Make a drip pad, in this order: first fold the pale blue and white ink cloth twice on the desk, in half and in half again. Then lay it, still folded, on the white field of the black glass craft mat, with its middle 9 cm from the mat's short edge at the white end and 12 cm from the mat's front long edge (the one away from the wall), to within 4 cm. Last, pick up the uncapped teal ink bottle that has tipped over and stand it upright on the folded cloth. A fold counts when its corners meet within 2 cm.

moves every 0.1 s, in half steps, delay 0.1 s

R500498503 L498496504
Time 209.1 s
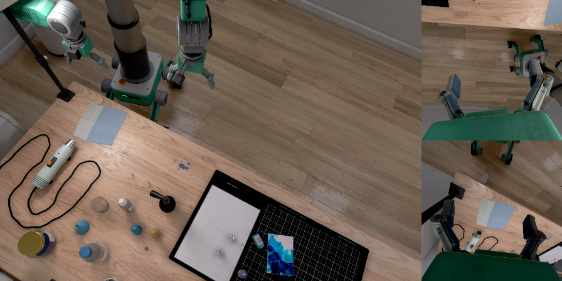C566 R410714416500600500598500479116e330651446 L502686385500600500402500521116e499556424

R500498503499502498500
R503502503496506493500
R507508502491514484500 L498496501
R515514503485522473500
R524512503482530463500
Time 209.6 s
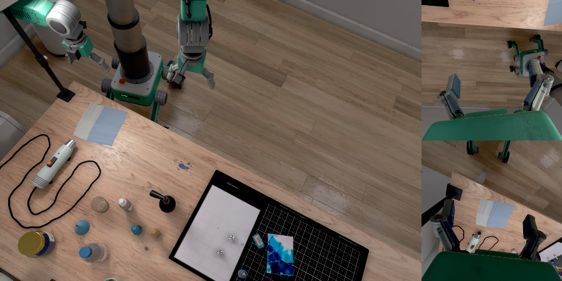C566 R411715416505600497596494474116e329652447 L502686385500600501402500521116e499556424

R531506508481538450500e450540543
R533494514482542439500e441542554
R534478524484542432500e435546566
R531458534489538425500e435546574
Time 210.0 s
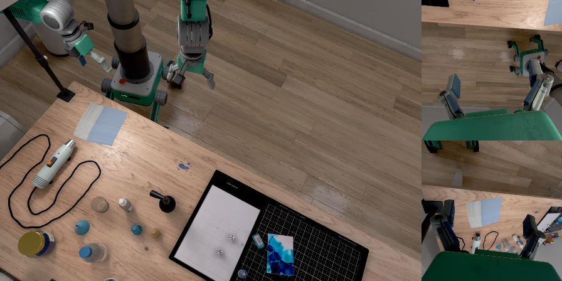C566 R417716417534592481580461454116e318660456 L502686385500600501402500521116e499556424

R528438545493534421500e434540580
R521424556497526423500e437534580
R514416562501518428500e444526577
R508416564504512434500e452518570
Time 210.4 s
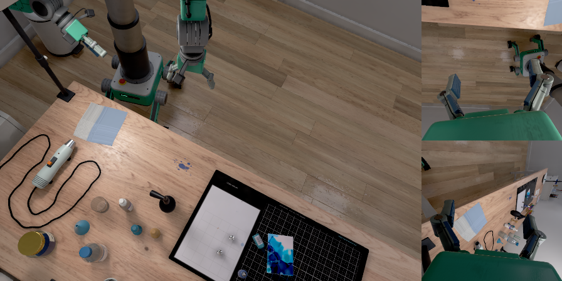C566 R422706426569563465536428441116e305669471 L502686385500600500402500521116e499556424

R502422561504506444500e460510561
R500436552505502456500e469506547
R498454538502500469500e479500528
R500476521e488498513
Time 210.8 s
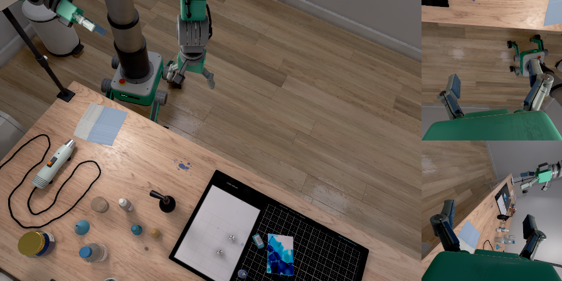C566 R423690437586534462503423436116e296672484 L502686385500600500402500521116e499556424

R499490508500498494500e495498504
R500496503e499498498
Re497498497
hold
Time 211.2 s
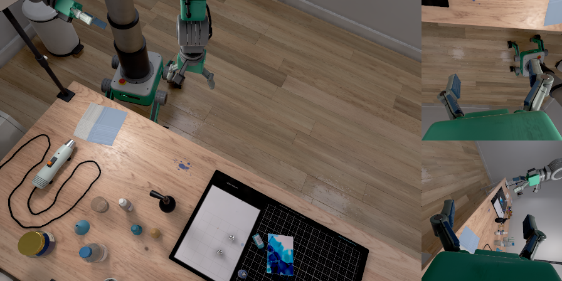C566 R423688440588528463498424436116e295672486 L502686385500600500402500521116e499556424

hold
hold
R498496504
hold
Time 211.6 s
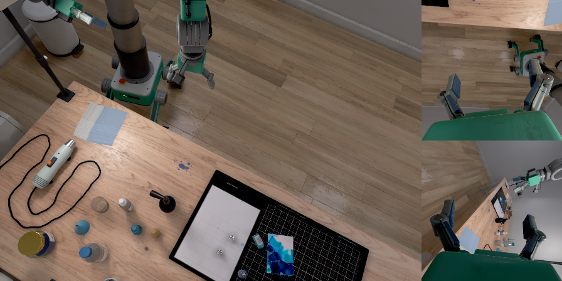C566 R423688440589528463498423436116e295672486 L502686385500600501402500521116e499556424

R498496504
hold
hold
hold
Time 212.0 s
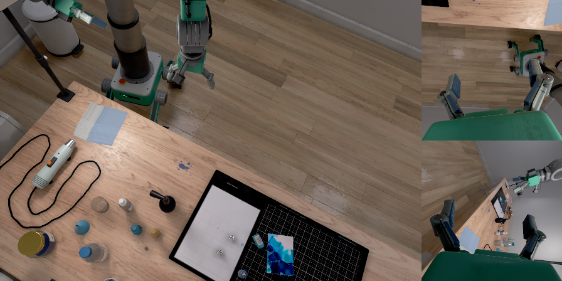C566 R423687440589528463498423436116e294672487 L502686385500600500402500521116e499556424

B500503498
B499509494
B499517490
B498525485
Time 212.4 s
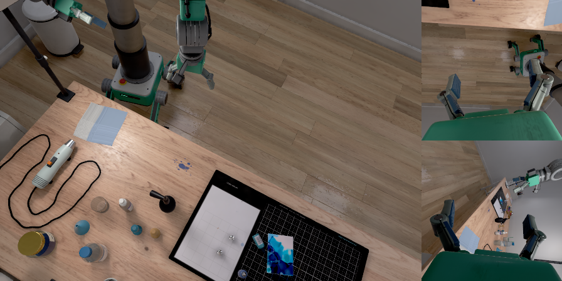C566 R423687440588528463497423436116e296672487 L501686384500600500402500522116e500556423

B498533480
B497540476
B497546472
B497551468
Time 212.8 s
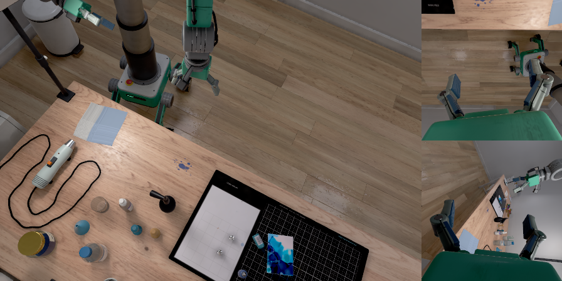C566 R431687438586528458494423436116e308672491 L507686378500600500404500527116e508556417

B497556465
B497561462
B497565459
B497569457
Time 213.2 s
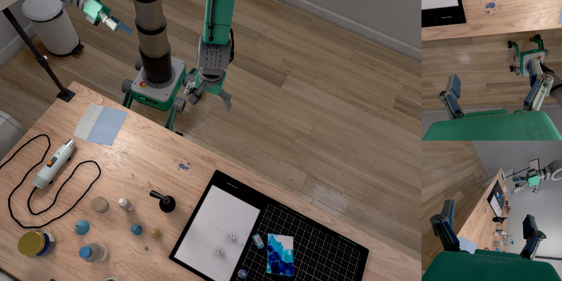C566 R446687434582528450488423437116e328672499 L516686367500600500407500536116e520556405

B496572456
B496575454
B497576453
B497577453
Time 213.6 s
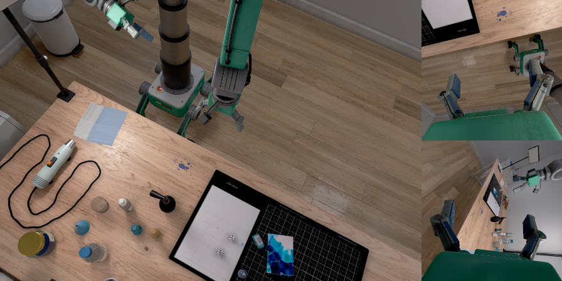C566 R465687426575528440480423439116e355672506 L525686351500600500412500548116e534556388

B497576453
B497574454
B497572455
B497570457
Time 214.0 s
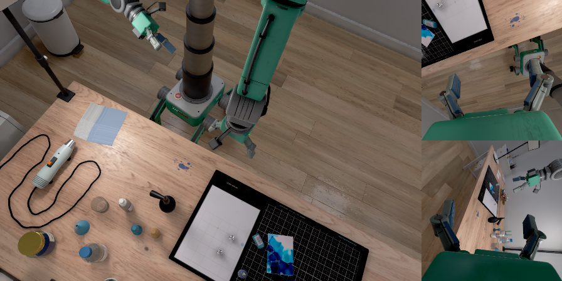C566 R483687414566528430472423442116e385672509 L533686332500600501419500559116e546556368

B497567459
B497563461
B497558464
B497552467
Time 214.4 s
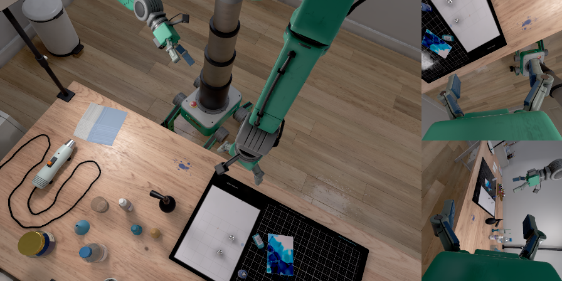C566 R498687402557529423465423446116e412672508 L537686314500600501427500568116e555556349

B497547471
B497540475
B498533479
B498526484
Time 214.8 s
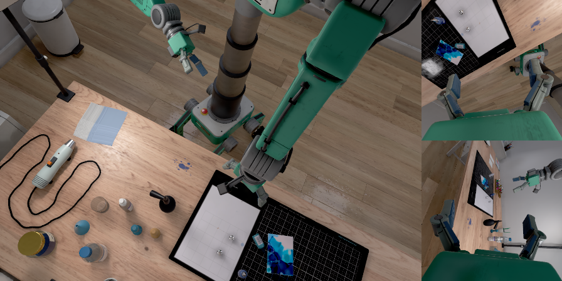C566 R508687393550529418461423449116e431672507 L539686302500600501433500574116e559556336

B499519488
B499512493
hold
hold
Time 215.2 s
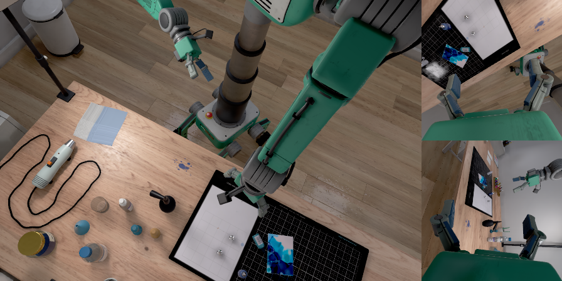C566 R512687388547529416459423451116e439672505 L540686296500600501436500577116e561556330

hold
hold
hold
hold
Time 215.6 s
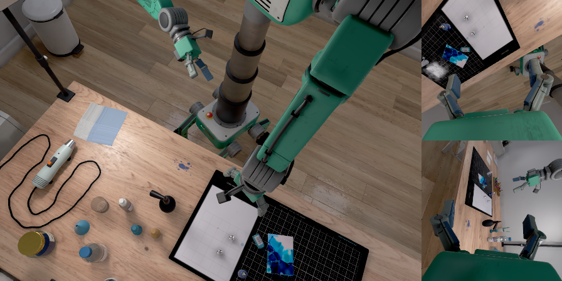C566 R511687389547528416458423451116e439672505 L539686297500600500436500577116e561556330

L503498500
R501498502 L498500510503504500500
L488506526507512499500
L478514545511522498500e492520488
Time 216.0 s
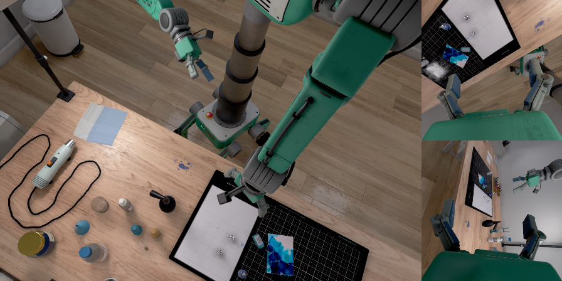C566 R512687389547528416459423451116e439672504 L539686297500600501437499578116e562556329

L467520563515532495500e493526482
L460524579519540494500e492534478
L456524590523548496500e491540474
L452520594523556496500e492546470
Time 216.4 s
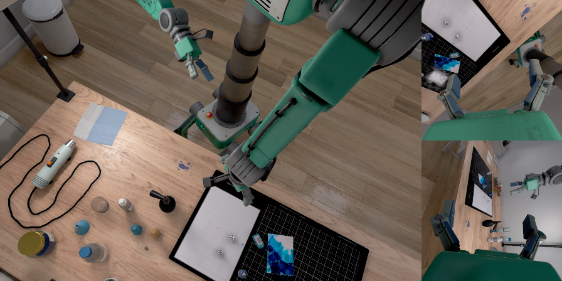C566 R512687389547528416459423451116e439672504 L533691308504599511455492589116e560560326

L450514593521562497500e494550468
L448508590517564501500e497554469
L446500578512562505500e501554467
L441492563508560509500e500558469
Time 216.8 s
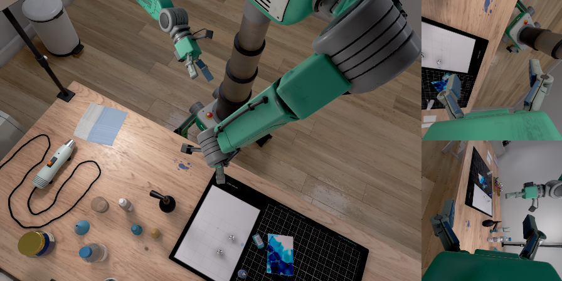C566 R512687389547528416459423451116e439672504 L522695327513597522495478598116e559570321

L437486546502558511500e501558470
L434480533496552514500e505556472
L432474519490544516500e505554475
L434470506489536518500e507548478
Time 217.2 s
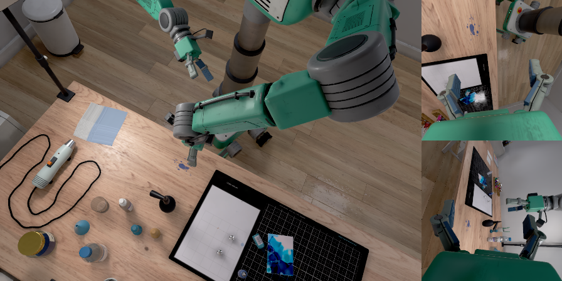C566 R511687389547528416459423451116e439672504 L508693337515597518537478590116e560580315

L439466497487528519500e507544481
L447468490486522517500e510534484
L457470487487516516500e504530489
L467476489489510512500e503522492
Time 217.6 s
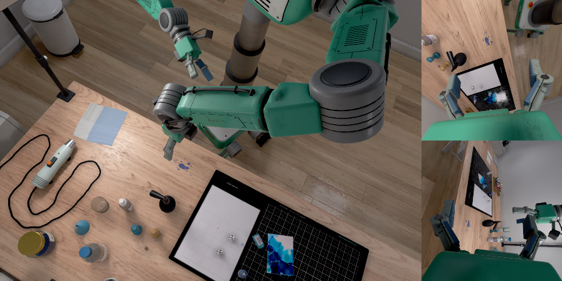C566 R511687389547528416459423451116e439672504 L495687336506600506557492581116e562588311

L479480491494506508500e503514495
L492490497495502504500e499510498
hold
hold
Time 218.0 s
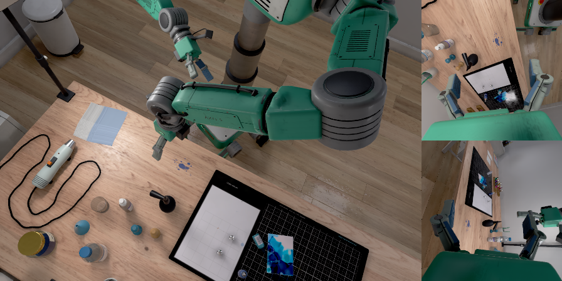C566 R512687389547528416459423451116e439672504 L490683333500600500562500579116e562591310

L500496503
hold
R501500502 L501498502
R501506502e497506497 L503506500e499512498
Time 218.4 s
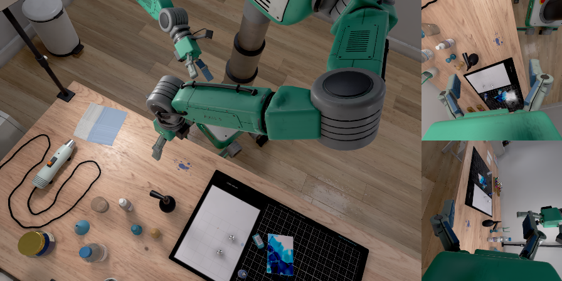C566 R511687389547528416459423451116e439672504 L490683333500600500562500579116e562591310

R503518503e497518497 L503518500e499524498
R503528503e497530497 L503530503e497536500
R501536502e497538497 L501536502e497542500
R501546502e499542498 L501544502e496548501
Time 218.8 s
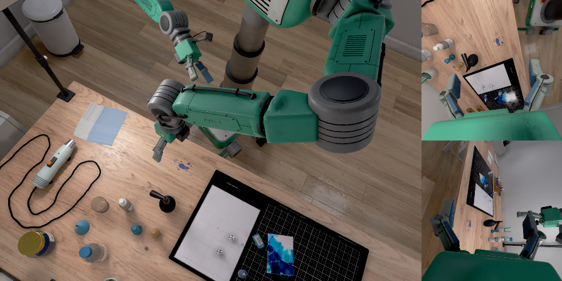C566 R512691389547528416459423451116e439676505 L490687333500600500562500579116e562595310

R501556502e502544499 L501554502e493552501
R501550502e500542500 L503550503e493550501
R501540502e497540497 L503540503e497546500
R501534502e496540495 L501534502e500544500
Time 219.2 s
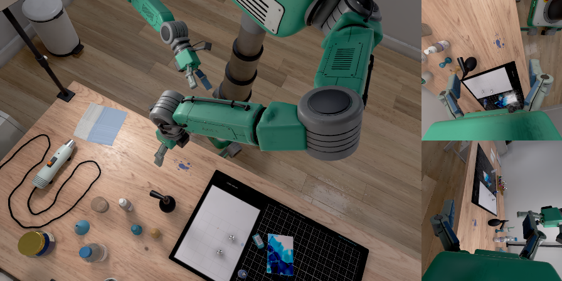C566 R512702389547528416458424451116e440685505 L490698333500600500562500579116e562605310

R501542502e497542497 L501542502e497548500
R501542502e497542497 L501542502e497548500
R501542502e497542497 L501542502e497548500
R501542502e497542497 L501540502e497546500
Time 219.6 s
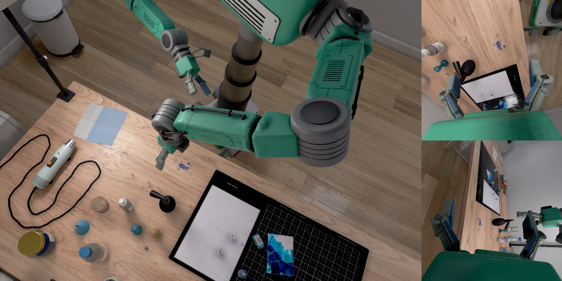C566 R512711389547528416458423451116e440694505 L490707333500600500562500579116e562614310

R501540502e497542497 L503540503e497546500
R501540502e497542497 L501540502e497546500
R501540502e497542497 L501542502e497548500
R501544502e499542498 L501542502e497548500
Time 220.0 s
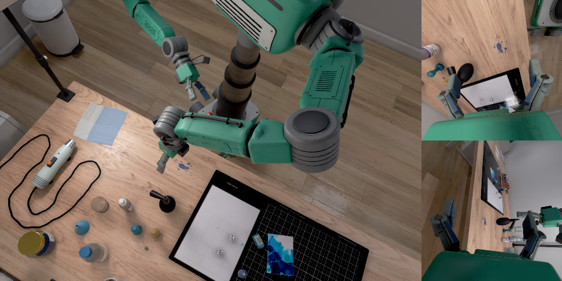C566 R512720389547528416459423451116e440703505 L490716333500600500562500579116e562623310

R501540502e497540497 L501538502e498546501
R503540503e497540497 L501538502e498546501
R503540503e497542497 L501542502e497546500
R501542502e499542498 L501542502e497548500
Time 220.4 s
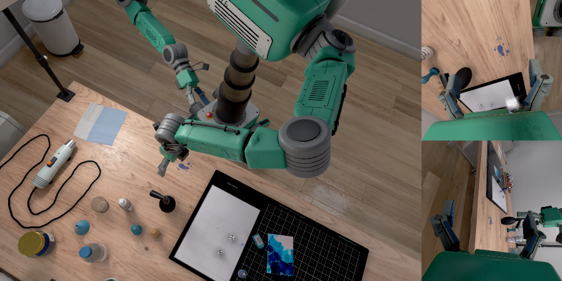C566 R512729389547528416459423451116e440712505 L490725333500600500562500579116e562632310

R500540500e497540497 L501540502e497546500
R501538502e497540497 L501538502e498544501
R501536502e496540498 L501536502e498544501
R501532502e495538497 L501530502e500542500
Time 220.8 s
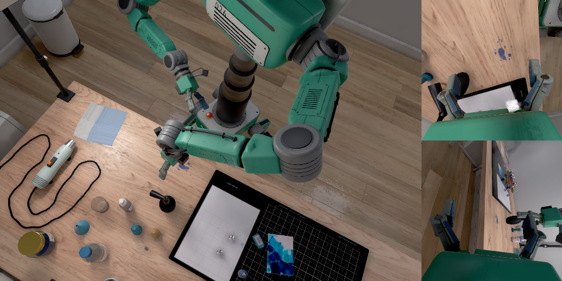C566 R512738389547528416459423451116e440721505 L490734333500600500562500579116e562641310

R501524502e495530497 L501522502e502534499
R501512502e496518498 L501512502
R501502502e499504498
hold
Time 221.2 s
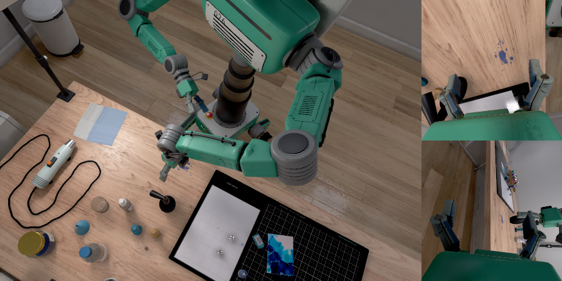C566 R512743389547528416459423451116e439728504 L490739333500600500562500579116e562647310

hold
hold
hold
R500498500
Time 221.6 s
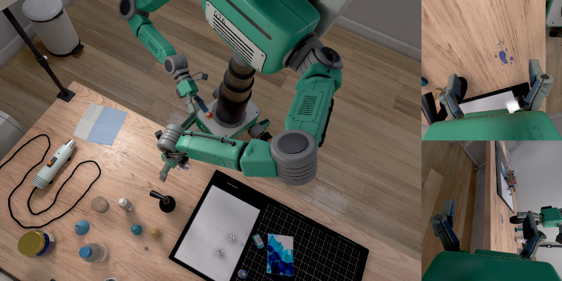C566 R512743389547528416459423451116e439728504 L490739333500600500562500579116e562647310

R498496494495498504500
R493490485486496512500
R485484473477494522500
R482476463466488531500
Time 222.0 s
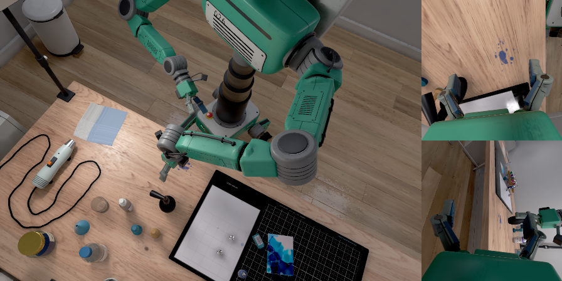C566 R511743387547526416462420454116e439727503 L490739333500600500562500579116e562647310

R479470454457482542500
R480466452449478551500
R479468454444472561500
R482474460441462569500
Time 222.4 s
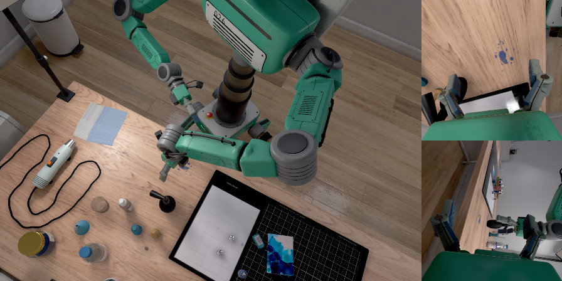C566 R507738378551515415491403478116e434722495 L490739333500600500562500579116e562647310

R481482466441454579500e463422432
R476498475444446585500
R466516487450440593500
R445530497457436597500e475400437
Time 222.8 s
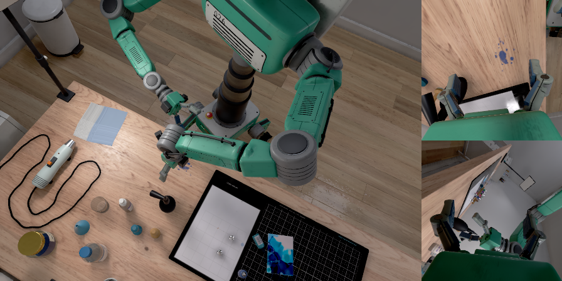C566 R503735371569513429542413525116e428707482 L490739333500600500562500579116e562647310

R417540505467434600500e482398442
R387546512478432600500e489396447
R356536516489436601500e496392446
R333520520501442597500e502394451
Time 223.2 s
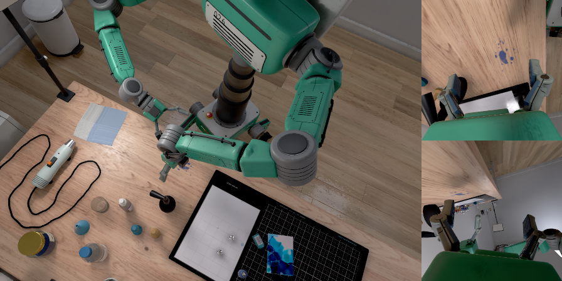C566 R486743371576549457562465570116e424687471 L490739333500600500562500579116e562647310

R318498524510448592500e507398462
R316476528516458584500e511410464
R326454528520468575500e514422470
R345442528521476564500e516430476
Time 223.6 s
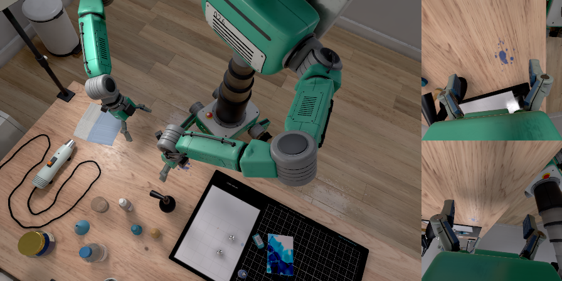C566 R450744374541589482542498591116e424666464 L490740333500600500562500579116e563647310

R375442526520482551500e517444477
R406446522517488538500e514460483
R442460515512494526500e511476485
R474480509506498513500e507492489
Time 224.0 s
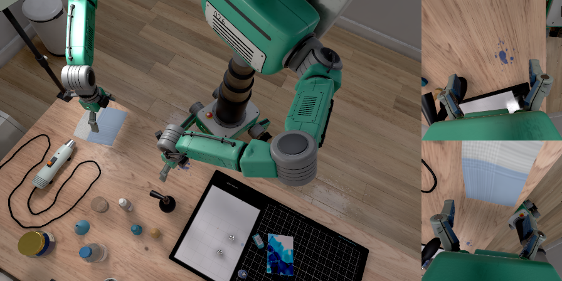C566 R421733378506600498529501596116e427654461 L490739333500600500562500579116e563647310

Re503502492
hold
hold
hold
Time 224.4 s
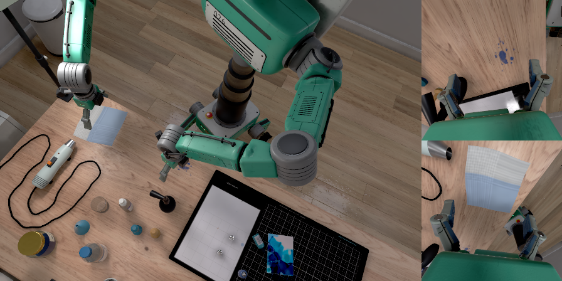C566 R418730379500600500528500596116e428652461 L490739333500600500562500579116e562647310

hold
R503518503500500500460
R504540505
R505556503
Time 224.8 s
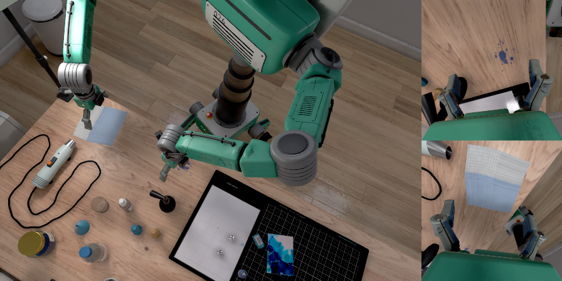C566 R418731379500600500528500596116e428652460 L490739333500600500562500579116e562647310

R504558502498500501500
R505560503e501542489
R505558503e501546489
R505556503
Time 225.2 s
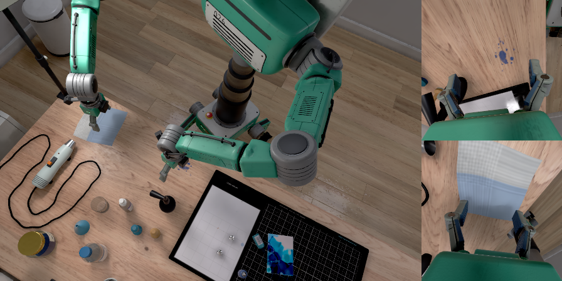C566 R419744380500600500528500596076e428658459 L490739333500600500562500579116e562647310

R504550502
R503536503
R503526503
R500512503498498501500
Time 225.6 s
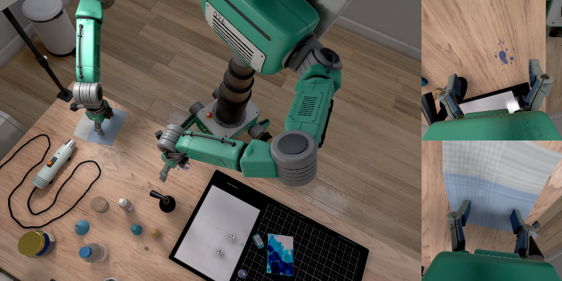C566 R419755380500600500528500596076e428665457 L490739333500600500562500579116e563647310

hold
hold
R515504490500504500500 L500498503500500500460
R533502477500510500500 L500498503500500500460
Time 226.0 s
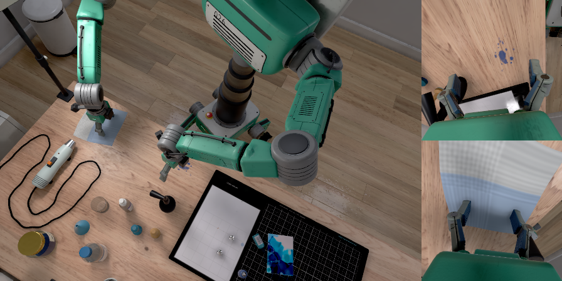C566 R419756380500600500528500596076e428665457 L490739333500600500562500579116e563647310

R554502462500514500500e521514463 L501498502500500500460
R562502455500516500500e528516455
R566502451500516500500
R568502450500516500500 L501498502500500500460
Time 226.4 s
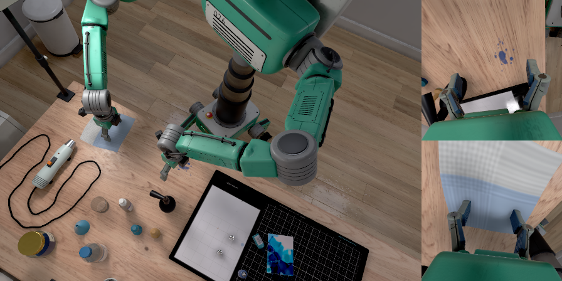C566 R428756373500600500536500593076e432666450 L490739334500600500562500579101e562647310

R568502450499518498500 L500496500500500500460
R568502450499518498500 L500496500500500500473
R568502453500518500500e542518451
R568502453500518500500e546520450
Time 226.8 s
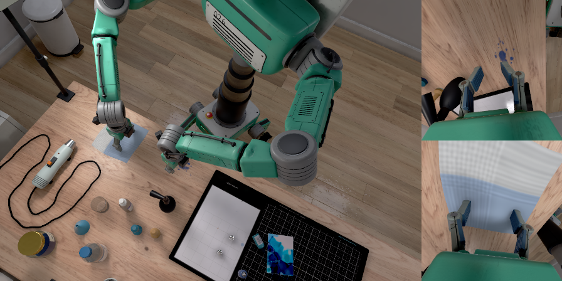C566 R441756363500600500547500588076e440666440 L490739333500600500562500579034e562647310

R566502451500518500500e551522451
R565502453500516500500e552524453
R557502459500514500500e550522457
R545500469500512500495
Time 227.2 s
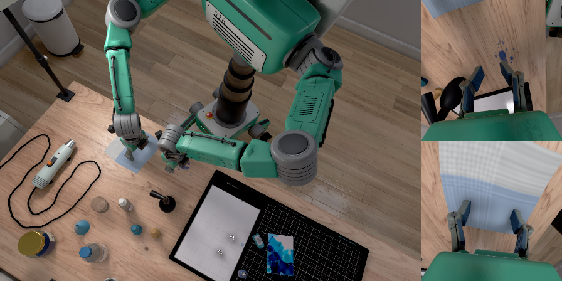C566 R454756352500600500558500582076e449669431 L490739333500600500562500579034e562647310

R528486484
R508470501499502498490 L494500505
R482456518497500500490 L473506515
R463458534498500501472 L450512527
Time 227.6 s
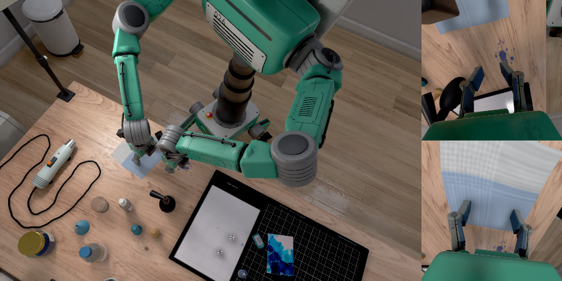C566 R460753348500600500562500579070e454668428 L490740333500600500562500579034e562647310

R445470547500500500500 L426522537
R439482555502500499482e454490545 L415526539e421544544
R445488550 L422524535
R462490535 L444516527500500503500
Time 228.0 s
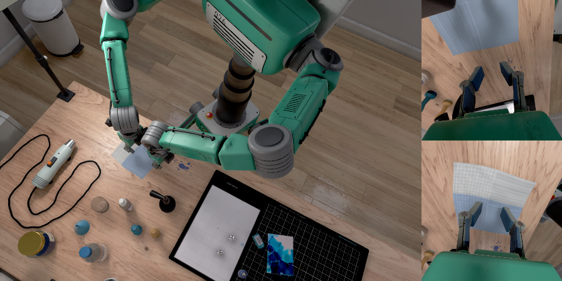C566 R450748356499600500562501579034e444662436 L476744339501600500562499579034e548652317

R482492518500500500500 L470506515
hold
hold
hold
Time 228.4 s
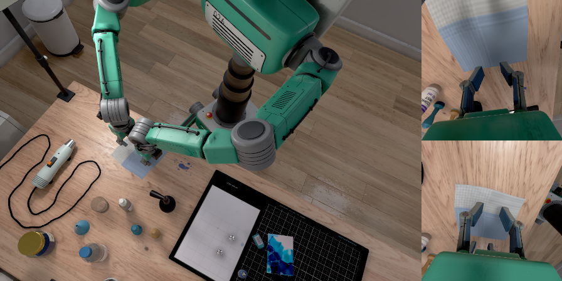C566 R445747361500600500562500579035e441660440 L468747342500600500562500579034e542656321

hold
hold
L501494504
L501492504
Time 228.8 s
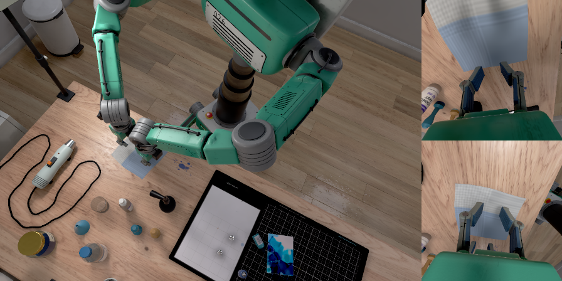C566 R445747360500600500562500579035e441661440 L468747342500600500562500579034e542656321

hold
hold
hold
R498512504 L498512504
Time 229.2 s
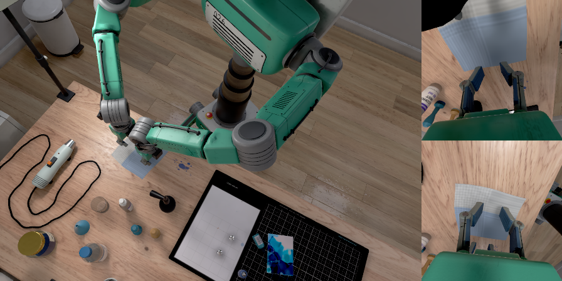C566 R445747360500600500562500579035e441661440 L468746342500600500562500579034e542655321

R497526505 L495526507
R495532507 L494534508
R497526505 L494530505
R498524504 L498526504
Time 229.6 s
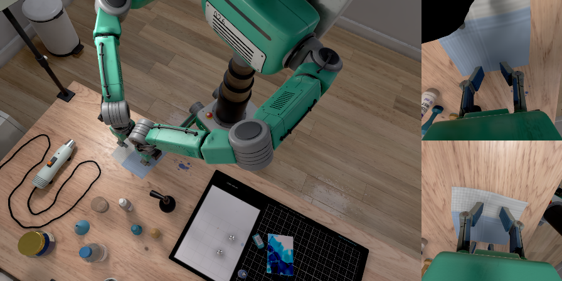C566 R444751361500600500562500579035e441663439 L467751343500600500562500579034e540658322

R500518503500500500493 L501518504500500500494
R500510503 L501510502
R501502504498500501490 L503502500500500500487
R500502506 Le499516498
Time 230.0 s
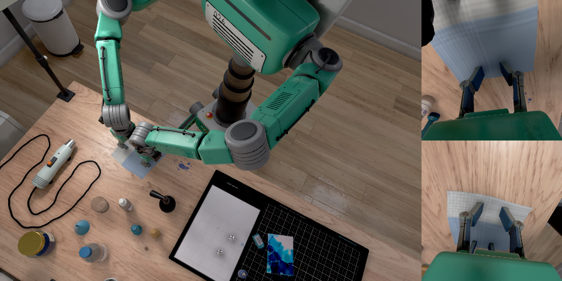C566 R444755361500600500562500579035e441666439 L467755343500600500562500579034e539660323

L503502500500500500490
R498502504500500500490 L504500499500500500492
R497504505500500500490 L504500499500500500490
R497502505500500500493 L504502499500500500490
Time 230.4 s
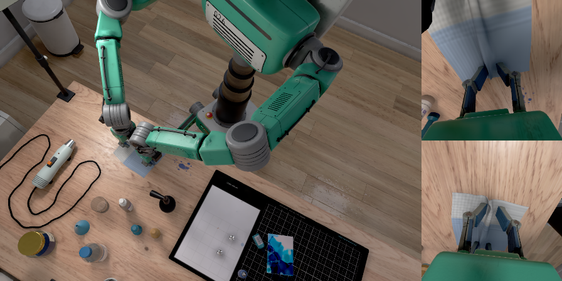C566 R444755361499600500562501579015e441665439 L467755343500600500562500579021e540661322

R497502505500502500493 L504502499
R498502504500502500495 L504502499499500498492
R498502504500500500500 L504500499499500498494
Re499518498
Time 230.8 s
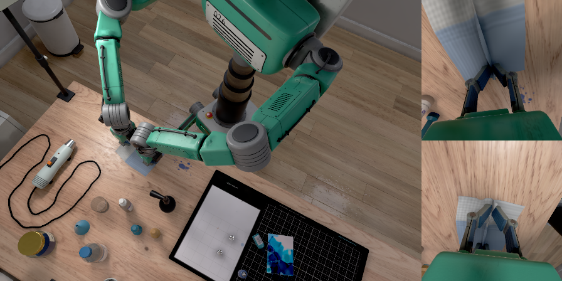C566 R443755362500600500562500578003e441665439 L467756343500600500562500579007e540661322

hold
hold
hold
R501484504 L502482499
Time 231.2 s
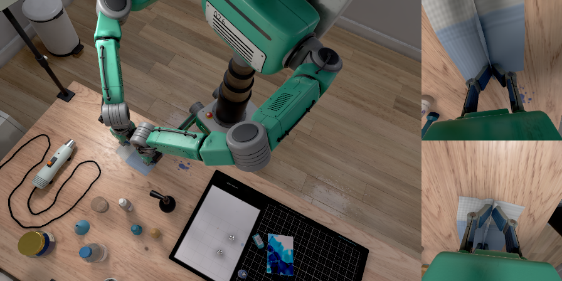C566 R443755362500600500562500579003e440666440 L467756343500600500562500579003e540661322

R500466503 L502464499
R497448503 L500446500
R497440500 L499442498
R489438491 L492438488
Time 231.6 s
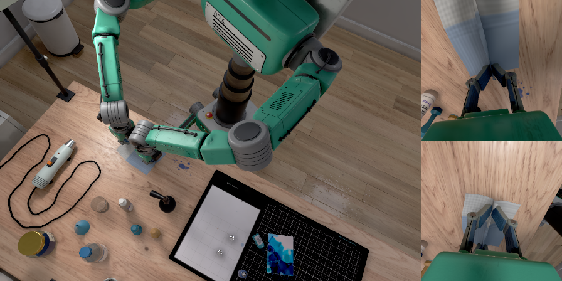C566 R443750362500600500562501579003e440663441 L467750343500600500562500579003e541657322

R480440480 L483442477e503488500
R479450476 L479450473e497498503
R481462477 L482462476
R487478488 L488476486
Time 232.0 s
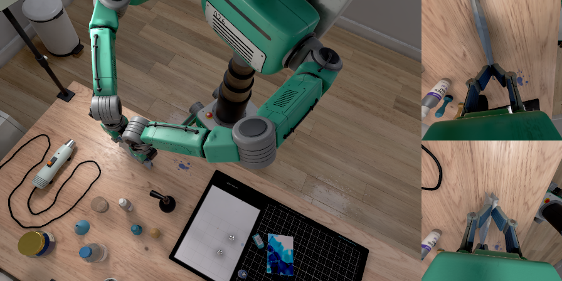C566 R440739358500600500562500579003e442658439 L464739339500600500562500579003e542653322

hold
hold
hold
hold
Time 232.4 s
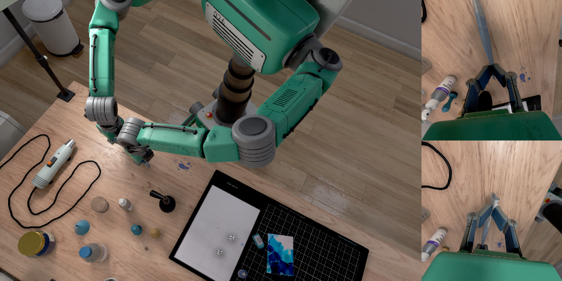C566 R438736356500600500562500579003e443658438 L463736337500600500562500579003e541652322

hold
hold
R501498504492500506500 L504498502492500506500
R502500506485500513500e483490520 L505500503485500513500
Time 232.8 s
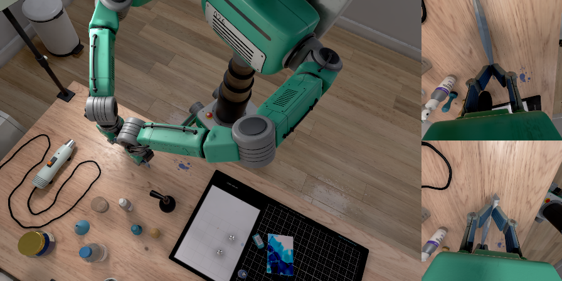C566 R438736356500600500562500579003e443658438 L463736337500600500562500579003e541652322

R504502507477500519500 L505502506477500519500
R502502509473500523500 L505504506471500522500
R502502509470500526500 L505504506468500524500e496474511
R505504509468500524500 L506502508468500524500
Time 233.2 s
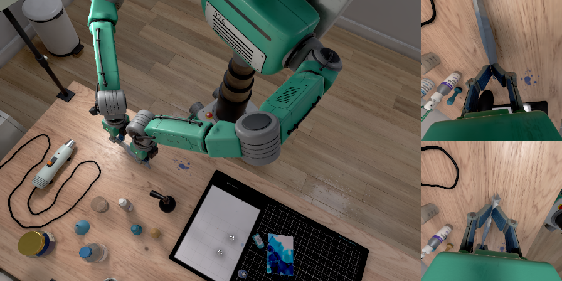C566 R439737356488598486561519577003e439652443 L463737337488598486561518577003e543646323

R505504509468500524500e496470517 L506504508470500526500
R503504510470500523500e499478508 L506504508471500525500
R503504510473500523500e501486504 L506504508473500523500
R506506510474500522500 L508506509473500521500
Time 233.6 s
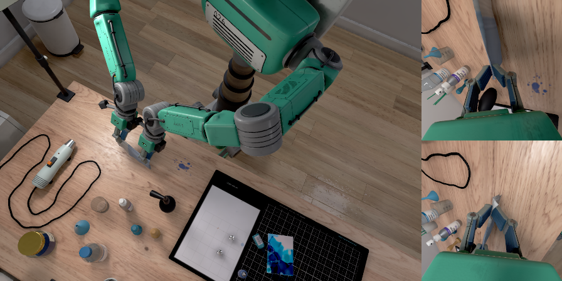C566 R439739357472589465555545570003e438645447 L464739338472589465555545570003e541641326

R514518520479500518500 L514516517477500517500
R522528529482500513500 L522526526482498513500
R527534535485500510500 L529534531485498513500
R527534535486500512500 L530536535485500513500
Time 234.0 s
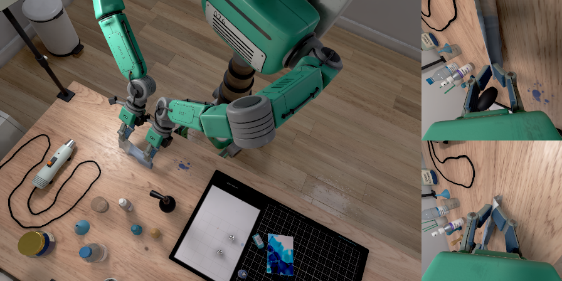C566 R442742360462578451548562562003e437646448 L466742341462579452549562562003e537642330

R527534535486500512500 L529534533486500512500
R527532535486502512500 L530532535487500509500
R528524536489502509500 L530522535491500508500
R530516538 L531514536495500504500e483528514
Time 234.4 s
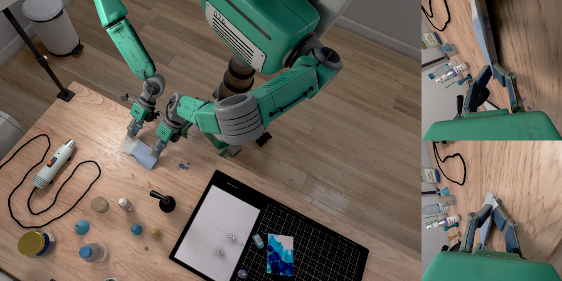C566 R447749367456570444543571555003e435653448 L471749348456570444543571555003e531648334

R528508536498500501500 L529506533
R526506533500500500523 L529506531500500500523
R517502520 L518502518
R508500509 L511500509
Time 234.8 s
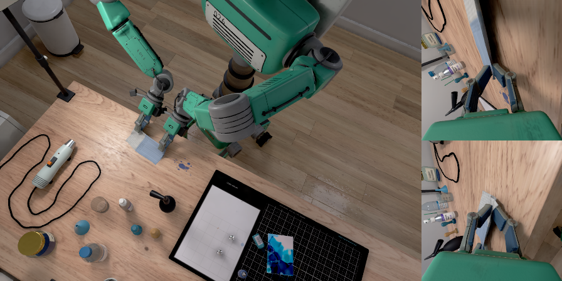C566 R453752374455568442542573553003e434656449 L477752355454568443542573554003e528651337

R503498503
hold
hold
hold
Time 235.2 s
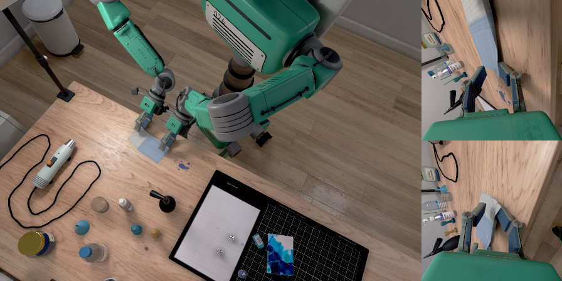C566 R453752375455568442542573553026e434657449 L478752356454568443542573554026e528651337

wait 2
R513494515 L514492517
R523490527 L524488532500498500500
R525482539502500499500 L527482535503492500500
R516476544505500496507e488482523 L519480523508486501504
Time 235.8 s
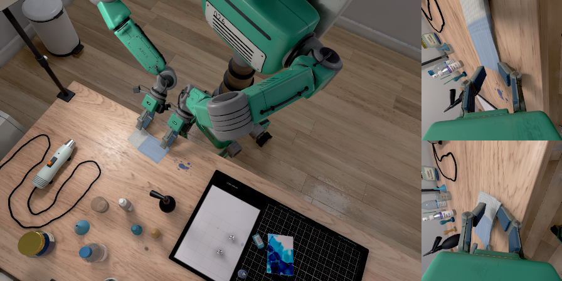C566 R455752378455568442542573554026e434656449 L480751359455569443542573554026e527651339

R492466552512500490500e479458549 L510482512514478501500e510504484
R468454559521500485514e478430569 L503486503517470501507
R454448563526500481500 L500488497520466502500
R452446564526500478513 L496484495521466503503
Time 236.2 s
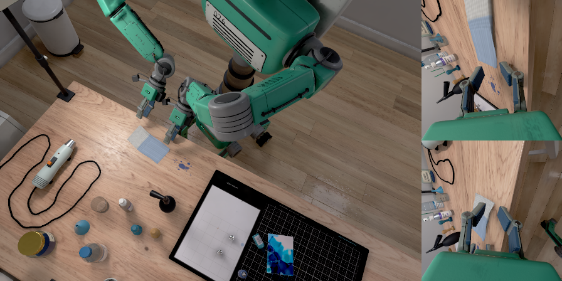C566 R454746388459575448546566559033e430647458 L483748362463573443533568566033e528651337

R452444564526500478500 L495484494521466503500
R453444562526500481504 L495484494520466502503
R460452552523500483500e515434558 L495486494520466502500
R470462539517500486500e514456544 L493488495521466503503
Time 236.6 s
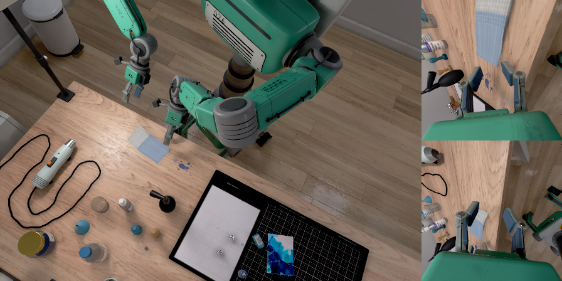C566 R444735401471588463554547570050e430629475 L481746361475581446513558581039e531651333

R486478520 L490490495521468503500
R495490507 L489490496521468503500e513518481
L487492498520466502500e510520484
L485492497520466502500
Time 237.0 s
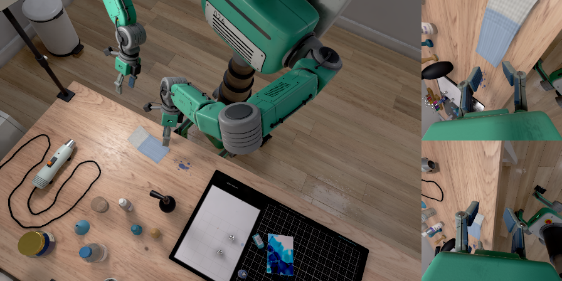C566 R440730407477592470557538573050e431622481 L479744360485588454492545589042e534653329

L482494497521468503500
L480496498521468503500
L479498500521466503500
L476498502521466503500e500528494
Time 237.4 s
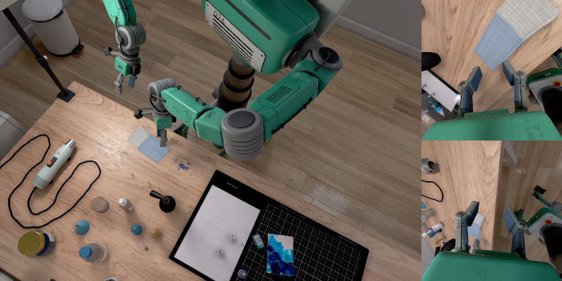C566 R439730407477592470557538573050e431622481 L475743360494593465469532590042e535656327

L476498502521468503500e500530494
L476498500521468503500e499530496
L476500500521466503500
L474500501520466502500
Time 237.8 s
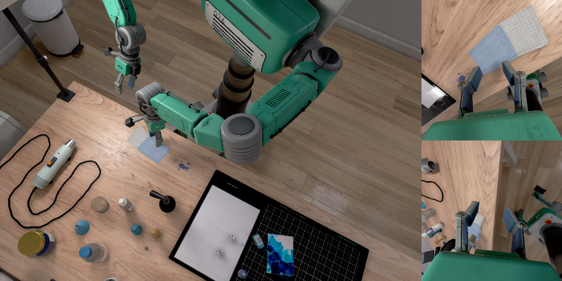C566 R439730407477592470557538573050e431622481 L470743360499598478448518583042e536661326

L474500501520466502500
L476498502521468503500
L480498501518472503500
L484498500514476504500e499526498
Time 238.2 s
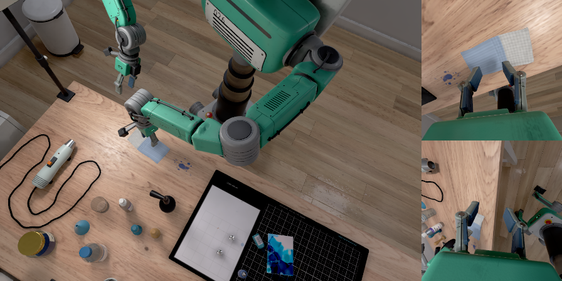C566 R439730407477592470557538573050e431622481 L464744360501600493429506570042e535665326

L490498501508486503500e499520498
hold
L502494499500500500500
hold
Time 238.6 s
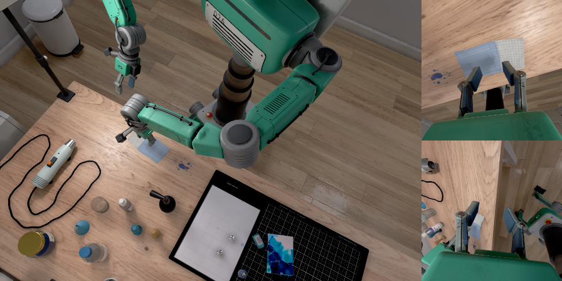C566 R439730406477592470557538573050e431622481 L461744360500600500421500562042e536667325

hold
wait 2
R504496499
L504498499
hold
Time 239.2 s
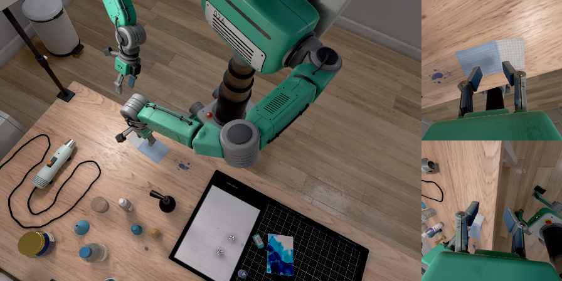C566 R440730406477592470557538573050e431622481 L461744360500600500421501562042e536667326

hold
hold
L503514500
L503532497
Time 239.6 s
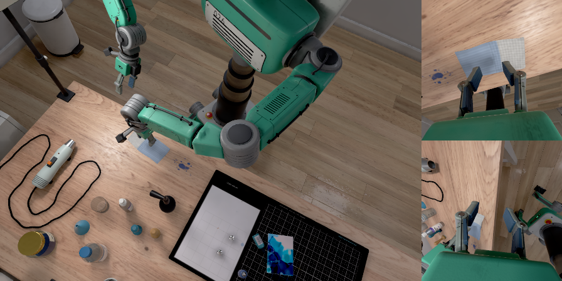C566 R440730406477592470557538573050e431622481 L461744360500600500421500562042e536667325

L503542497
L502538496
L502530499
L503522500501500502495
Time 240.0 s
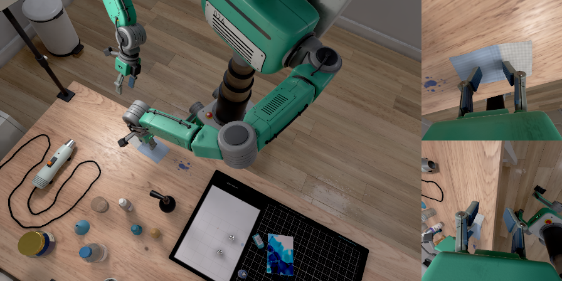C566 R440730406477592470557538573050e431622481 L461753359501600500421501562042e535671326

L504512502
L504504502500500500484e503514500
L504500502
L504500502500500500490
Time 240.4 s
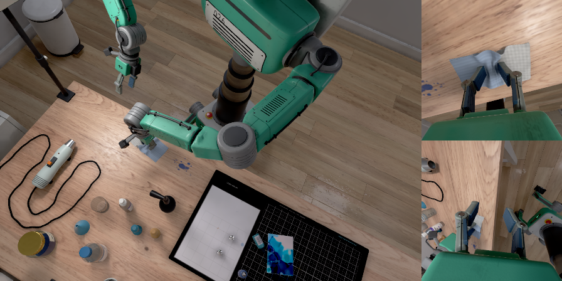C566 R440730406476592470557538573050e431622481 L461755360500600500421500562026e535673326

L504500502
L504498502500500500492
L505500503500500500492
L504498502500500500495
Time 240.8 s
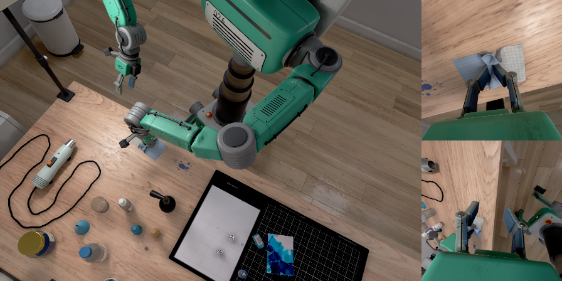C566 R440730406477592470557538573050e431622481 L462756360500600500421500562006e535674326

L506498500
hold
hold
hold
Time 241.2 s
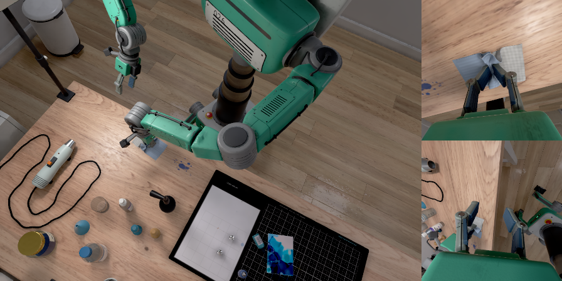C566 R440730406477592470557538573050e431622481 L462755360500600500421500562004e535674326

hold
hold
L503484500
L503468500
L500454500
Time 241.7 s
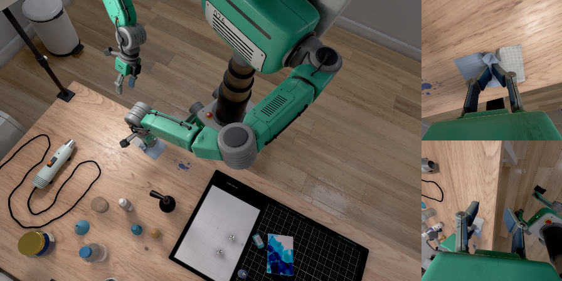C566 R440730406477592470557538573050e431622481 L462755360500600500422500562003e535673326

L500448500
L492442499e497480503
L484444500e494482508
L480452501e486488515
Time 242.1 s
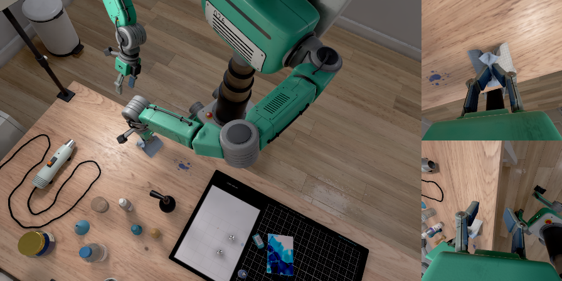C566 R440730406476592470557538573050e431622481 L461745360500600500422500562003e536667326

L482462500
L490476501
hold
hold
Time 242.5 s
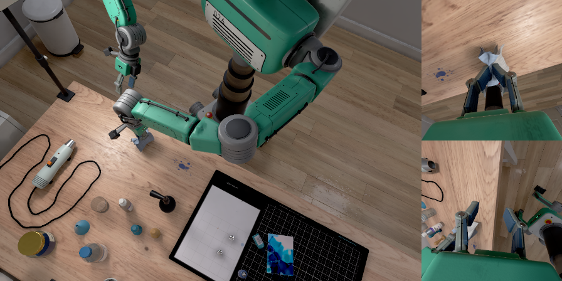C566 R440730406477592470557538573050e431622481 L457737360500600500422500562003e534664328

hold
hold
hold
L504500499505500509500
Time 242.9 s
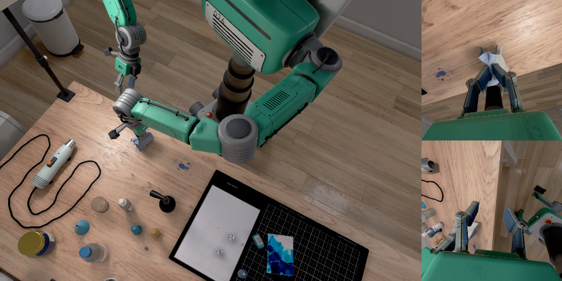C566 R440730406477592470557538573050e431622481 L457737360500600500422500562003e534664328

L505502496511500516500
L506502495519500523500
L506502495523500527500
L508504494525500529500e556538452
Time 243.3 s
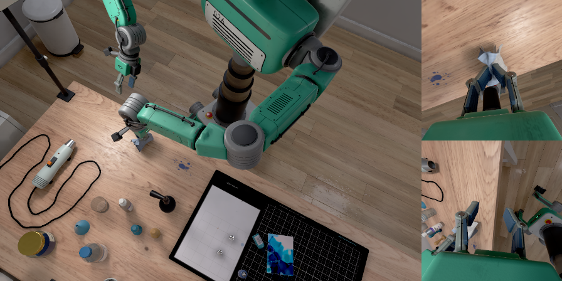C566 R440730406477592470557538573050e431622481 L458738360491599507422488562003e539666322

L509504495526500530500e560546454
L509504495526500530500
L506502495523500530500
L506504495522500529500
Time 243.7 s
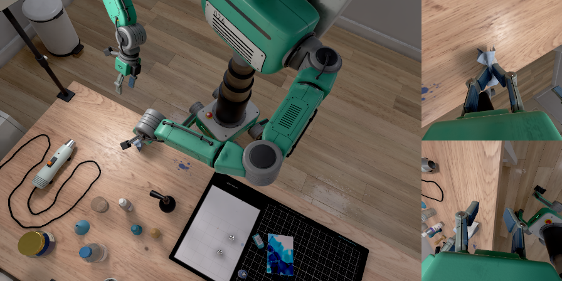C566 R440730406477592470557538573050e431622481 L459739359470593523427462557003e552673313

R503498500 L509504495522500526500
L518512487519500523500
L529522478516500518500e557546480
L533530474513500515500e559548483
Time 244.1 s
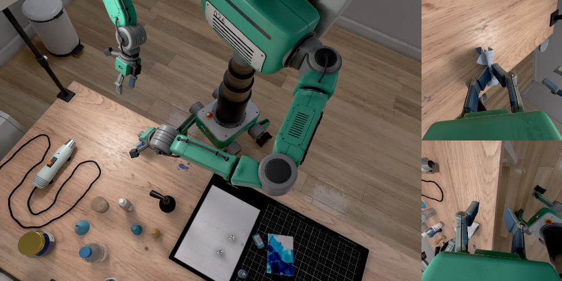C566 R440730406477592470557538573050e431622481 L460741357454581536436442550003e563680308

L535532473512500514500e558546487
L533530474510500515500
L536530474512500514500
L536522474508500509500
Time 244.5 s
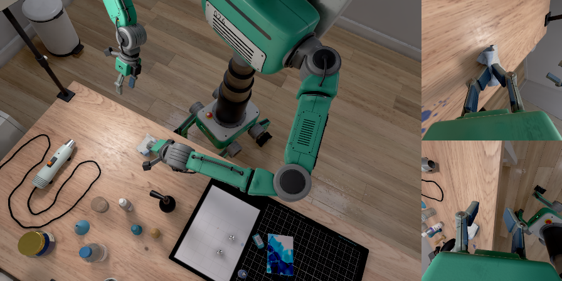C566 R440730406477592470557538573050e431622481 L467748351446572542443431545003e576688305

L535512473504500505500
L532506476
L530504480500500500523e531510497
L521500487
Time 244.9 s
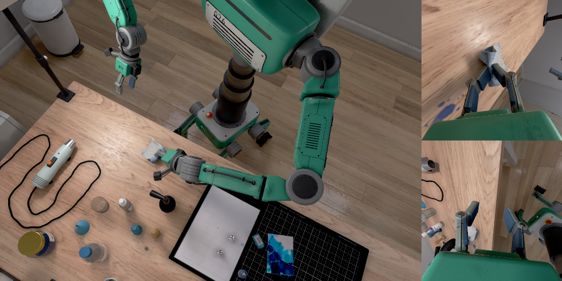C566 R440730406476592470557538573050e431622481 L474752346442568545446427542003e585691303

L510498494
hold
hold
hold
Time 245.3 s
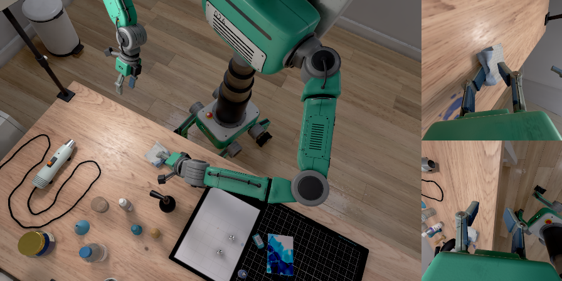C566 R440730406476592470557538573050e431622481 L477752344442568545446427542026e588692303

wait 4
L498496504
hold
hold
hold
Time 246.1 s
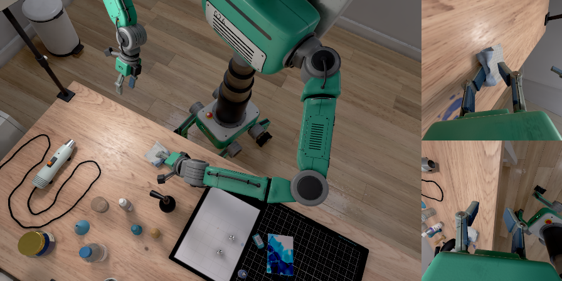C566 R440730406476592470557538573050e431622481 L477752344442568545446427542026e588692303

L515492493
L528488481
L530484477496500495500
L524484485492500491505
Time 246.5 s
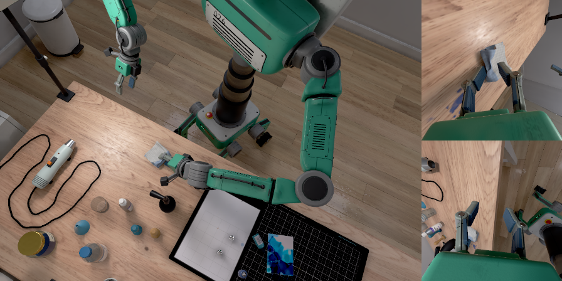C566 R440730406476592470557538573050e431622481 L480751341443569545446427542026e591691302

L512486495486500483500
L501488502481500477509
L494488508478500471500e442466503
L492488509477500470504e437470506
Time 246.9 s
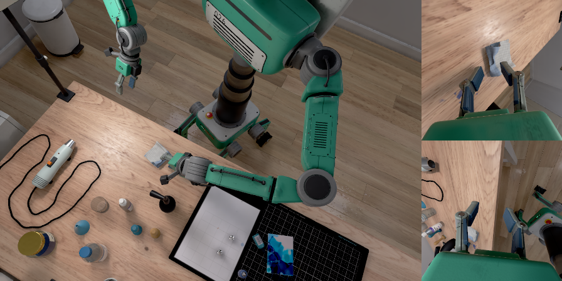C566 R440730406476592470557538573050e431622481 L482749340452580537437440549035e589685301

L491488511477500473500
L491486511477500473504
L491486511477500473500
L491486511475500471504
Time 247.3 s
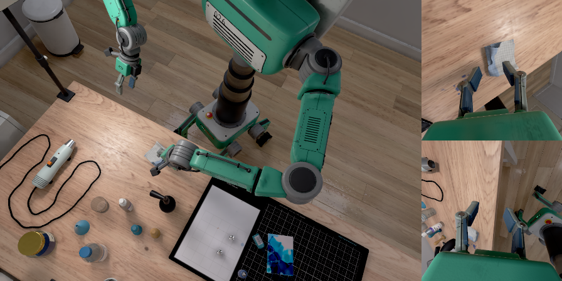C566 R440730406476592470557538573050e431622481 L480747341470592523427462557043e577678303

L491486511477500473500
L491486511478500471500e431478530
L494488508482500476500
L494490508484500482500
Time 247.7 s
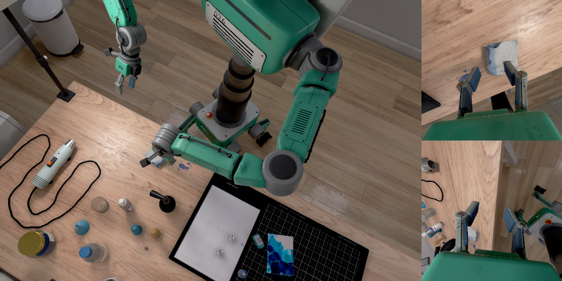C566 R440730406476592470557538573050e431622481 L478745343489599509422486561047e562671307

L498494504489500491500
L500494503496500495503
hold
hold
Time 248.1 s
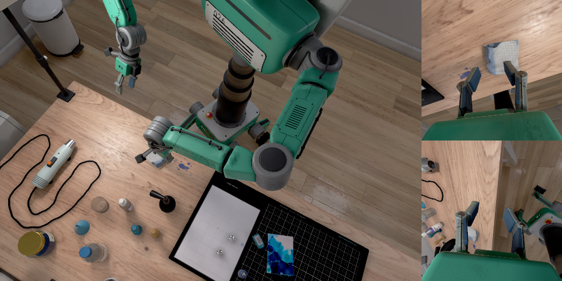C566 R440730406476592470557538573050e431622481 L477744344496600503421495561047e556669310

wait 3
L503498500
hold
L504500499
hold
hold
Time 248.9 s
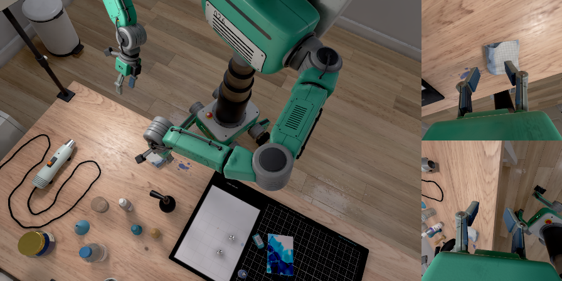C566 R440730406476592470557538573050e431622481 L477744343496600503421495561050e556669310

hold
L500512500498504501484
L497530497498508501500
L495540497500510500500
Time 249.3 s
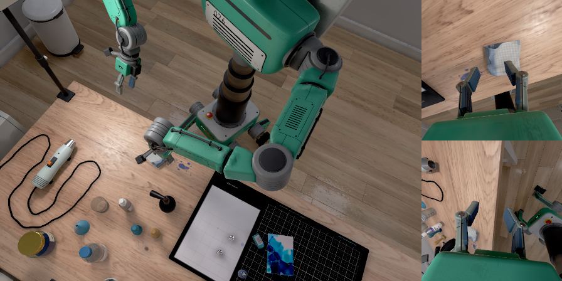C566 R440730406476592470557538573050e431622481 L477746343496600503422495563050e556669310

L495536497500508500500e492532506
L497530500500506500500e492528506
L501522502500502500494
L501510502
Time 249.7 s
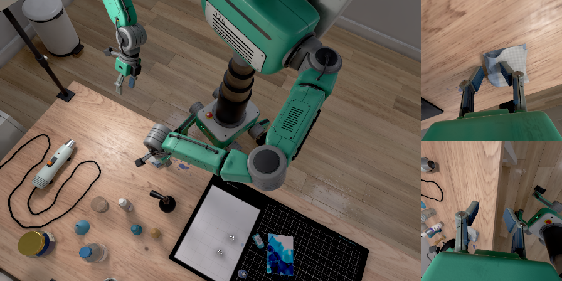C566 R440730406476592470557538573050e431622481 L476754343497600503426495567030e554674312

L503504503498500501494
L504500502
L505498503500500500490
L505498503500500500490
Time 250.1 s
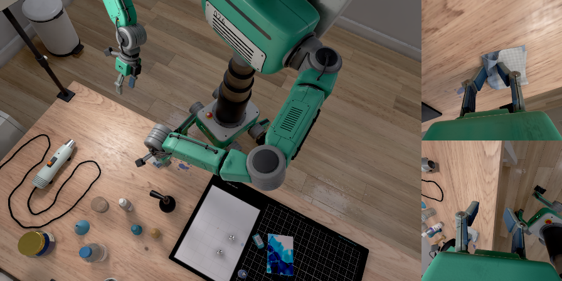C566 R440730406476592470557538573050e431622481 L476755343496600503426495567018e554675312

L504498502500500500494
L504498502500500500494
L504498502500500500494
hold
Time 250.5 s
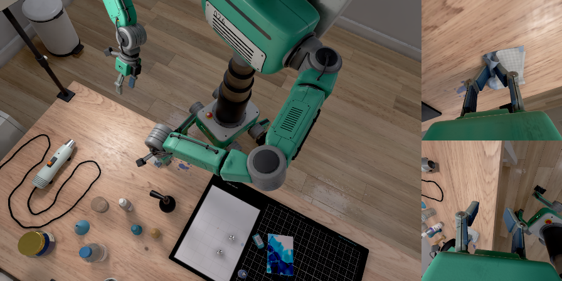C566 R440730406476592470557538573050e431622481 L477755343496600503426495567007e554675312

hold
L501500502
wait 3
L503482500
L503462500
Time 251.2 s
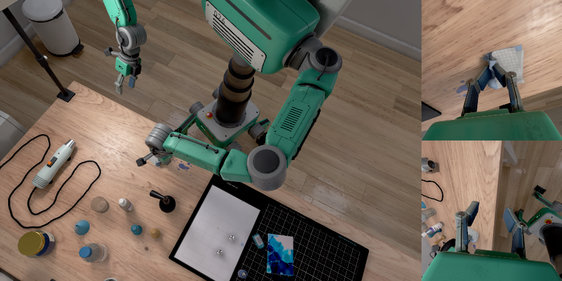C566 R440730406476592470557538573050e431622481 L477755343496600503426495567004e554675312

L503446497
L505440496e512478492
L511436485
L516436476
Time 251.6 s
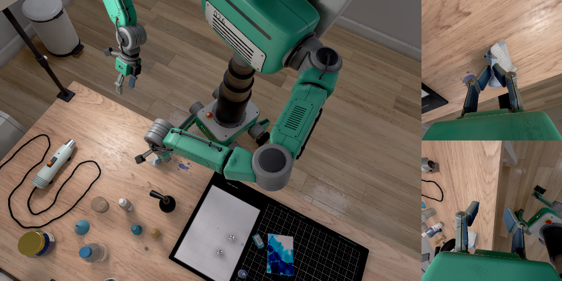C566 R440730406476592470557538573050e431622481 L478745343496600503426495567004e556670310

L516442473
L515452477
L510472487
hold
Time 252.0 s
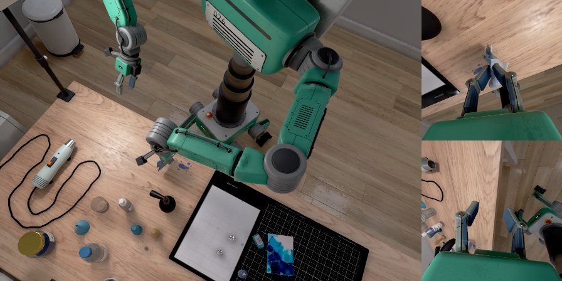C566 R440730406476592470557538573050e431622481 L481734337496600503426495567004e561663308

hold
hold
hold
hold
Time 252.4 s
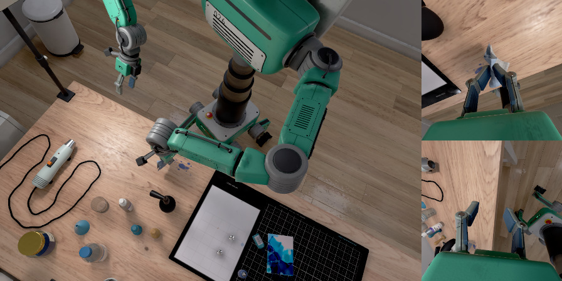C566 R440730406476592470557538573050e431622481 L481734337496600503426495567004e562663308

L501496502
L500496503
hold
L501496502
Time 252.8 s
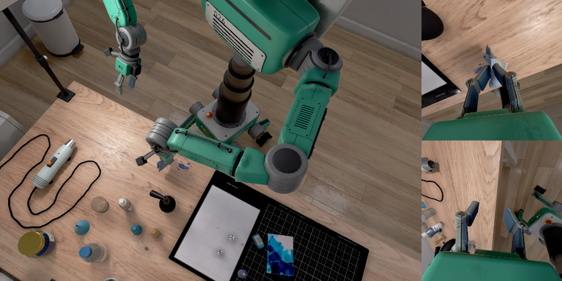C566 R440730406476592470557538573050e431622481 L481734337496600503426495567004e561663308

hold
hold
hold
hold
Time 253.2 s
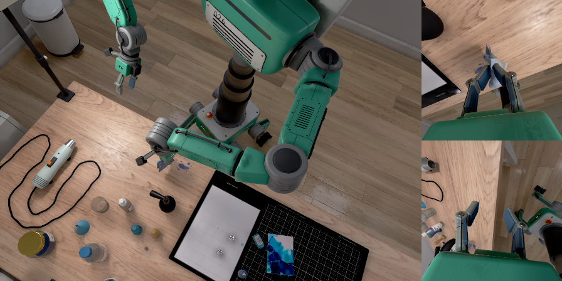C566 R440730406476592470557538573050e431622481 L481734337496600503426495567004e561663308

hold
L516494489505494506500e530514485
L535494476510486512500
L554494459513478518500
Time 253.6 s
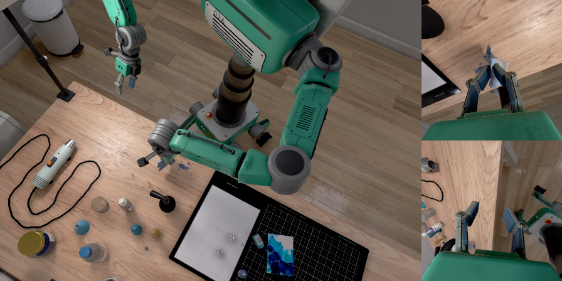C566 R440730406477592470557538573050e431622481 L482733336493600505424492564004e563663307

L563494451515476521500
L567496446518476524500e626524469
L570502443519478526500e631530478
L574512436518486527500e636532489
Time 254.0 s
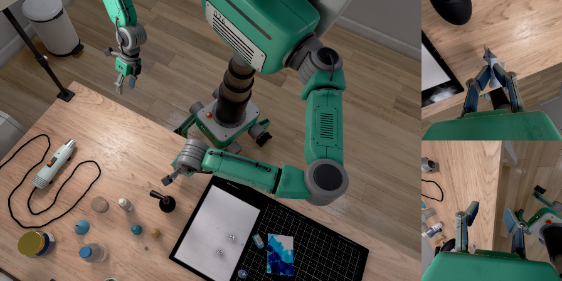C566 R440730406477592470557538573050e431622481 L495733326476596513417473549004e586666300

L578516431516494528500e639528500
L579522427518498530500e630526510
L578528431516500528500e616528519
L567528443514500525500
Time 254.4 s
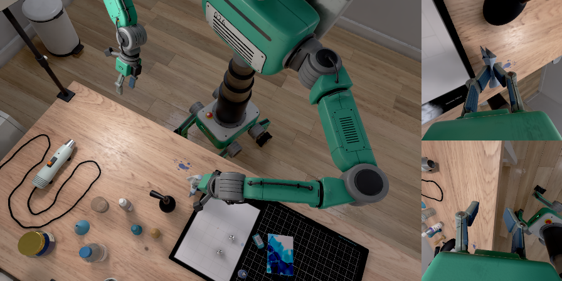C566 R440730406477592470557538573050e432623481 L511738311456587523423451541004e615672300

L556526458513500521500
L545528469511500519500
L540526476511500519500
L541526481510502518500
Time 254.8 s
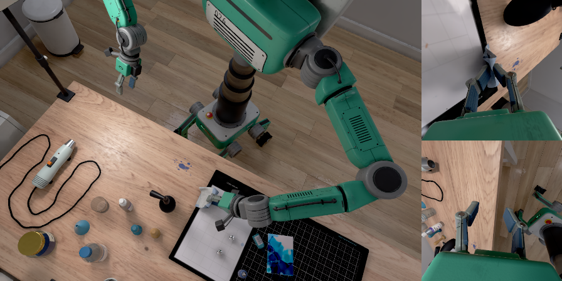C566 R440730406476592470557538573050e431622481 L523744303444577530432436536004e631675305

L543524479509500516500
L541520478506500513500
L540512479
L538506480
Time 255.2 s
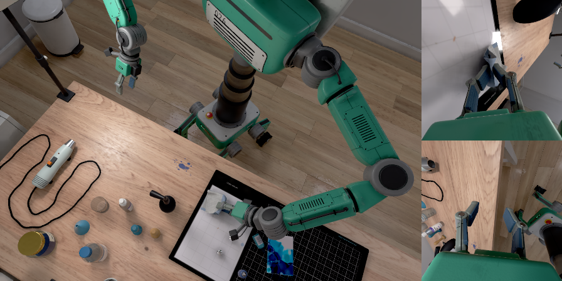C566 R440730406476592470557538573050e431622481 L532749298436569534439427532004e638677308

L537502484500500500522
L525500489
L510498497
hold
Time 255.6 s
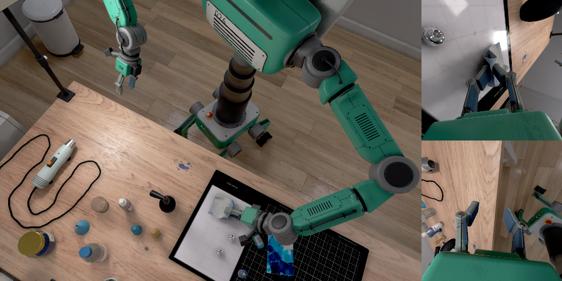C566 R440730406476592470557538573050e431622481 L538750295435568534440427532004e642676309

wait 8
L500496503
hold
hold
L518492493
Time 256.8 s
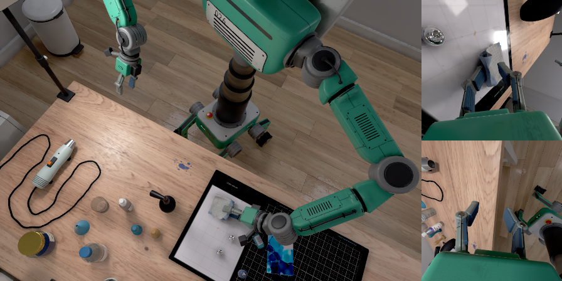C566 R440730406476592470557538573050e431622481 L538750295436568534440427532026e642676309

L535486483
L550478476
L552470474
L551454470
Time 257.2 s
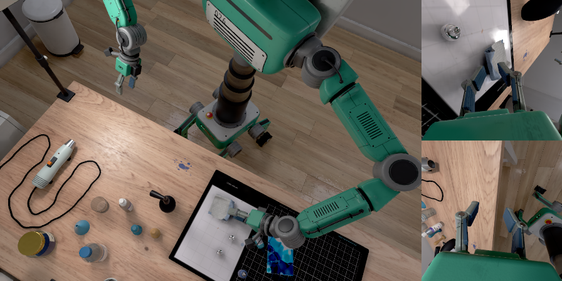C566 R440730406476592470557538573050e431622481 L544749292436568534440427532026e645674311

L546442468502500499503
L533454471508496491500
L521476479517490480506
L513492484523488475500
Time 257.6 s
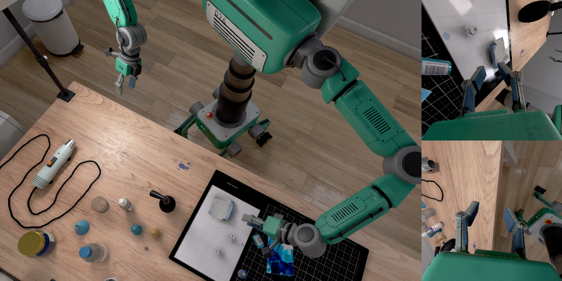C566 R440730406476592470557538573050e431622481 L553739285437569535438428530029e651671314

L510494484525486474503
L511496482525486474500e470514483
L511498482525486474503e466516482
L513500481525488474500e464514483
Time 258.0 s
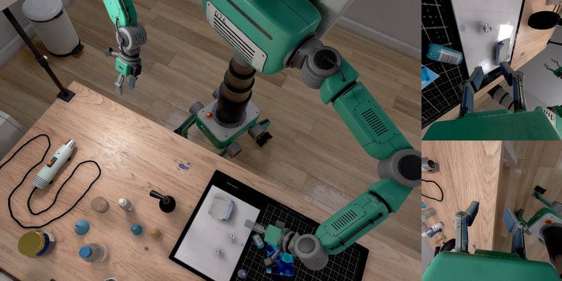C566 R440730406476592470557538573050e431622481 L556739281446573542423437511035e647672312

L512498480523488472503
L512500480523488472500
L512500480525486474503
L513500481525486474500
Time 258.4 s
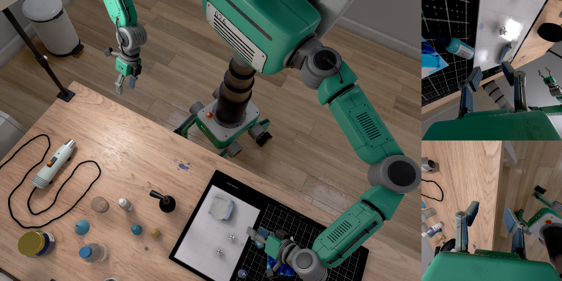C566 R440730406476592470557538573050e431622481 L559739277455574551413452493041e639674308

L513498481523486472503
L512498480523488472500
L512500480525488474503
L512500480525486474500
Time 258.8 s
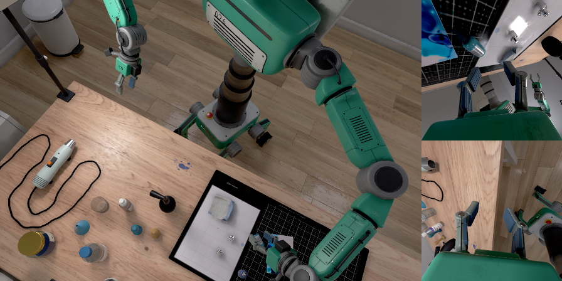C566 R440730406476592470557538573050e431622481 L561740272464571560407472477047e630676305

L513498481522486473500
L510496484519488476500
L508496488517492480500
L506498495511494488500
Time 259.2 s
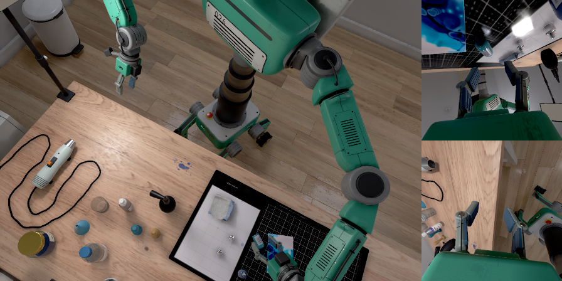C566 R440730406476592470557538573050e431622481 L564740267470566569406493465050e620678302

L503498500503498495503
hold
hold
hold
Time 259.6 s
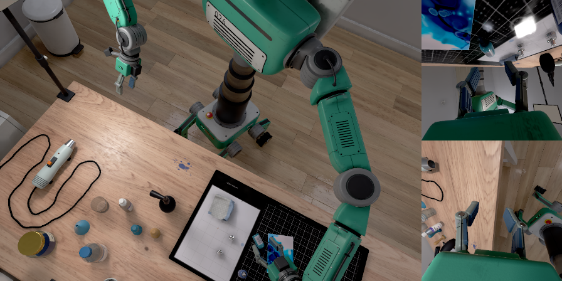C566 R440730406476592470557538573050e431622481 L564740266472564571407501463050e615679301

hold
hold
L502514506498496501500
L504532507500492500500e497524503
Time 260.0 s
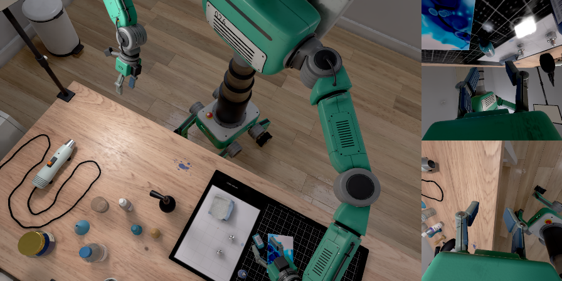C566 R440730406476592470557538573050e431622481 L564741266472565571407500463053e615679301

L504542507500490500500e498530504
L502538506500490500500
L502530506
L501522504
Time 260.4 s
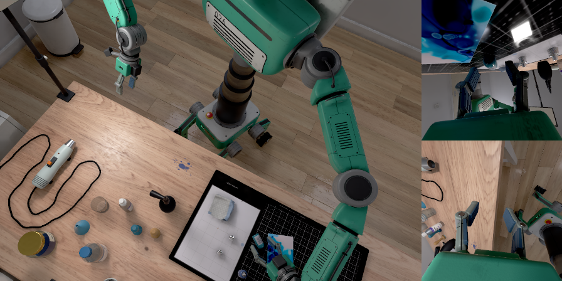C566 R440730406476592470557538573050e431622481 L565750267467564569410500457053e617684302

L501510504
L501502504
hold
L500496503500500500462
L500494503
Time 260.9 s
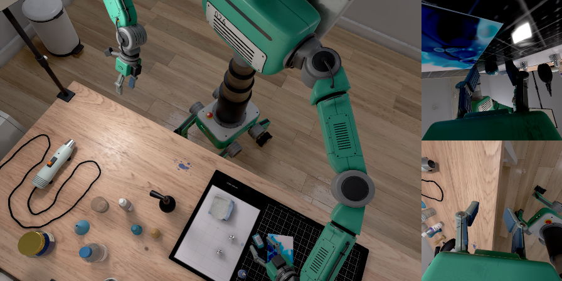C566 R440730406476592470557538573050e431622481 L565752267467564569410500456053e616685302

hold
hold
hold
hold
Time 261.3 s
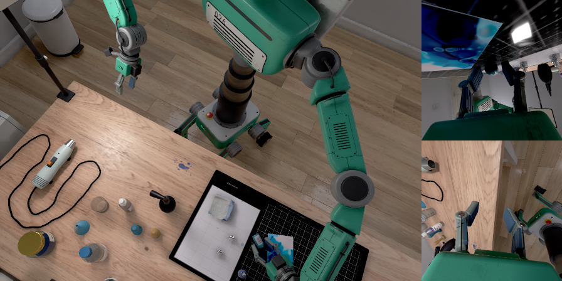C566 R440730406476592470557538573050e431622481 L565752267467564569410500456027e616685302

hold
hold
L501474504
L500454506498500501500
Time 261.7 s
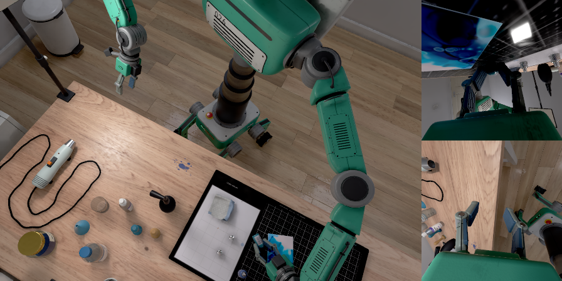C566 R440730406476592470557538573050e431622481 L565752267467564569410500456024e616685302

L495446510493504504500
L489452515490510506500
L486466517482516510500
L486478517476520512500
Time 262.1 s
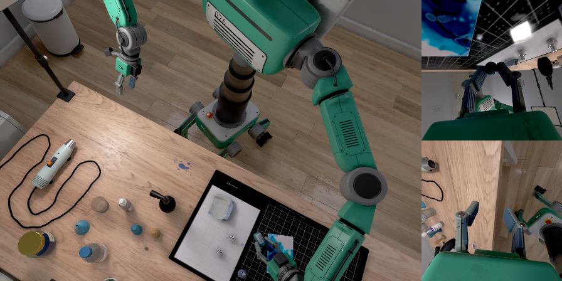C566 R440730406476592470557538573050e431622481 L564743268468567567409497459024e621679302

L486486520475524514500
L484486521475524514500
L480488523473524515500
L480488523473524515500
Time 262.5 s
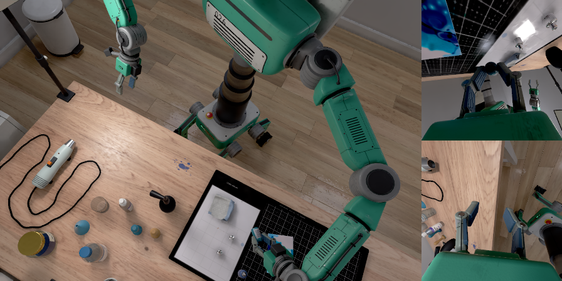C566 R440730406476592470557538573050e431622481 L561741271472575560404483476024e627676303

L483490523473524515500
L481490521473522515500
L481490521473522515500
L481488521474524512500
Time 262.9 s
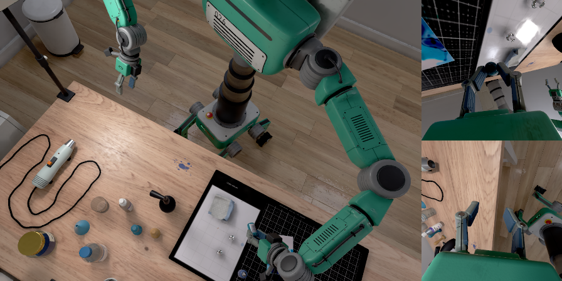C566 R440730406476592470557538573050e431622481 L556739275473583549404471497024e632673305

L481488521474524512500
L481490524473524515500
L481490524473522515500
L481488521473522515500
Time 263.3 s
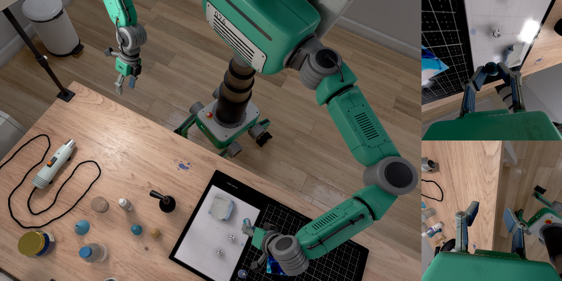C566 R440730406476592470557538573050e431622481 L552738279473589537409464520024e636672306

L481488521475524514500
L480490523475524514500
L480490523473524515500
L481488521473522515500
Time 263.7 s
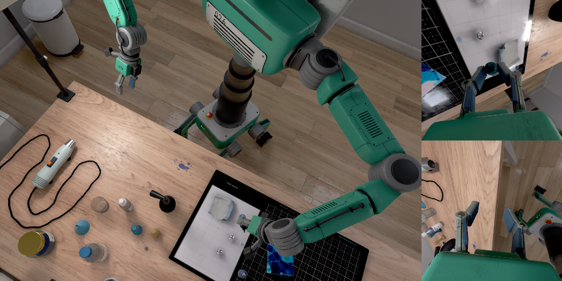C566 R440730406476592470557538573050e431622481 L548736283469592525418461542024e640671308

L483488523473522515500
L480488523472524513500
L480488523472524513500
L480488523475524514500
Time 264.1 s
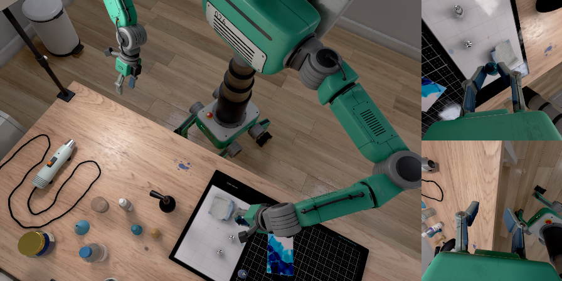C566 R440730406476592470557538573050e431622481 L544735287463592512430464562024e643670310

L481488521475524514500
L481488521473524515500
L480488523473522515500
L481490524473522515500
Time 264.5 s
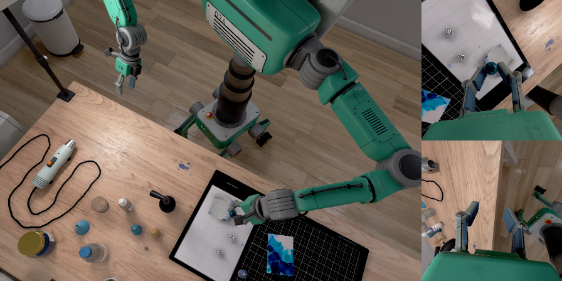C566 R440730406476592470557538573050e431622481 L540733291455590502446472579024e645670311

L481490524473524515500
L483490523472524513500
L481490521474524512500
L481492521475522514500
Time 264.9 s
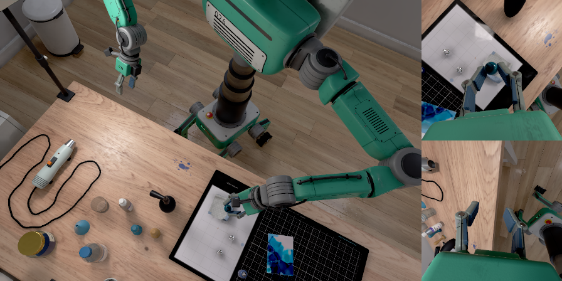C566 R440730406476592470557538573050e431622481 L535732295446584493462484591024e647670312

L483498520475522514500
L486506517479520513500
L492522512487512506500
L495534510
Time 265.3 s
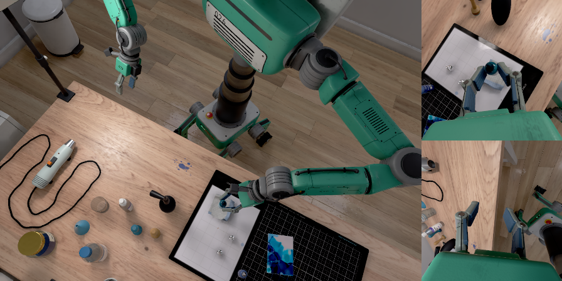C566 R440730406476592470557538573050e431622481 L532732299438577488478498598024e648671312

L497524505498500501500
L500508503
hold
hold
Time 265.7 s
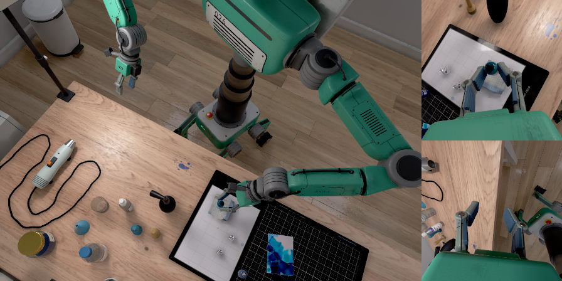C566 R440730406476592470557538573050e431622481 L531737300437576487480500598024e647672312

L500510503
L498526501
L500534503e489514496
L501530502
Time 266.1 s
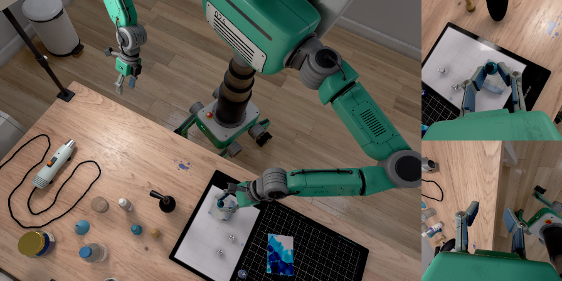C566 R440730406476592470557538573050e431622481 L531740299437576487480500598024e646672311

L501522504
L500514503500500500512
hold
hold
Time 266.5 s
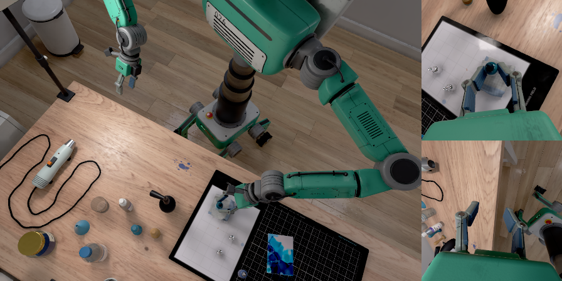C566 R440730406476592470557538573050e431623481 L531746300437576487480500598024e644674311

hold
hold
hold
hold
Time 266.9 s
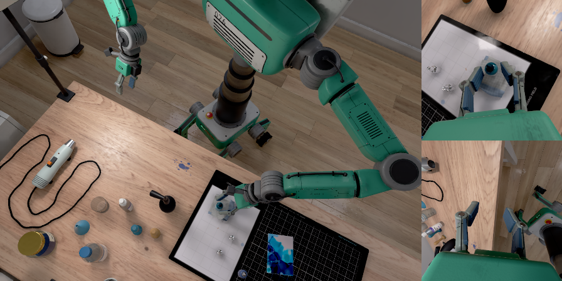C566 R440730406476592470557538573050e431623481 L531746300437576487480500598036e644674311

hold
L508484503
L518472506
L525462508
L526456509500500500513
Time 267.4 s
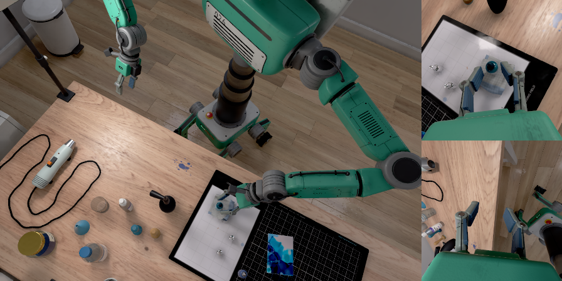C566 R440730406476592470557538573050e431623481 L533744300437576487480500598036e647673312

L528446508
L529436507500500500533
L533426508
L536422509500500500540e543482529
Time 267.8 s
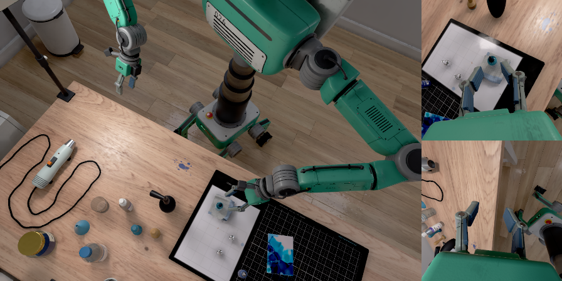C566 R440730406476592470557538573050e431623481 L538734301437576487479500598040e654670317

L531430508e535484525
L522446507e521490519
L510470505e509498508
L503488503e501500502
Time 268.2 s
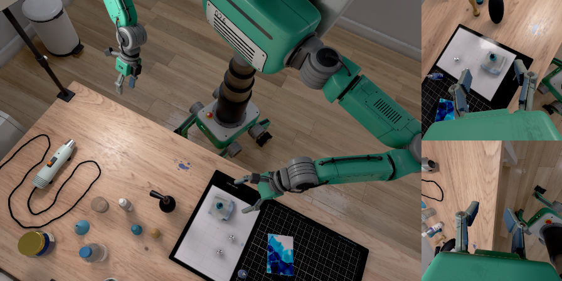C566 R440730406476592470557538573050e431622481 L545720302437576487479500598080e662667323

Le497500497
hold
hold
hold
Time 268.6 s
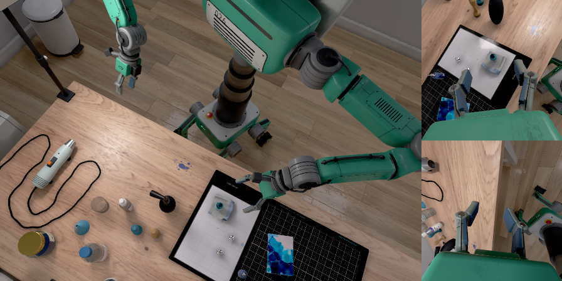C566 R440730406476592470557538573050e431622481 L545719302437576487479499598080e662667324

hold
hold
hold
hold
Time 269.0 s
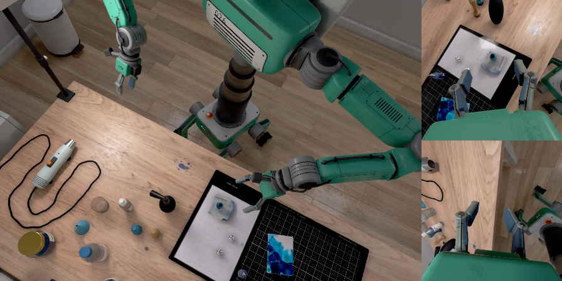C566 R440730406476592470557538573050e431622481 L545719302437576487479499598080e662667323

done
